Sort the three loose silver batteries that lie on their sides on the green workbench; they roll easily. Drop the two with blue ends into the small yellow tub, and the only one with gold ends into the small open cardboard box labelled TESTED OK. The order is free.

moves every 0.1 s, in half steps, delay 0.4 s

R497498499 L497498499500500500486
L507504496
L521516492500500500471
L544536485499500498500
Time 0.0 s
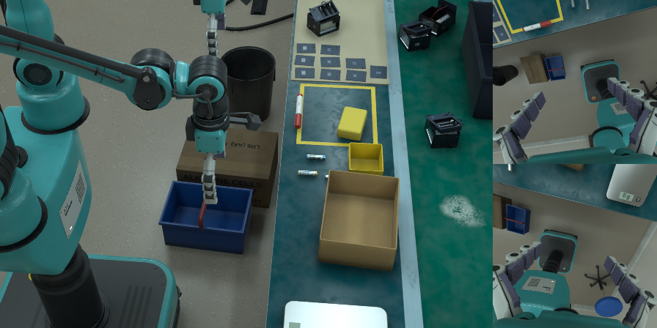C546 R478754484500600500490500401116e378657485 L477745585500600500490500401116e374656574

L570558479501500497468
L592576470500500496500
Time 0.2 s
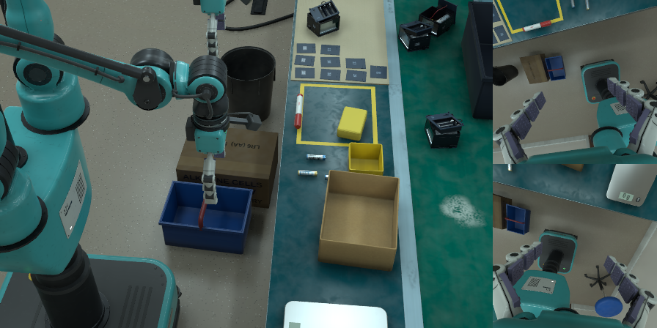C546 R478754484500600500490500401116e378657485 L477745585500600500490500401116e374656574

L607586468500500496483
L612592465499500494500
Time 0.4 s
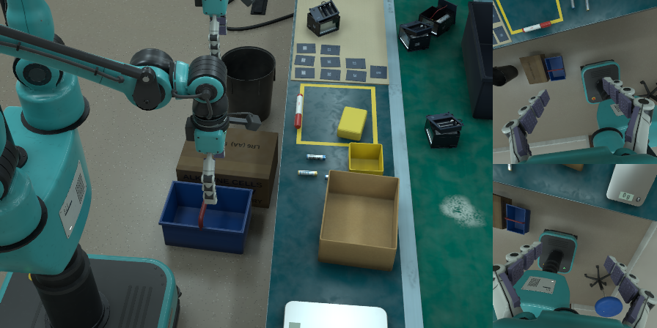C546 R478754484500600500490500401116e378657485 L478746584500600500490500401093e375656574

R498496501 L616594463499500494483
L616596463498500492500
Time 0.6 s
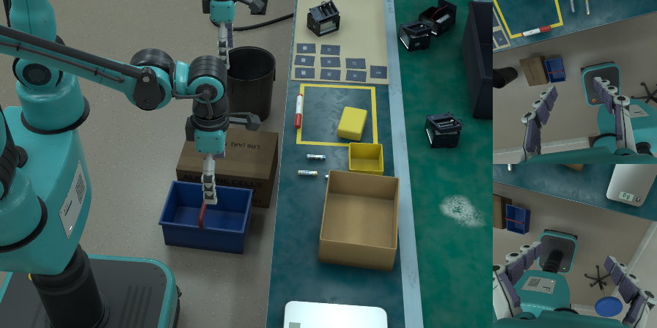C546 R478755484500600500490500401116e378657485 L484751582500600500490500401072e380657574

L616596463498500492500
L614598464498500492500
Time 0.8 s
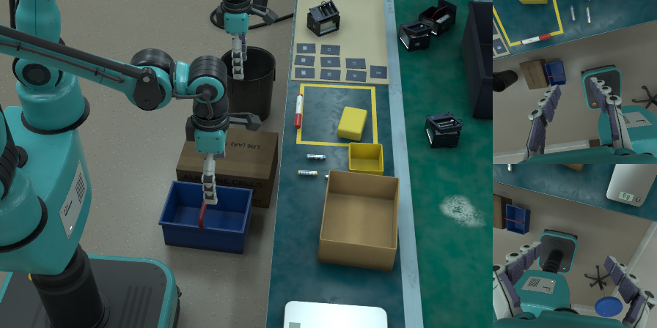C546 R478755484500600500490500401116e378657485 L492758580501600500490500401058e389658575

L612600465498500492500
L608604465498500492500
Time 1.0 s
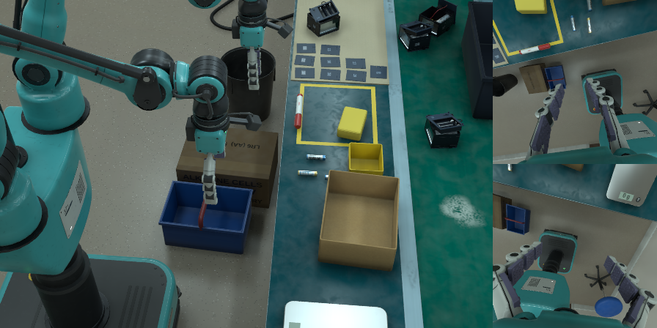C546 R478755484500600500490500401116e378657485 L501765577503600500490500401044e400661574

L602610468
L592616470499498494500
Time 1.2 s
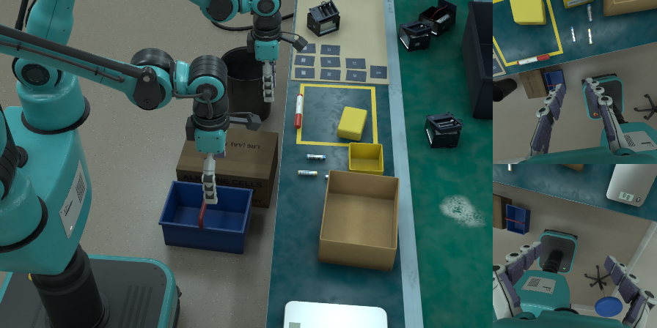C546 R478754484500600500490500401116e378657485 L510773574504600500490500401044e410665574

L581622474499498494500
L559614480
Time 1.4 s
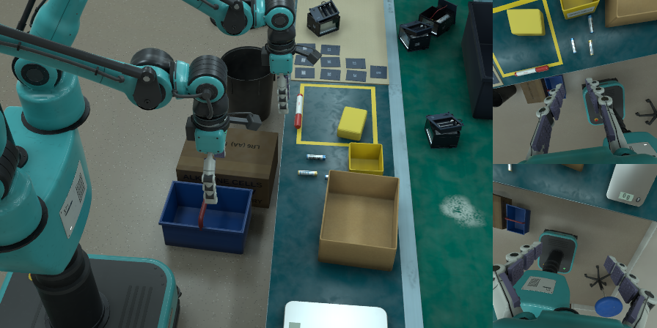C546 R478754484500600500490500401116e377657485 L519781572506600499490500401044e419670573

L539598488500500496500
L519568493
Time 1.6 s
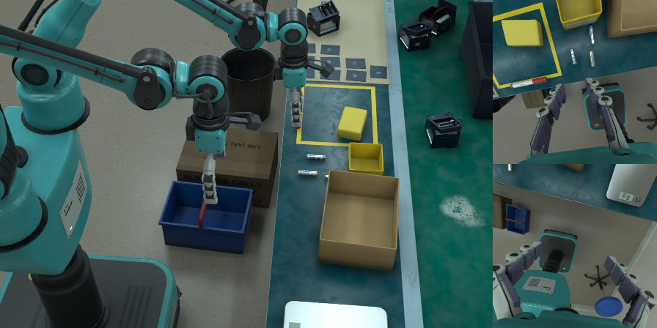C546 R478754484500600500490500401116e377657485 L527789569507600499490500401044e428676572

L507538496
hold
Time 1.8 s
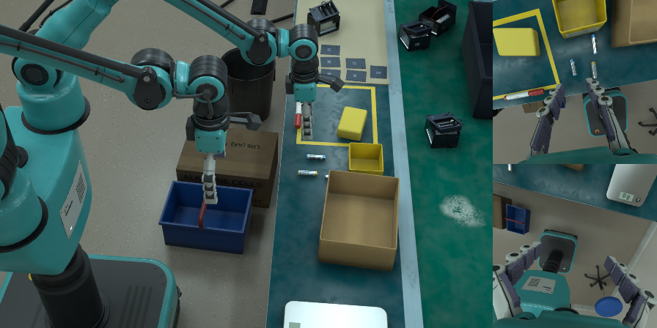C546 R478754484500600500490500401116e377657485 L533799567509600499491500400044e435683571

hold
hold
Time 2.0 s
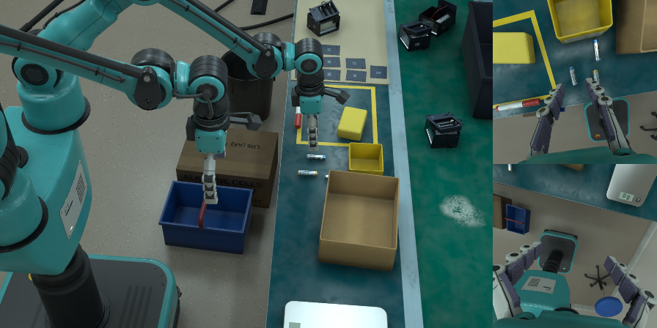C546 R478754484500600500490500401116e377657485 L536807566510600499491500400044e441689571

hold
hold
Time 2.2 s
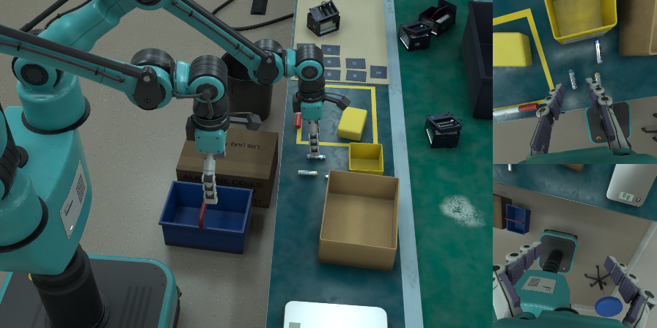C546 R478754484500600500490500401116e377657485 L537810566510599499491500400044e443692570

L498496501
L498494501
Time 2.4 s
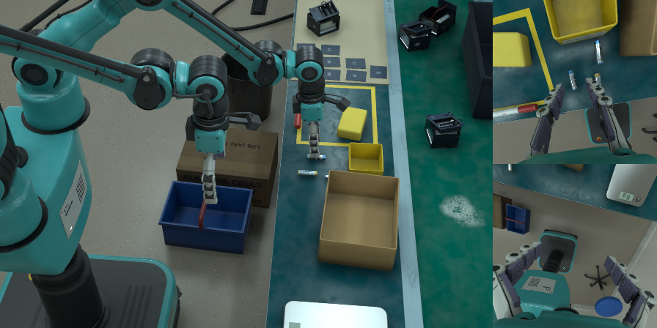C546 R478754484500600500490500401116e377657485 L537810566510599499490500400044e443692570

L498492501
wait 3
L497496499
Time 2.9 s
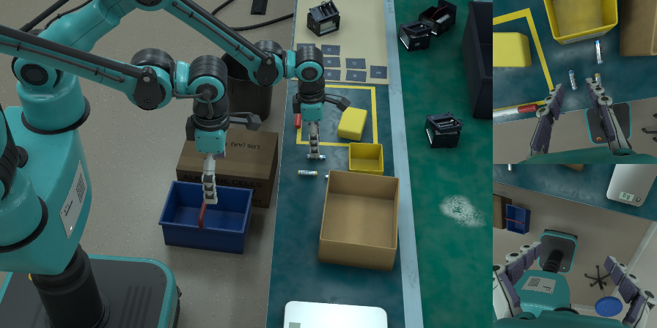C546 R478754484500600500490500401116e377657485 L537810566510599499491500400044e443692570

hold
hold
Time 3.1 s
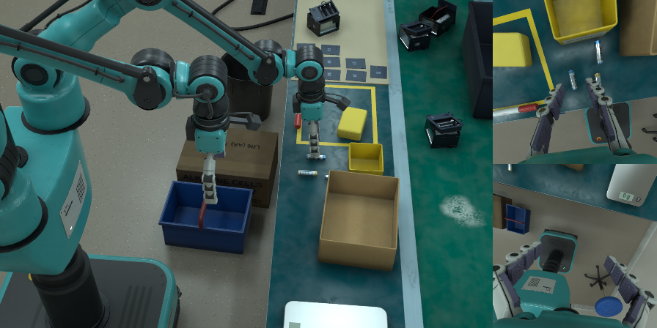C546 R478754484500600500490500401116e377657485 L537810566510599499491500400044e443692570

L502514504
L504534507
L506552508
L505558506
L504546503
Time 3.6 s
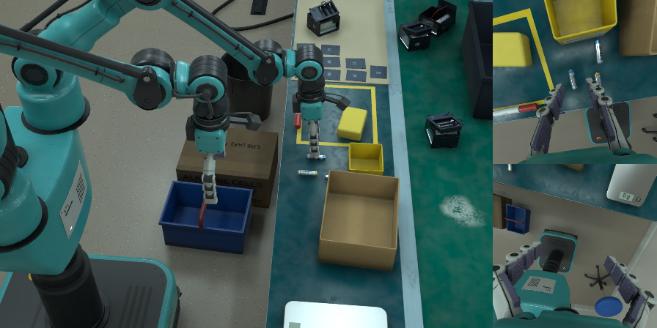C546 R478754484500600500490500401116e377657485 L537810566510599499491500400044e443692570

L501530502500502500464
L498514501
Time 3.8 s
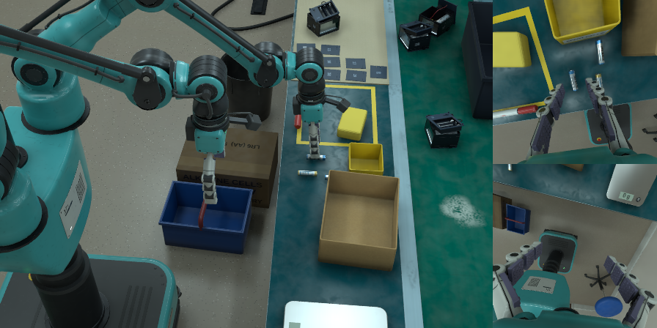C546 R478754484500600500490500401116e377657485 L537813566510599499491500400044e444693570

L498506501
hold
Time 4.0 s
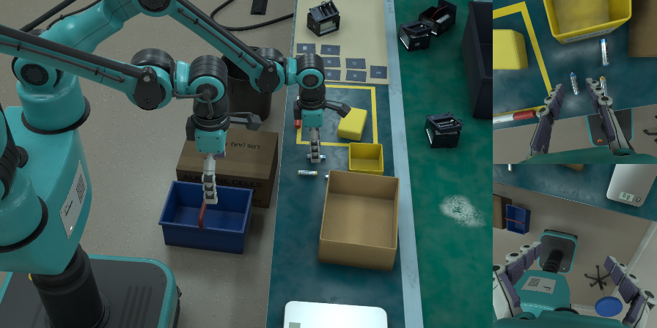C546 R478754484500600500490500401116e377657485 L538818567510599499491500400044e446696571

hold
hold
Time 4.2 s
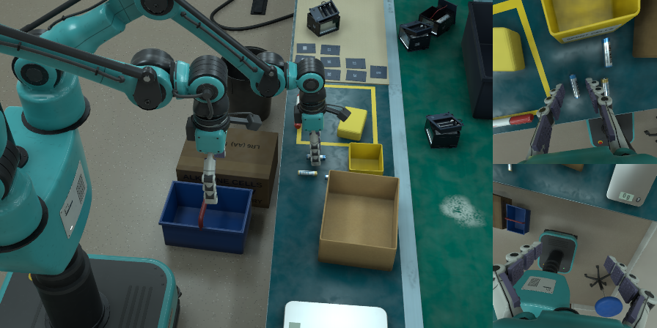C546 R478754484500600500490500401116e377657485 L538820567510599499490500400038e447698571

L499500498500500500495
L499500498500500500504
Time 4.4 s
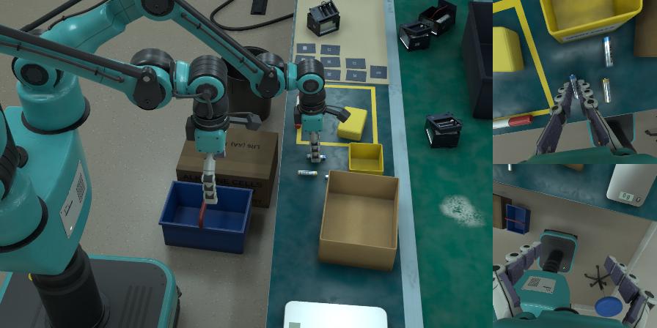C546 R478754484500600500490500401116e377657485 L538821567510599499490500401013e448699571

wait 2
L499484498
L501464497
L511432495
L522408487
L548402474
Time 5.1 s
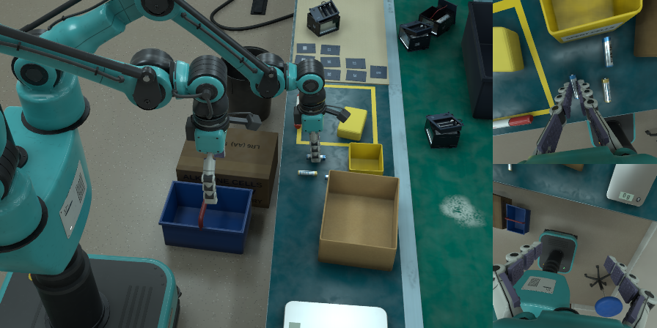C546 R478754484500600500490500401116e377657485 L538821567510599499490500401013e448699571

L575408461
L597424452
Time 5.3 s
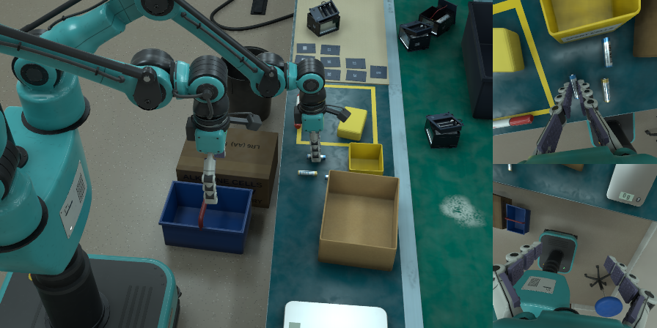C546 R478755484500600500490500401116e377657485 L538819567510599499490500401013e447698571

L608440447
L601462448
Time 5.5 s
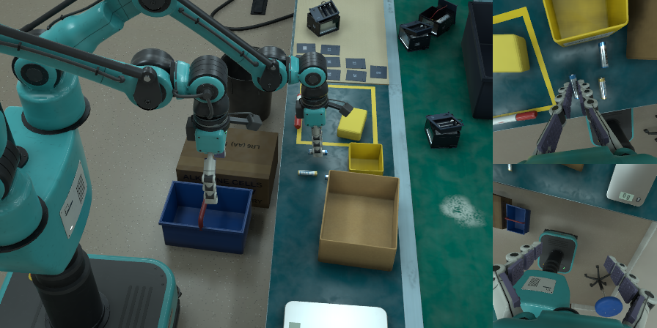C546 R478754484500600500490500401116e377657485 L540813566510600499490500401013e446696571

L584478454
L557490470
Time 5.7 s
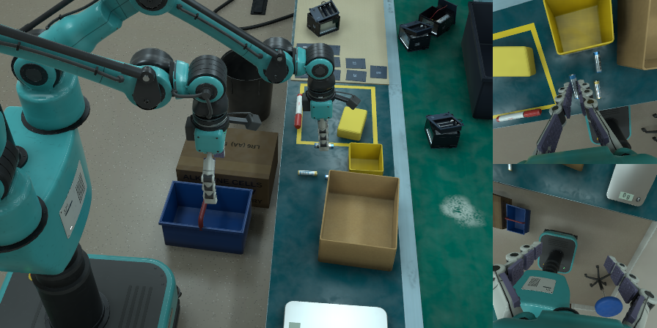C546 R478754484500600500490500401116e377657485 L544806564510600499490500401013e445695570

hold
hold
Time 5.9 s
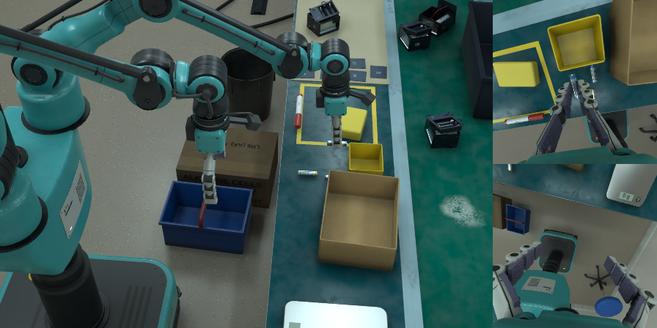C546 R478754484500600500490500401116e377657485 L552801560509600499490500401013e448700568

hold
hold
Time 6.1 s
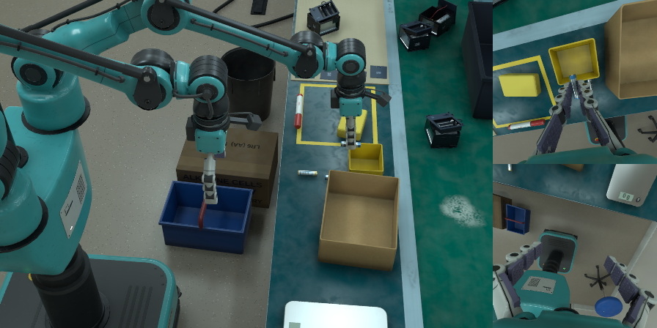C546 R478754484500600500490500401116e377657485 L560799556509600499490500401013e452707566

hold
L508508494
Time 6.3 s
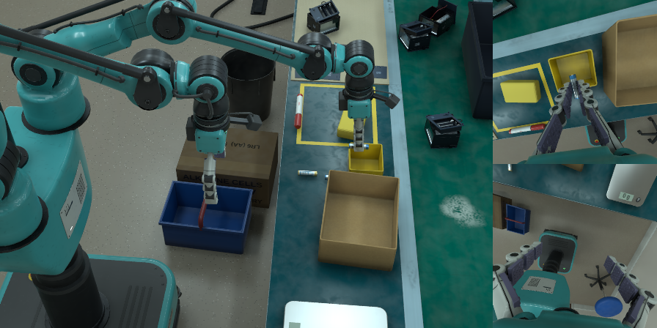C546 R478754484500600500490500401116e377657485 L563799555509600499490500401013e453711565

L515522490
L519550489
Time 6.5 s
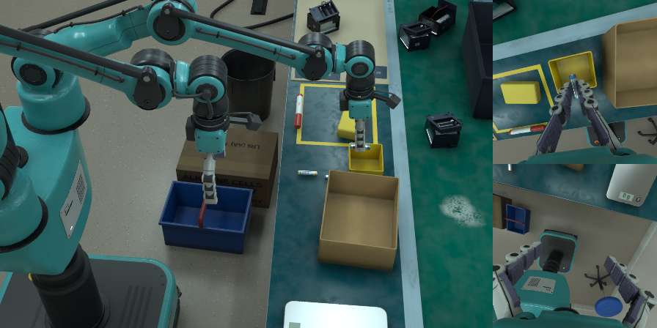C546 R478754484500600500490500401116e377657485 L564799554510599499490500401013e454711565

L515572490
L508580494
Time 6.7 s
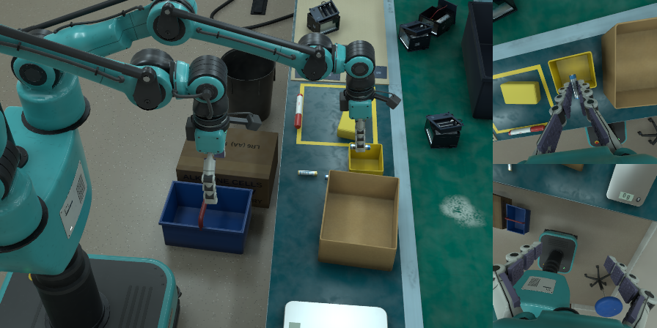C546 R478754484500600500490500401116e377657485 L564799554510599499490500401013e454711565

L503576496
L500560500
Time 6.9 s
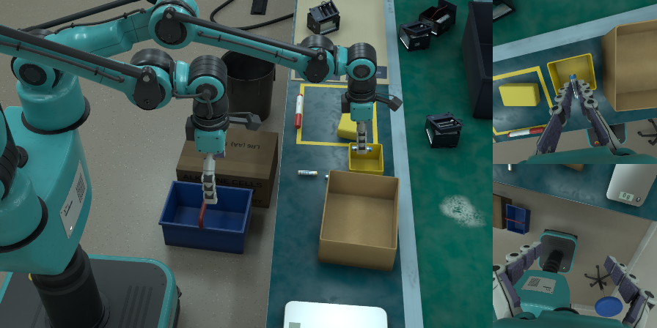C546 R478754484500600500490500401116e377657485 L565801553510600499490500401013e454714565

L498546501
hold
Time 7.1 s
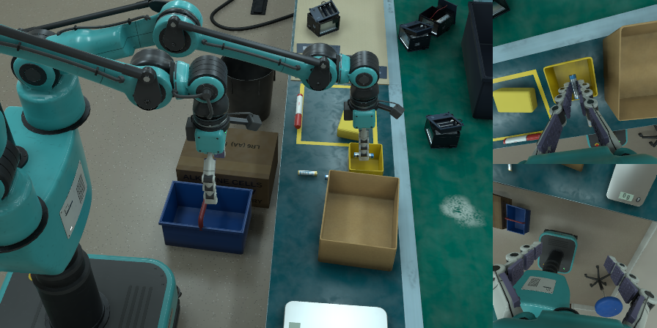C546 R478754484500600500490500401116e377657485 L567807553510600499490500401013e456719565

L496512502
hold
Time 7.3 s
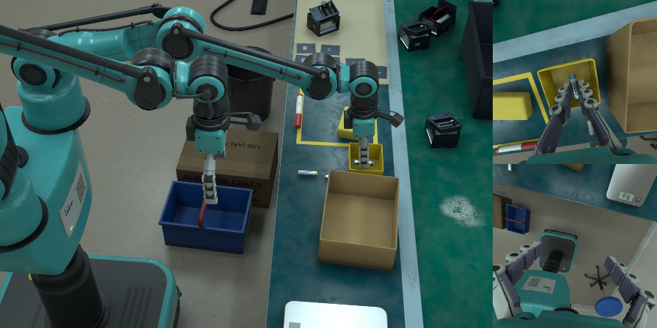C546 R478754484500600500490500401116e377657485 L567813552510599499490500401013e457723564

hold
hold
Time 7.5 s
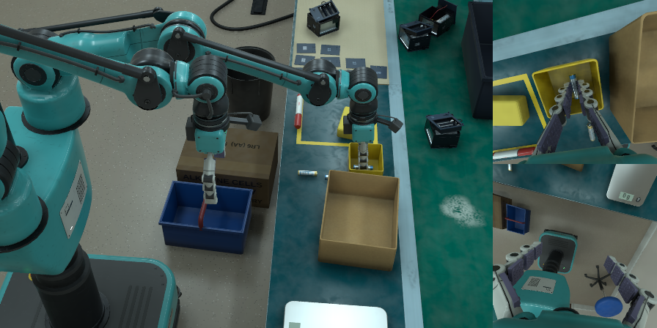C546 R478754484500600500490500401116e377657485 L567817552510599499490500401013e458725564

L499496498500500500514
L499492498500500500508
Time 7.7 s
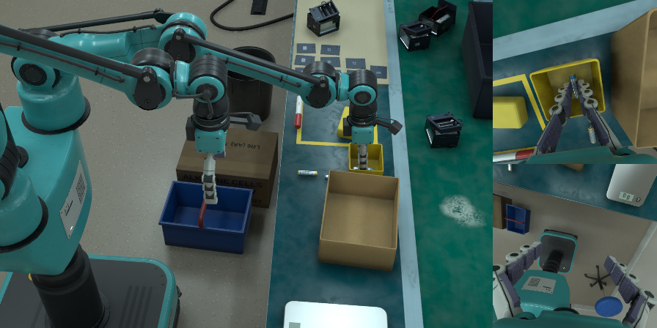C546 R478754484500600500490500401116e377657485 L567818553510599499490500401013e458726564

L497478499
L496460500
L487432497
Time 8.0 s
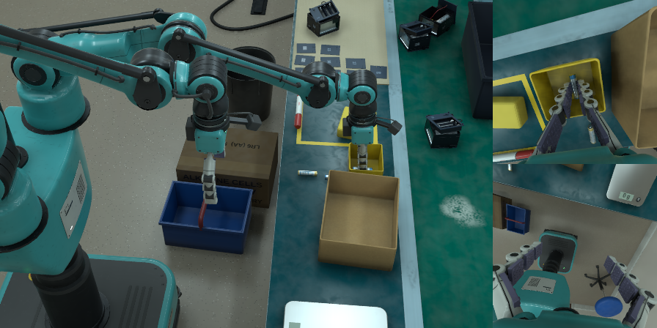C546 R478754484500600500490500401116e377657485 L567818553510599499490500401013e458726564

L475412494
L452414488500498500500
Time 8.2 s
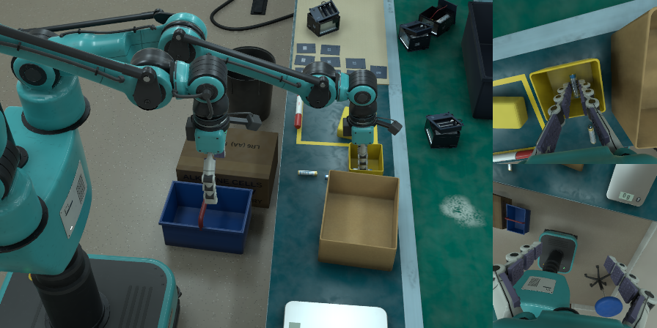C546 R478754484500600500490500401116e377657485 L567818553510599499490500401023e458727564

L429432482
L408472476
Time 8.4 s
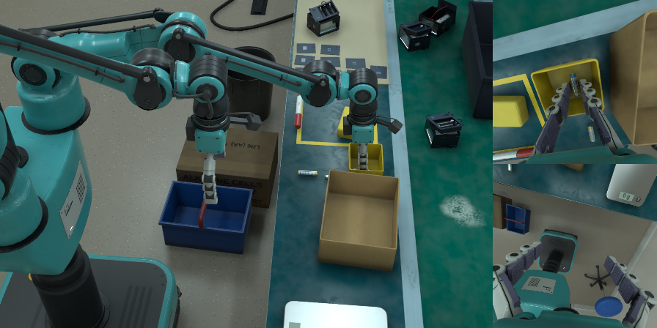C546 R478754484500600500490500401116e377657485 L567816552510599499490500401021e458725564

L403508474500498500506
L421536479
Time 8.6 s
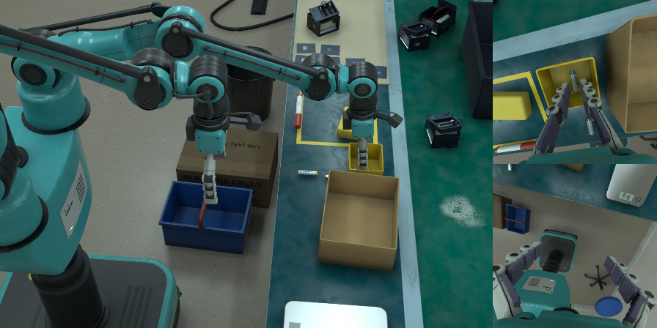C546 R478754484500600500490500401116e377657485 L566810552510599499490500401021e456720564

L446546486
L472536494
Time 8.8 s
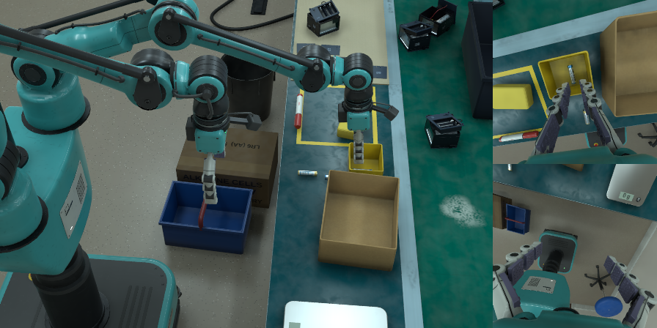C546 R478754484500600500490500401116e377657485 L562804551510599499490500400021e453711564

hold
L493506499
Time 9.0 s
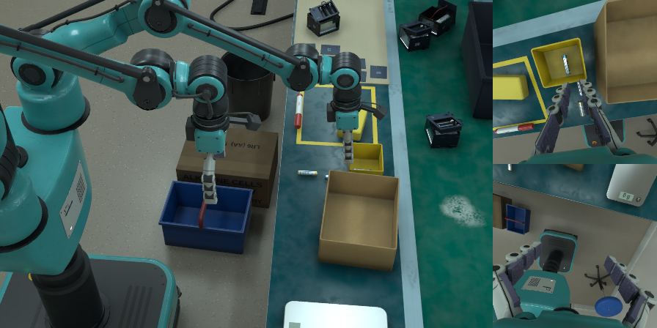C546 R478754484500600500490500401116e377657485 L554804549511599499491500400021e449703563

hold
hold
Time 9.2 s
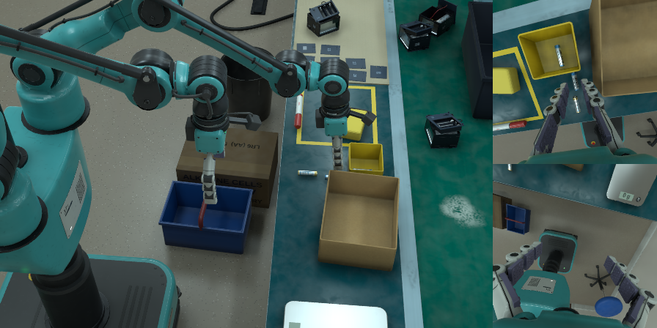C546 R478754484500600500490500401116e377657485 L549807548511599499491500400027e448700562

hold
hold
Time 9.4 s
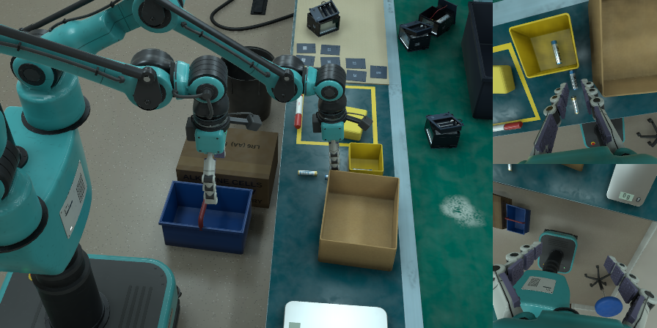C546 R478754484500600500490500401116e377657485 L548810548511599499491500400027e448701562

hold
L502516504500502500505
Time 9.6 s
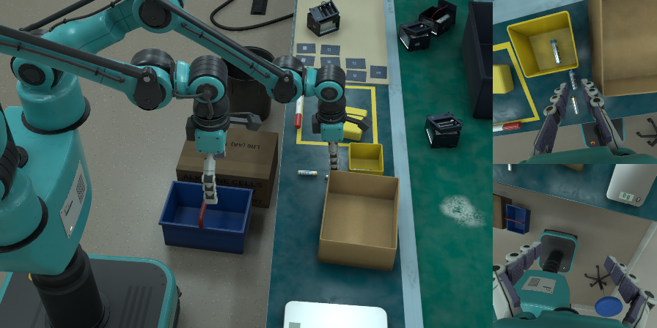C546 R478754484500600500490500401116e377657485 L548810548510599499491500400027e448701562

L505534506
L508550507
L507554505500502500500
L504544503
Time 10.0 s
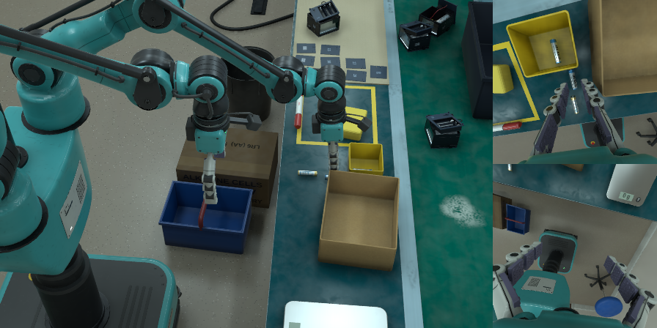C546 R478754484500600500490500401116e377657485 L547810547510599499491500400027e448701562

L501530502500502500476
hold
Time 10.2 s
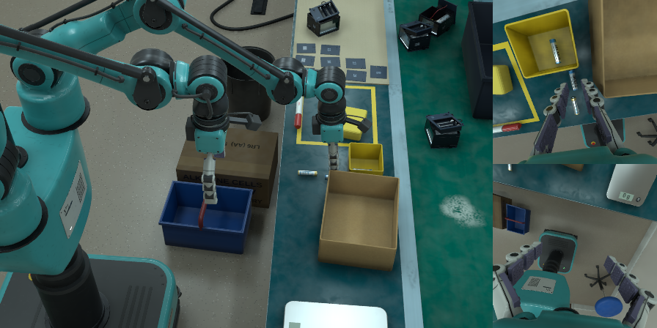C546 R478754484500600500490500401116e377657485 L548812548510599499490500400029e449702562

L498506501
hold
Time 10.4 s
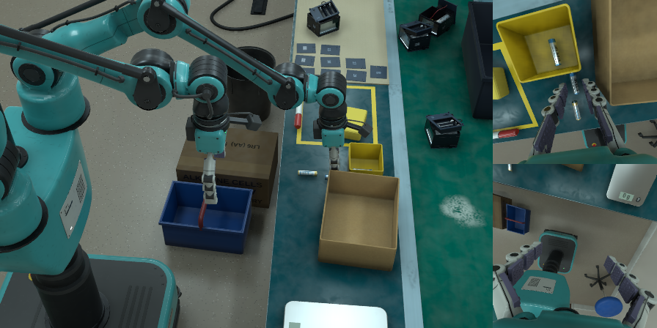C546 R478754484500600500490500401116e377657485 L549817548510599499490500400032e450705562

hold
hold
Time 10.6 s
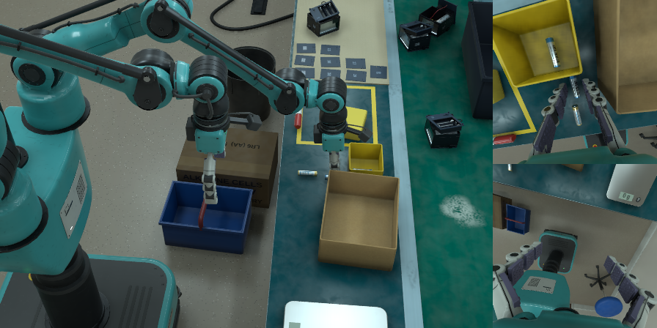C546 R478754484500600500490500401116e377657485 L549820548510599499490500401032e452708562

hold
L496482500500500500504
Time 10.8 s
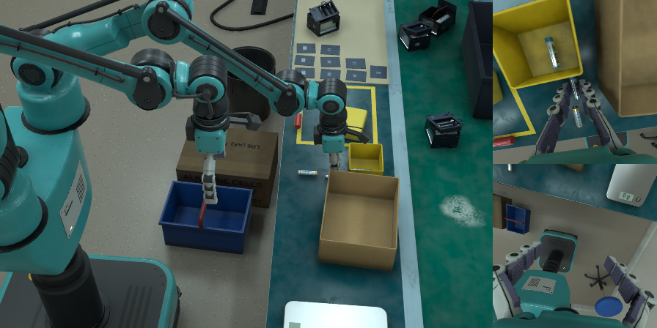C546 R478754484500600500490500401116e377657485 L549821548510600499489500401013e452708562

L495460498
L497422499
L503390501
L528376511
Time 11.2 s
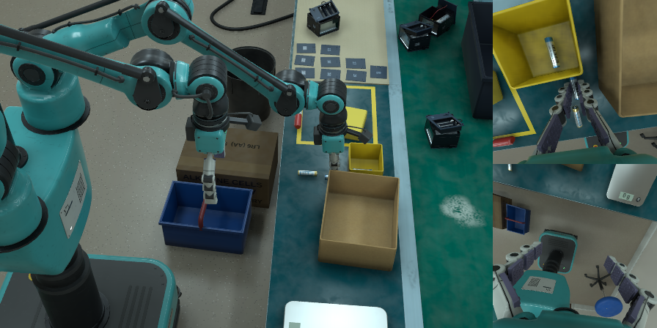C546 R478754484500600500490500401116e377657485 L549821548510600499489500401013e452708562

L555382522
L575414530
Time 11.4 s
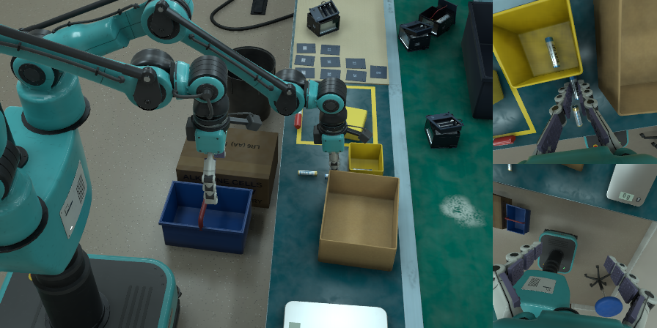C546 R478755484500600500490500401116e377657485 L549819548510600499489500401013e451707562

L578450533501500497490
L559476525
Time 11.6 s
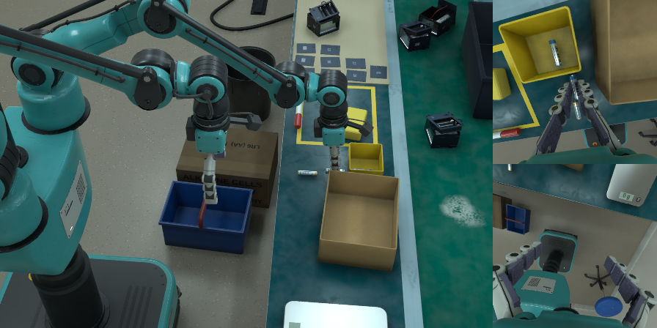C546 R478754484500600500490500401116e377657485 L549812548510600499489500401014e449703562

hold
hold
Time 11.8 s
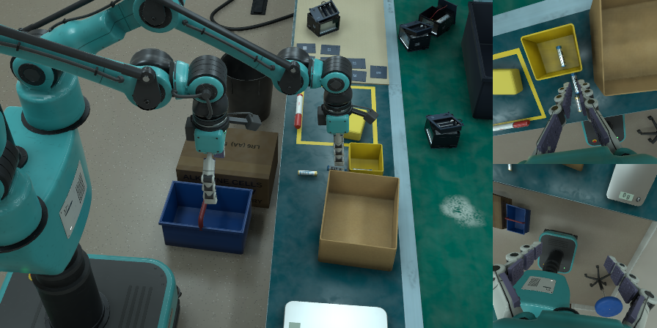C546 R478754484500600500490500401116e377657485 L552803549509600499489500401014e448701563

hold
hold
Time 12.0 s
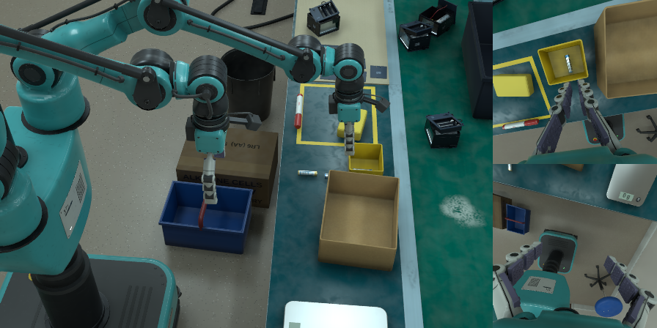C546 R478754484500600500490500401116e377657485 L558798552509600499489500401014e451705564

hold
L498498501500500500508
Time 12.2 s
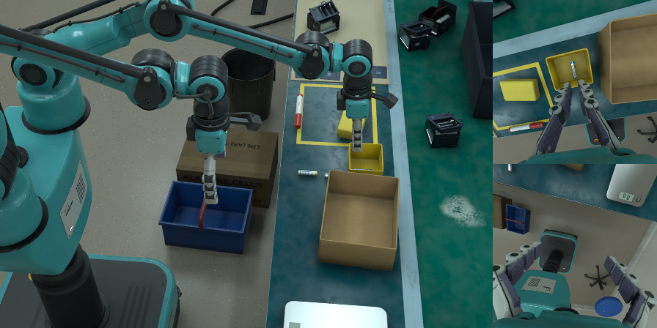C546 R478755484500600500490500401116e377657485 L562797553510600499489500401014e452709565

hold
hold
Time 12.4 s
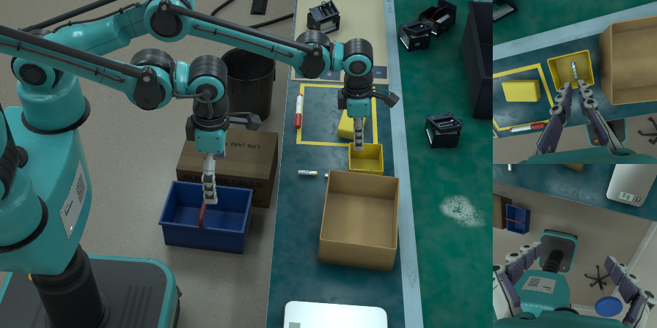C546 R478754484500600500490500401116e377657485 L562797554510599499489500401006e452709565

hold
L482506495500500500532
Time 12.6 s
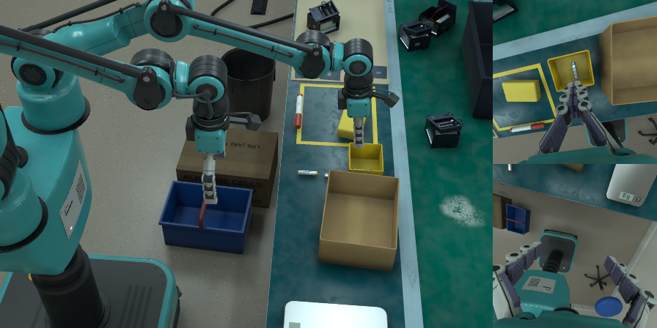C546 R478754484500600500490500401116e377657485 L563797554510599499489500401000e452709565

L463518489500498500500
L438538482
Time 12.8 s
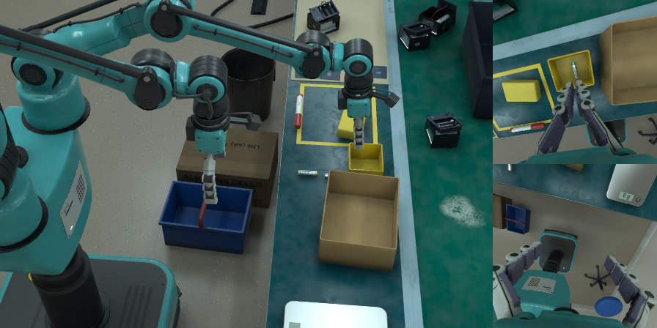C546 R478754484500600500490500401116e377657485 L563797554510599499489500401006e452709565

L420554477500496500500
L424564477
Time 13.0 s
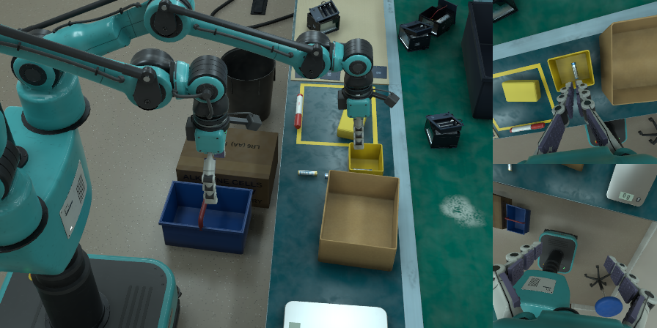C546 R478754484500600500490500401116e377657485 L563797554510599499489500401006e452709565

L439560481
L463542489
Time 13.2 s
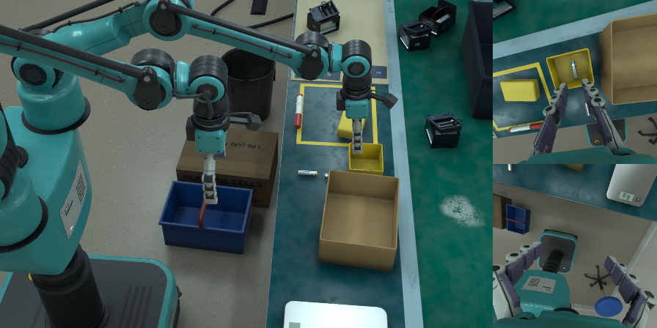C546 R478754484500600500490500401116e377657485 L561798553510599499489500401038e452707565

L479524494
hold
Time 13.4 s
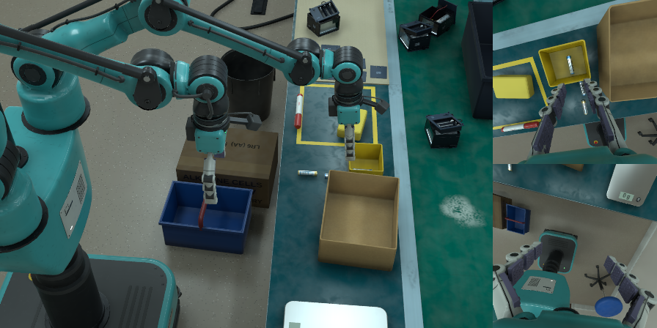C546 R478754484500600500490500401116e377657485 L556802552511599499490500400038e450703564

hold
hold
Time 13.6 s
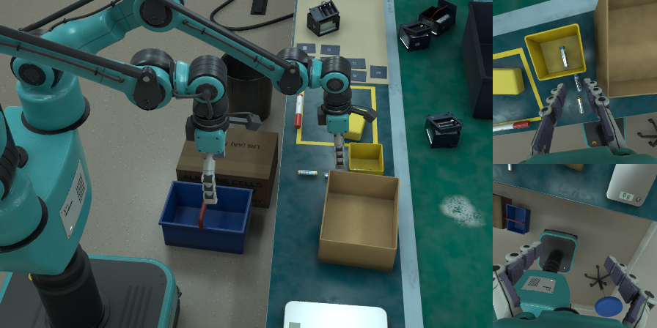C546 R478754484500600500490500401116e377657485 L550807550511599499491500400038e448701563

hold
L501514502
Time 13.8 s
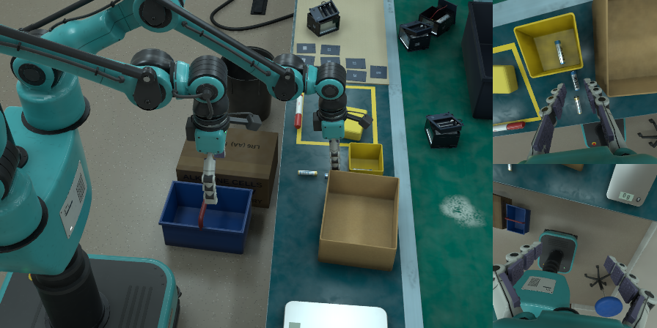C546 R478754484500600500490500401116e377657485 L548810549511599499491500400038e448701563

L503530501500498500500
L504548503
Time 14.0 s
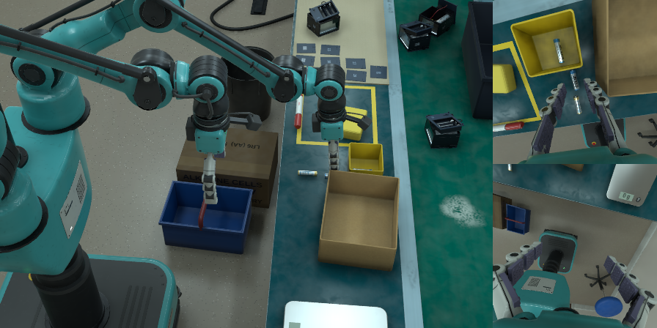C546 R478754484500600500490500401116e377657485 L548811549511599499491500400038e448701563

L504552503
L503544501
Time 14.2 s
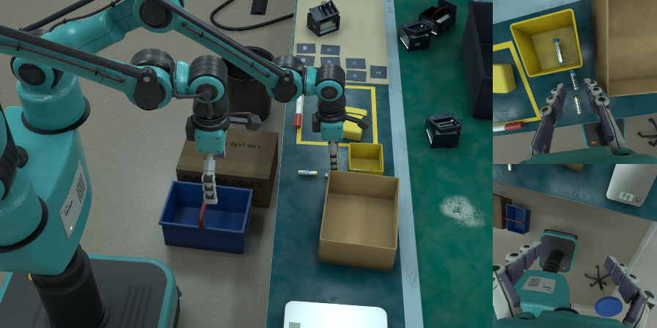C546 R478754484500600500490500401116e377657485 L548811549510599499491500400038e448701563

L500528500500500500470
L500514500
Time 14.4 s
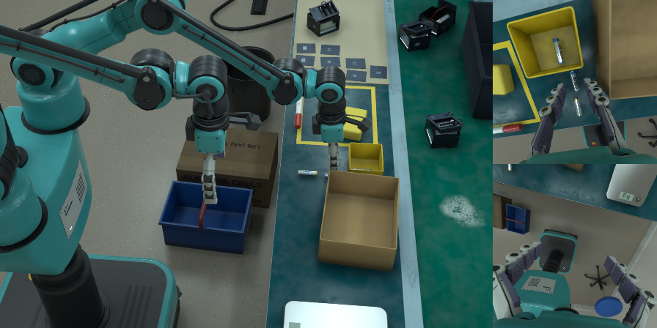C546 R478754484500600500490500401116e377657485 L548813549510599499491500400038e449702563

L498506501
hold
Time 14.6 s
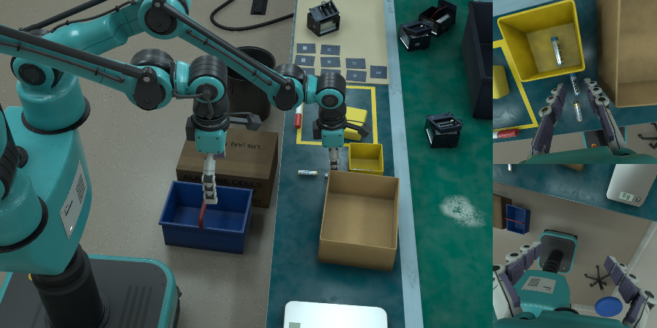C546 R478754484500600500490500401116e377657485 L549818550510599500492500400038e450705562

hold
hold
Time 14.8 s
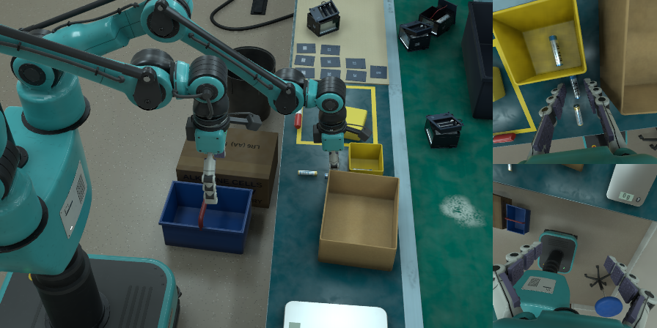C546 R478754484500600500490500401116e377657485 L549820549510599500492500400037e451707562

hold
L496482500500500500504
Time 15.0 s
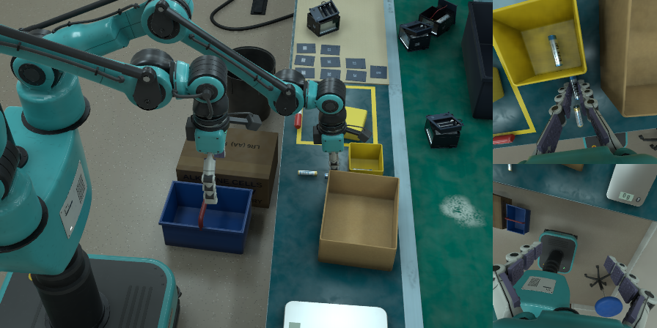C546 R478754484500600500490500401116e377657485 L549821549510599500492500400013e452708562

L495458498
L495422498
L503390501
L529376510
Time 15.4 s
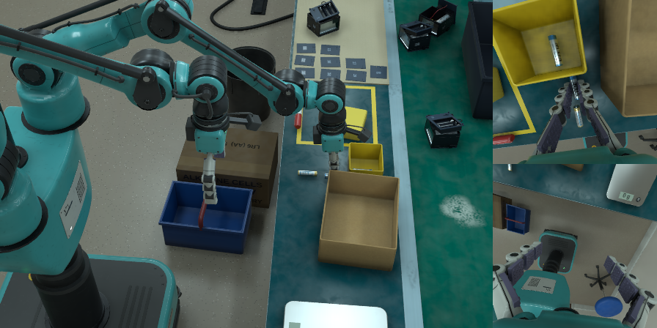C546 R478754484500600500490500401116e377657485 L549821549510599499492500400013e452708562

L557382521
L578414526
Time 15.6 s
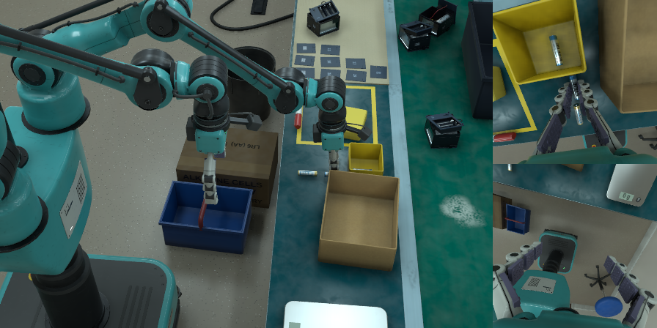C546 R478755484500600500490500401116e377657485 L549818549510599499492500400013e451707562

L580450527
L559476520
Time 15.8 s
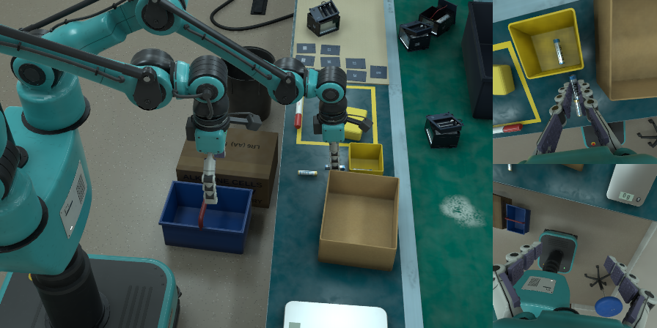C546 R478754484500600500490500401116e377657485 L549810549510599500492500400013e449703563

hold
hold
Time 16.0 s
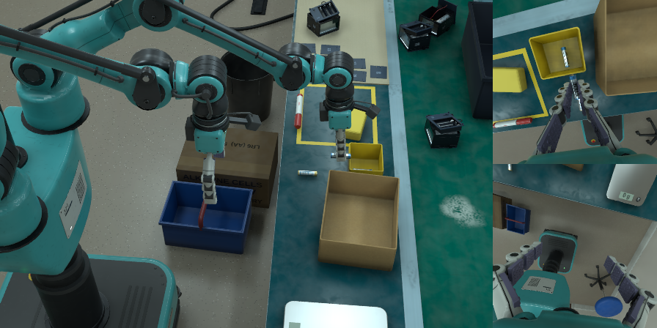C546 R478754484500600500490500401116e377657485 L553801551510600500492500400013e448701563

hold
hold
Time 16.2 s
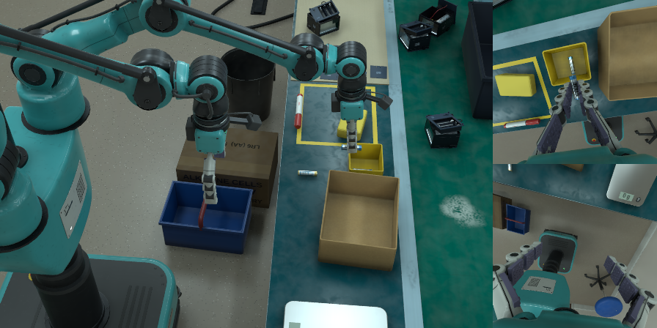C546 R478754484500600500490500401116e377657485 L560797553509600499492500400013e451705564

L500498500
L503500501
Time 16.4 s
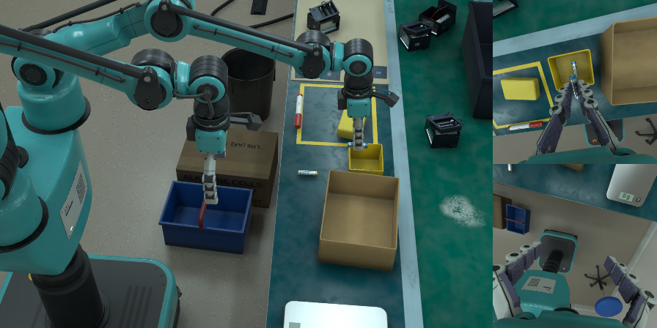C546 R478755484500600500490500401116e377657485 L562797554510600499492500400013e452709565

L511508504
L519522506
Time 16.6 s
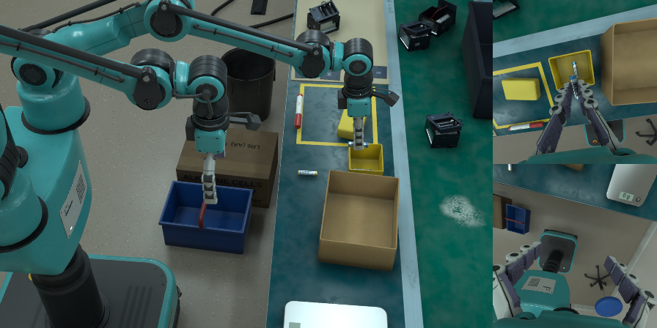C546 R478754484500600500490500401116e377657485 L562797554510599499492500400013e452709565

L527546509
L527568509
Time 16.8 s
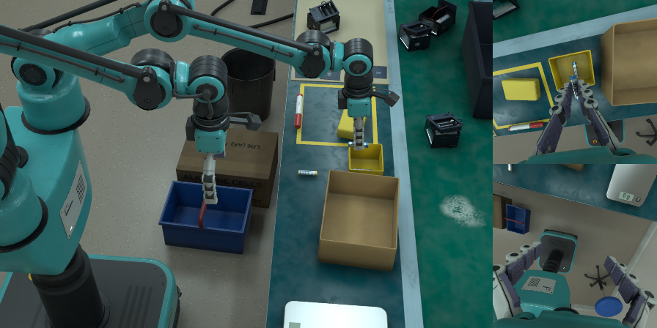C546 R478754484500600500490500401116e377657485 L563797554510599499492500400013e452709565

L521576507
L513572505499500498500
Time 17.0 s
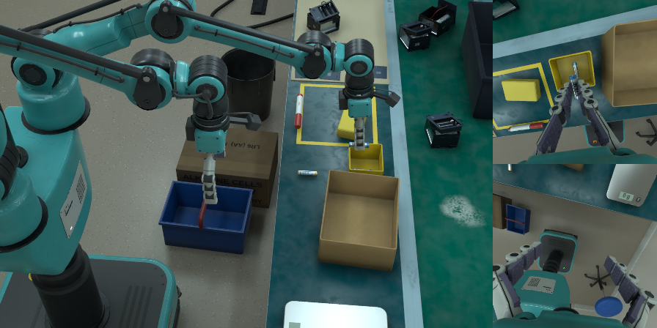C546 R478754484500600500490500401116e377657485 L563798554510599500492500400013e453710565

L505558502
L501544502
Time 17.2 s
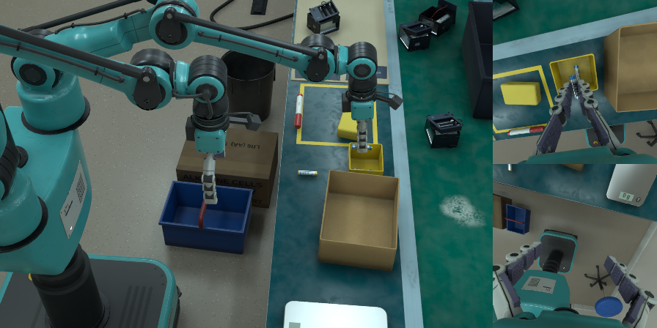C546 R478754484500600500490500401116e377657485 L566801555510600499492500400013e455714565

L498526501
hold
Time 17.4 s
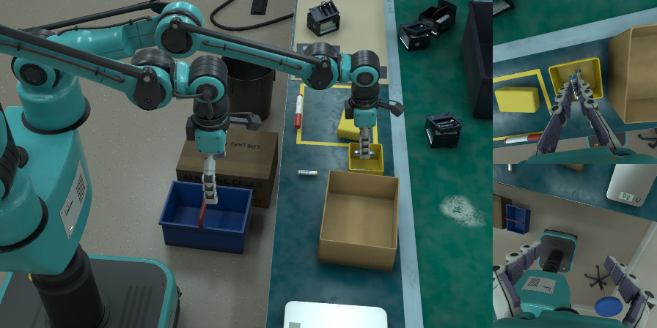C546 R478754484500600500490500401116e377657485 L568808555510599499492500400013e457720565

hold
hold
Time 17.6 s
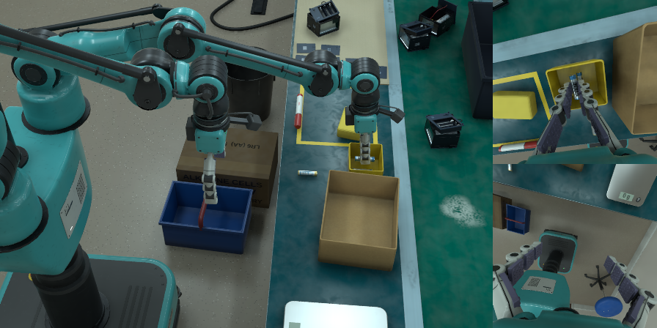C546 R478754484500600500490500401116e377657485 L568812556510599499492500400013e458724566

hold
L499496498500500500514
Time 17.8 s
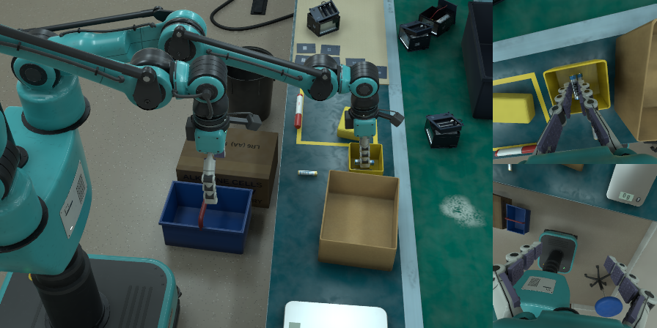C546 R478754484500600500490500401116e377657485 L568815556511599499492500400013e458726566

L499492498500500500508
L497478499
L493462499
L479438499
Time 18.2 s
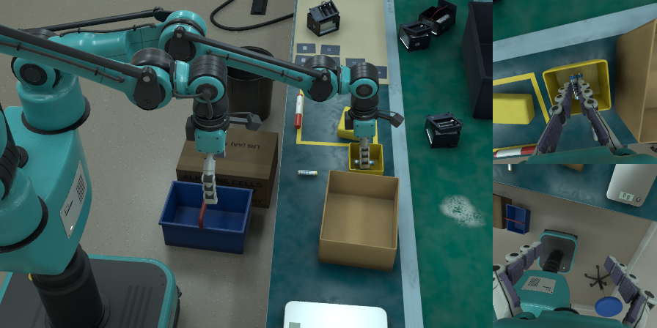C546 R478754484500600500490500401116e377657485 L568815556511599499492500400013e458726566

L461422497
L430428494
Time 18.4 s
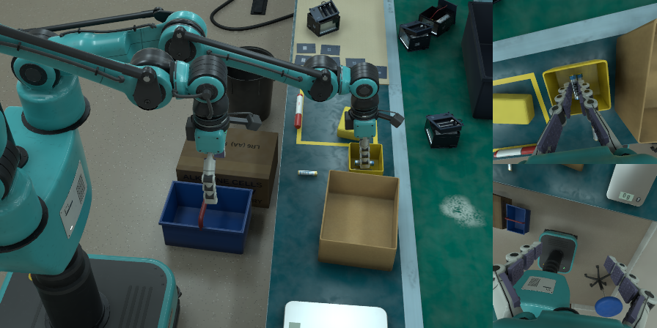C546 R478754484500600500490500401116e377657485 L568815556511599499492500400013e458726566

L402448490500500500523
L379480490500502500500
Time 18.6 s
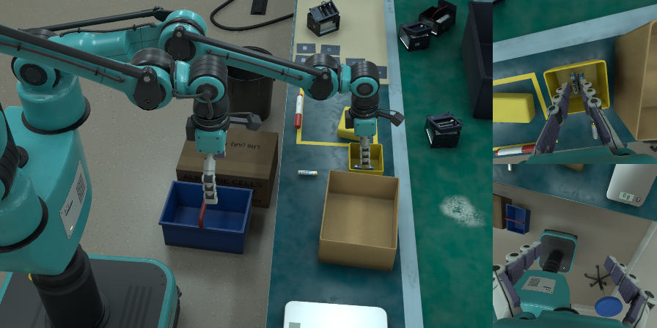C546 R478754484500600500490500401116e377657485 L568813556510599499492500400021e458725566

L368506489
L368524489
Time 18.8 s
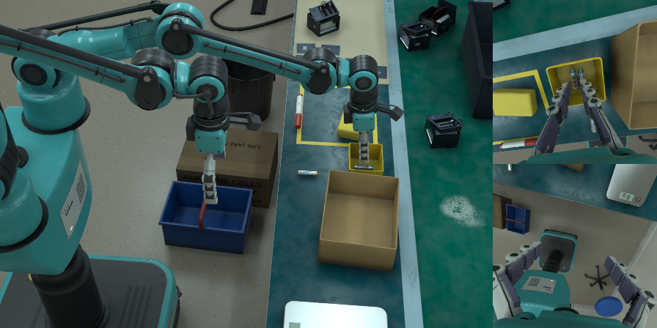C546 R478754484500600500490500401116e377657485 L566808556511599499492500400021e456719566

L375532490
L395534491
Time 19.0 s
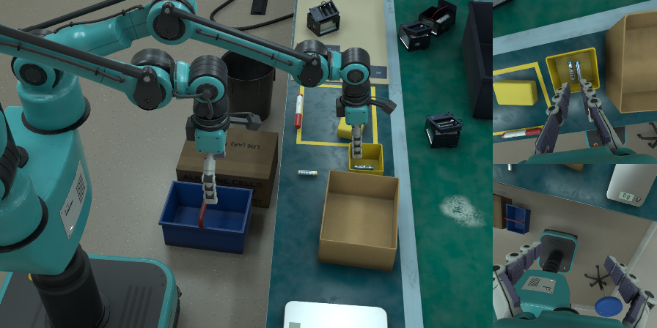C546 R478754484500600500490500401116e377657485 L560803555511599499492500400022e452708566

L421532494
L452524497
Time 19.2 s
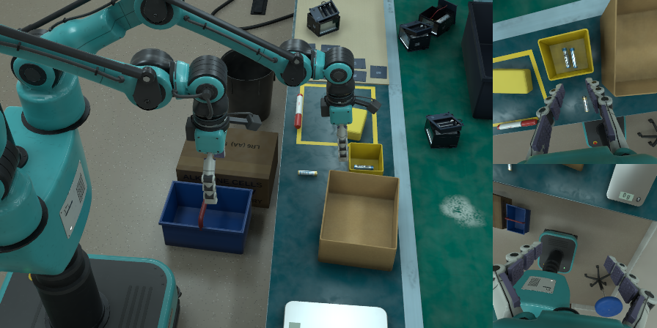C546 R478754484500600500490500401116e377657485 L551803554512599499491500400044e447699565

hold
hold
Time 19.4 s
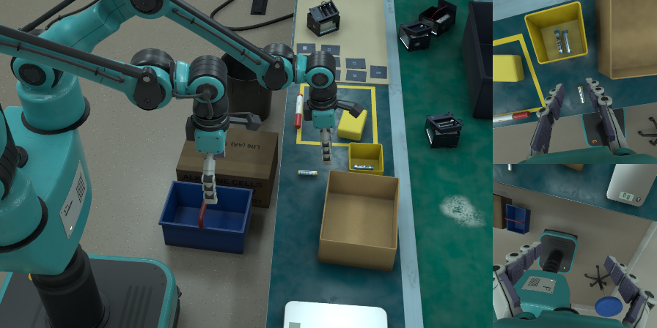C546 R478754484500600500490500401116e377657485 L541806553512599499491500400044e443693565

L496500500501502502500
hold
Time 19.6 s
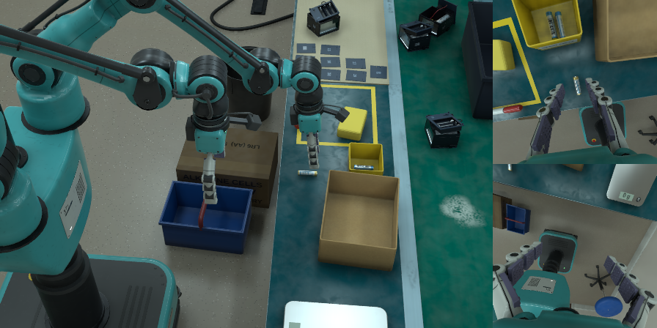C546 R478754484500600500490500401116e377657485 L534808553512599499491500400044e441690565

hold
L500514500
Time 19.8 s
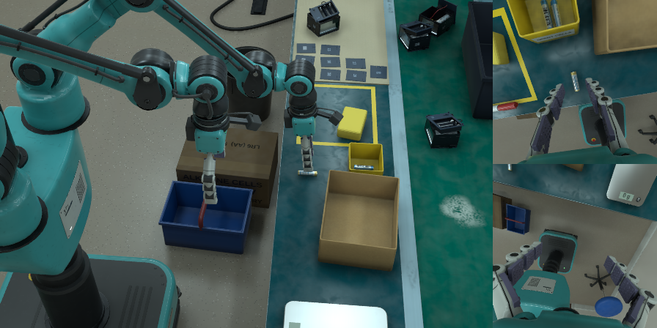C546 R478754484500600500490500401116e377657485 L531810553511599499491500400044e440689564

L500532500
L503548501
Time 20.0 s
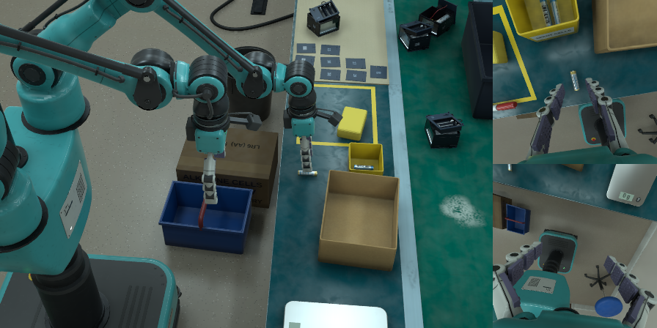C546 R478754484500600500490500401116e377657485 L531810553511599499491500400044e441689564

L503554501
L503544501
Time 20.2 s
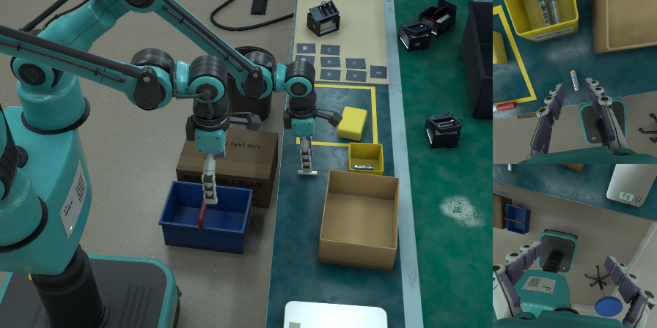C546 R478754484500600500490500401116e377657485 L531810553510599499490500400044e441690564

L500528500500500500464
L500514500
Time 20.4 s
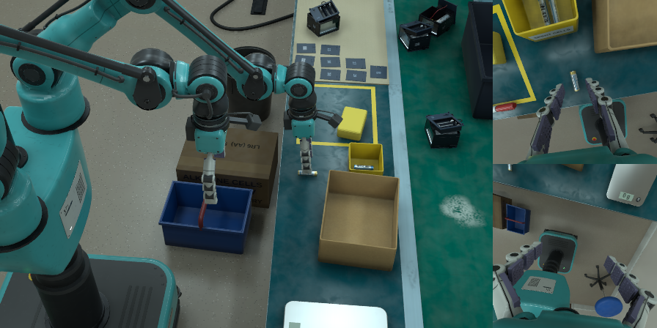C546 R478754484500600500490500401116e377657485 L531812553510599499490500400044e441691564

L498506501
hold
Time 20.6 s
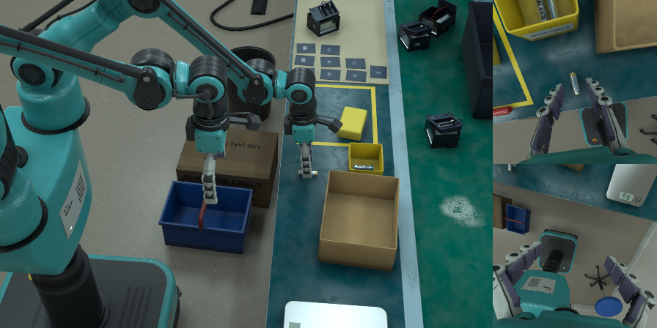C546 R478754484500600500490500401116e377657485 L532817553510599499490500400044e443693564

hold
hold
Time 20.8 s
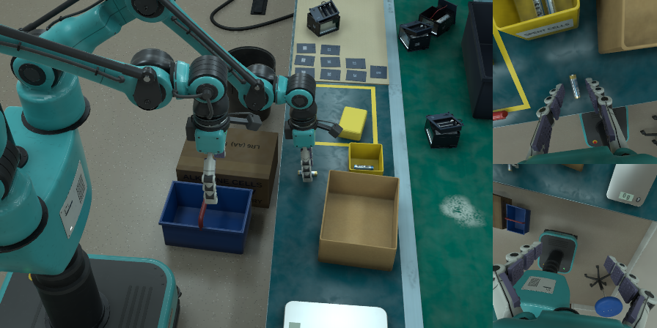C546 R478754484500600500490500401116e377657485 L532820553510599499490500400043e445695564

hold
L500486500500500500504
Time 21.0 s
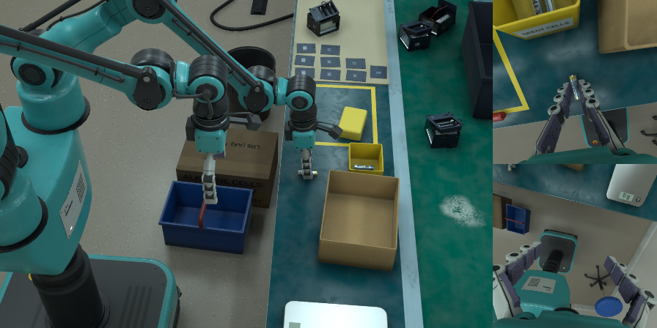C546 R478754484500600500490500401116e377657485 L532821553510599499490500400013e445696564

L499468498
L503438492
L505410484
L515392468
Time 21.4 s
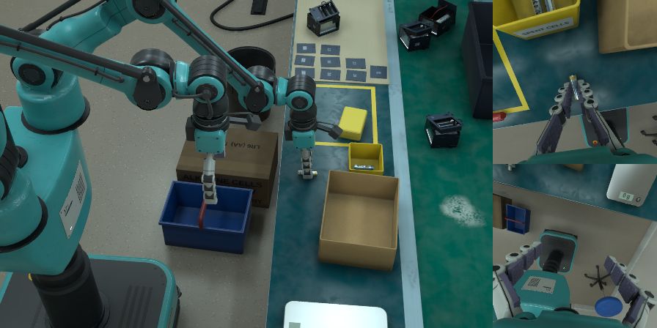C546 R478754484500600500490500401116e377657485 L532821553510599499490500400013e445696564

L525386452
L537392431
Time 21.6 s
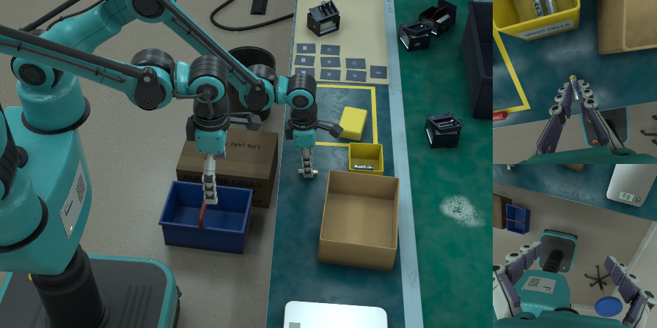C546 R478755484500600500490500401116e377657485 L532819553510599499490500400013e445695564

L546404413
L553424398
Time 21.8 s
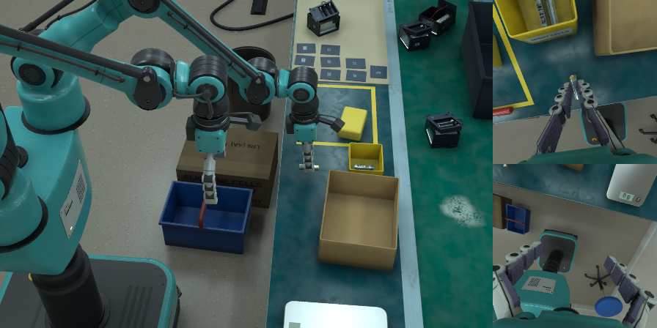C546 R478754484500600500490500401116e377657485 L533812551510599499490500400013e443692564

L554442393
L552466401
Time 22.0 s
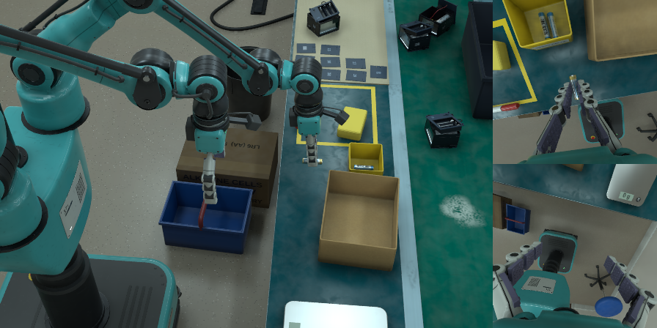C546 R478754484500600500490500401116e377657485 L535804548510600499490500400013e440689563

L544482416
L528494444
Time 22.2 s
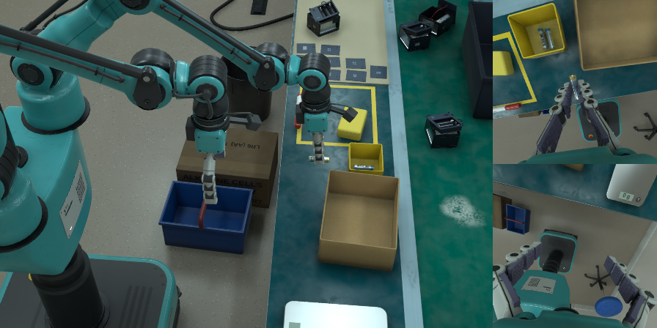C546 R478754484500600500490500401116e377657485 L538797541510600500490500400013e439688561

hold
hold
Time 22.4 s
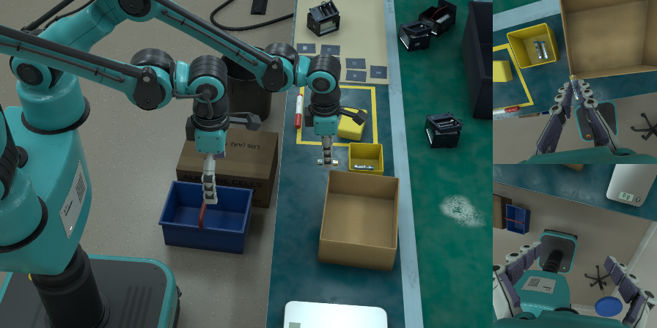C546 R478754484500600500490500401116e377657485 L543792533510600500490501400013e440690558

hold
hold
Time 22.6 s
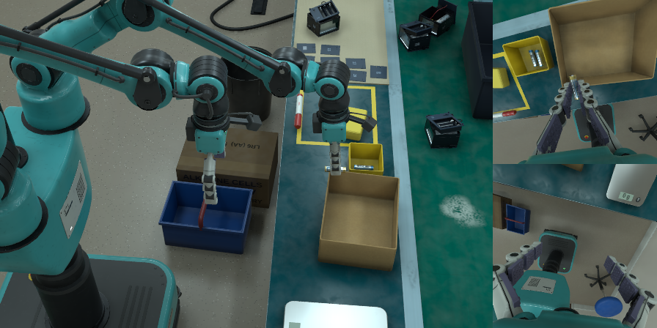C546 R478754484500600500490500401116e377657485 L546791527510600500490501400013e442694554

hold
L505504488
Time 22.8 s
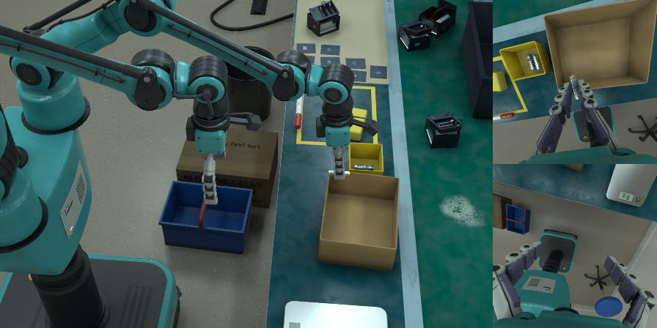C546 R478754484500600500490500401116e377657485 L547792524510599500490501400013e443696553

L513516476
L521540461
L524562455
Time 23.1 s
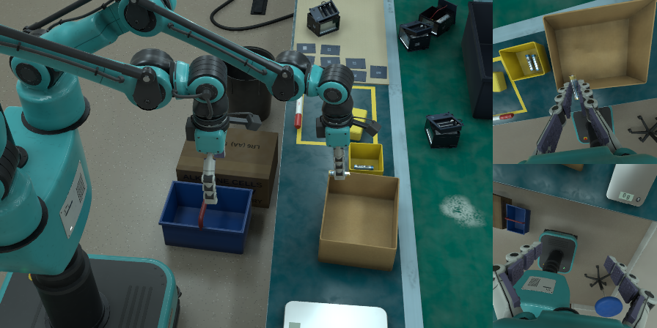C546 R478754484500600500490500401116e377657485 L547792524510599499490500400013e443696553

L522586458
L517600467
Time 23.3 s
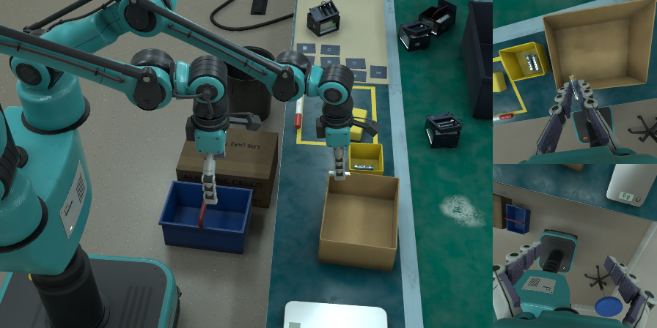C546 R478754484500600500490500401116e377657485 L548792524510599499490500400013e443697553

L509596478
L505584487
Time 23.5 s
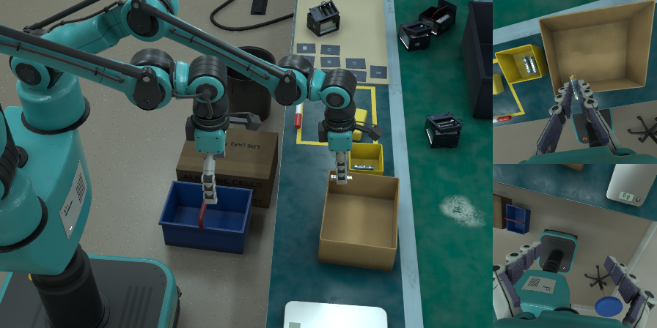C546 R478754484500600500490500401116e377657485 L549794521510599499490500400013e445700551

L501564493
L499548498
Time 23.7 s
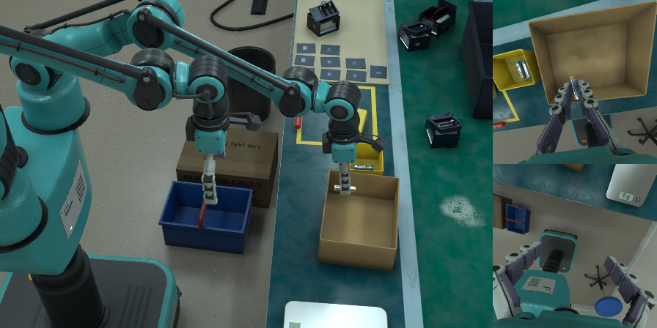C546 R478754484500600500490500401116e377657485 L551800518510599500490501400013e448706549

hold
L498512501
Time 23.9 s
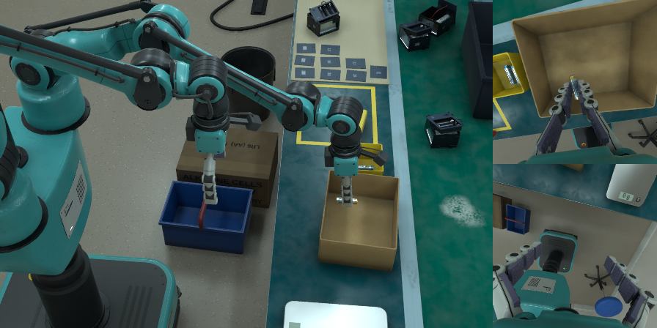C546 R478754484500600500490500401116e377657485 L552808515510599499490500400013e450712548

L498502501
hold
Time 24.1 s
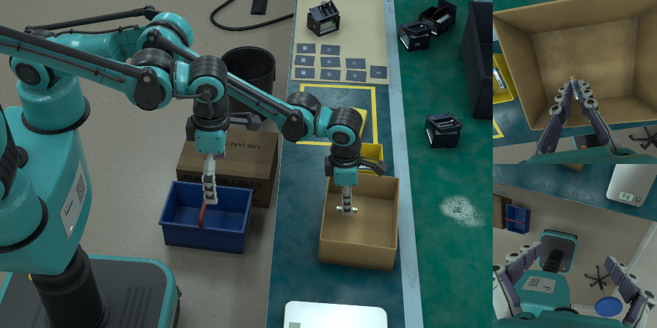C546 R478754484500600500490500401116e377657485 L553814515510599499490500400013e451715547

hold
L498496501500500500517
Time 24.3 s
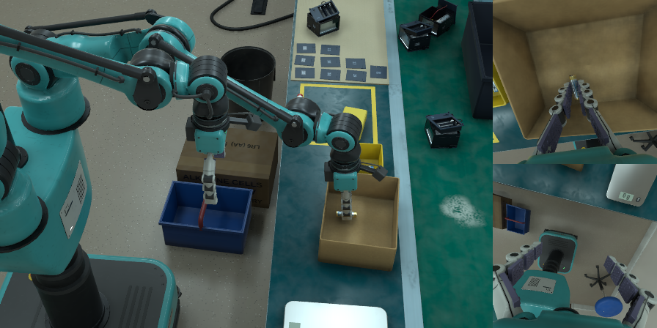C546 R478754484500600500490500401116e377657485 L553817514510599499490500400013e452717547

L498492501
L498476501
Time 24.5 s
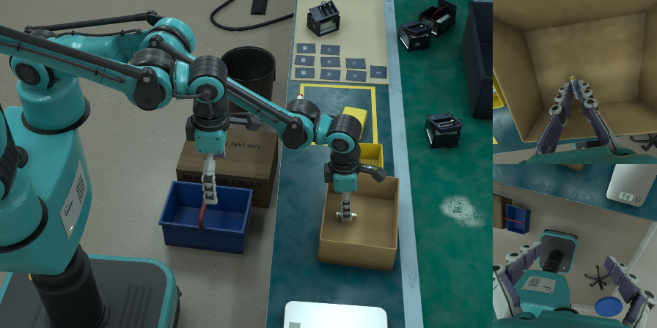C546 R478754484500600500490500401116e377657485 L553818514510599499490500400013e452718547

L496456502
L491424504
L483396506
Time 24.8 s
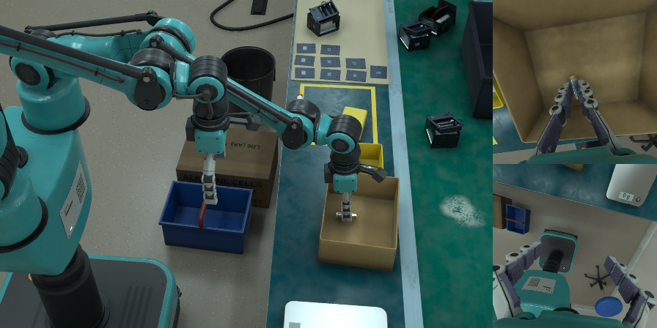C546 R478754484500600500490500401116e377657485 L553818514510599499490500400013e452718547

L468376511
L450368516499500503500
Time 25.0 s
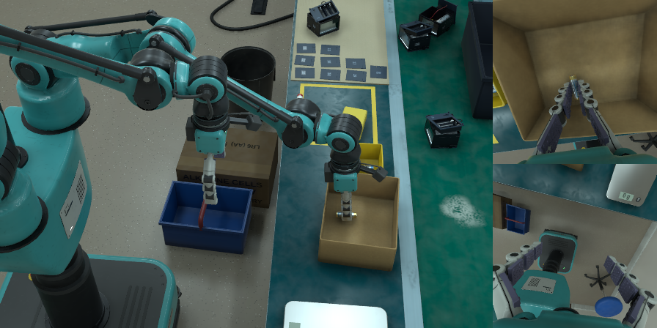C546 R478754484500600500490500401116e377657485 L553817514510599499490500400013e452718547

L428374522500500504500
L409386529501500506530
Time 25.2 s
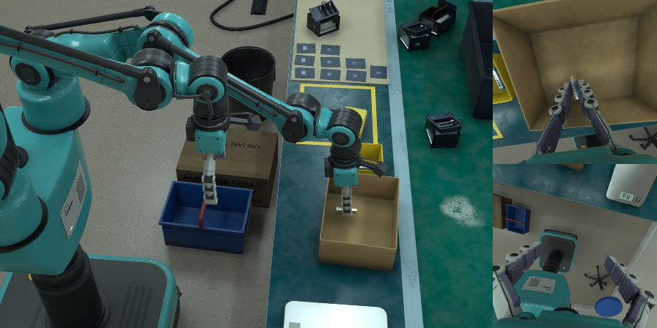C546 R478755484500600500490500401116e377657485 L552811515510599499490500401019e451715547

L398402532
L396416533500500504500
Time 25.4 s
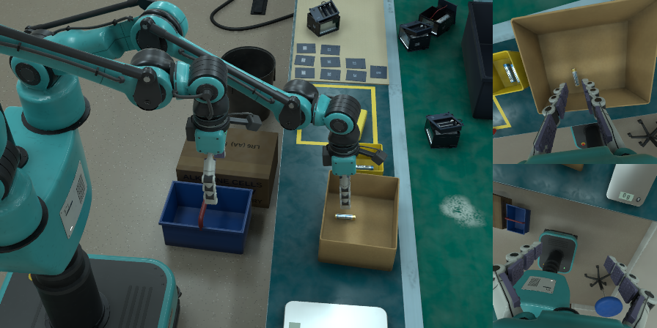C546 R478754484500600500490500401116e377657485 L550802515510599499490500400030e448708548

L409434529500500504500
L431452523
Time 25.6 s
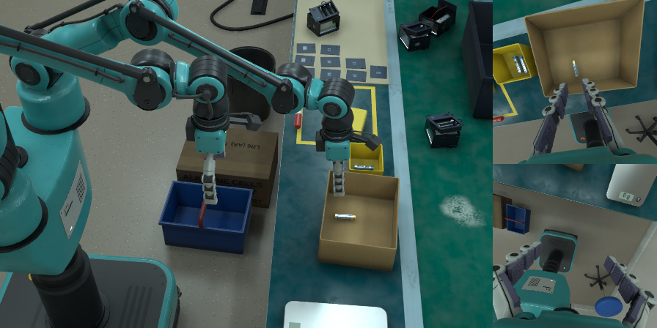C546 R478754484500600500490500401116e377657485 L545792517509600499490500400033e444699549

L456470515
hold
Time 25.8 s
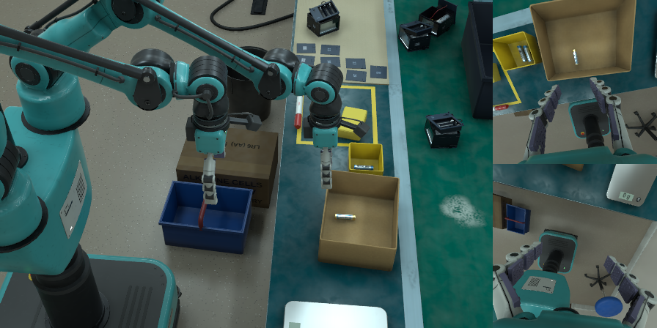C546 R478754484500600500490500401116e377657485 L537785519508600499490500400060e438690551

hold
hold
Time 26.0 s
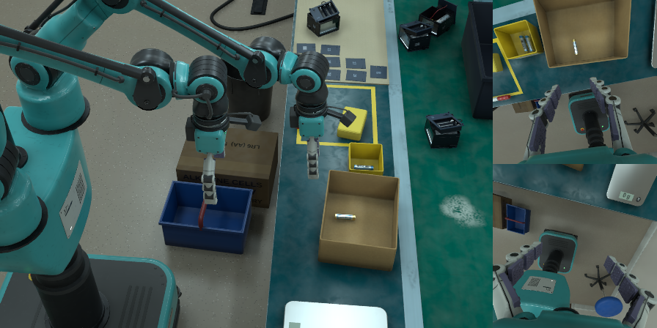C546 R478754484500600500490500401116e377657485 L530780522507600499490500401060e432683553

hold
hold
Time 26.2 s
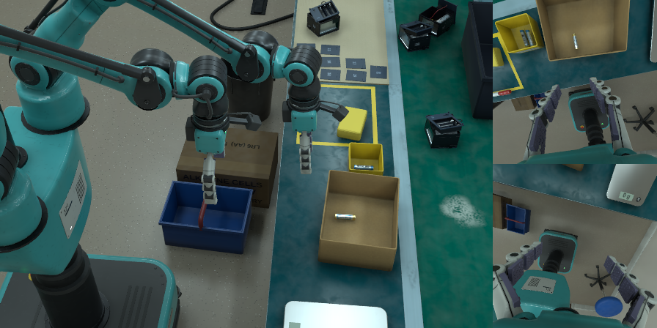C546 R478754484500600500490500401116e378657485 L527778523507600499490500401060e429679555

hold
hold
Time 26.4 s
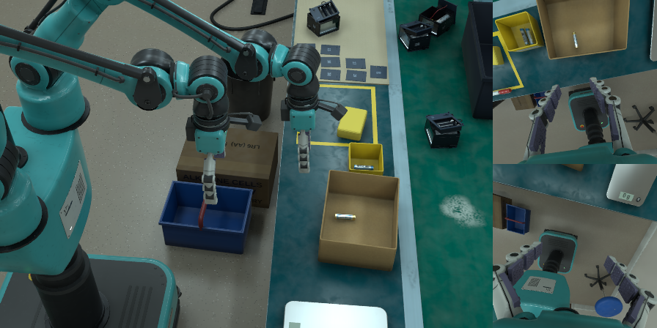C546 R478754484500600500490500401116e378657485 L526778523506600499490500400060e428679555

hold
hold
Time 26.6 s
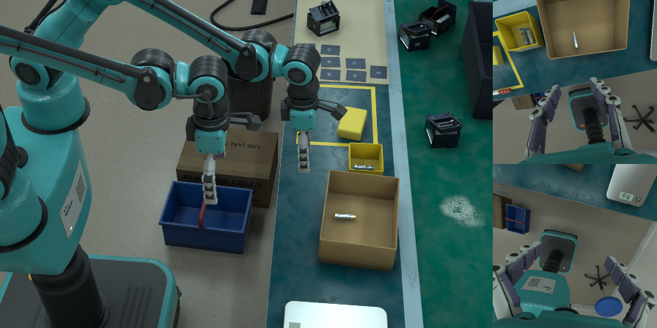C546 R478754484500600500490500401116e377657485 L526778523506600499490500400060e428678555

hold
hold
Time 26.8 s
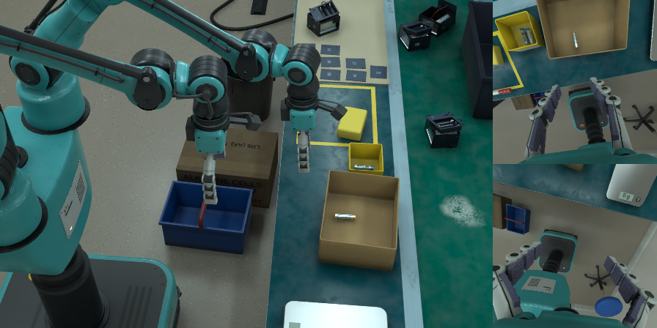C546 R478754484500600500490500401116e377657485 L526778523506600499490500400060e428679555

hold
hold
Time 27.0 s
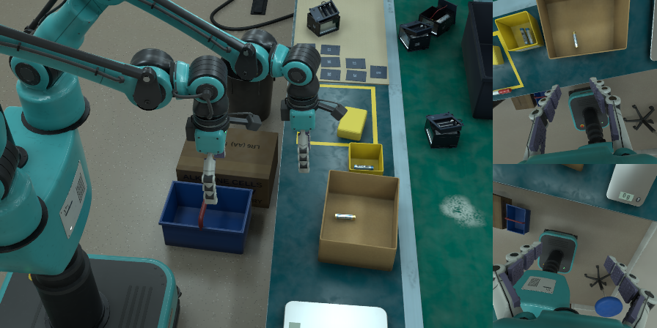C546 R478754484500600500490500401116e377657485 L526778523506600499490500400060e428679555

done
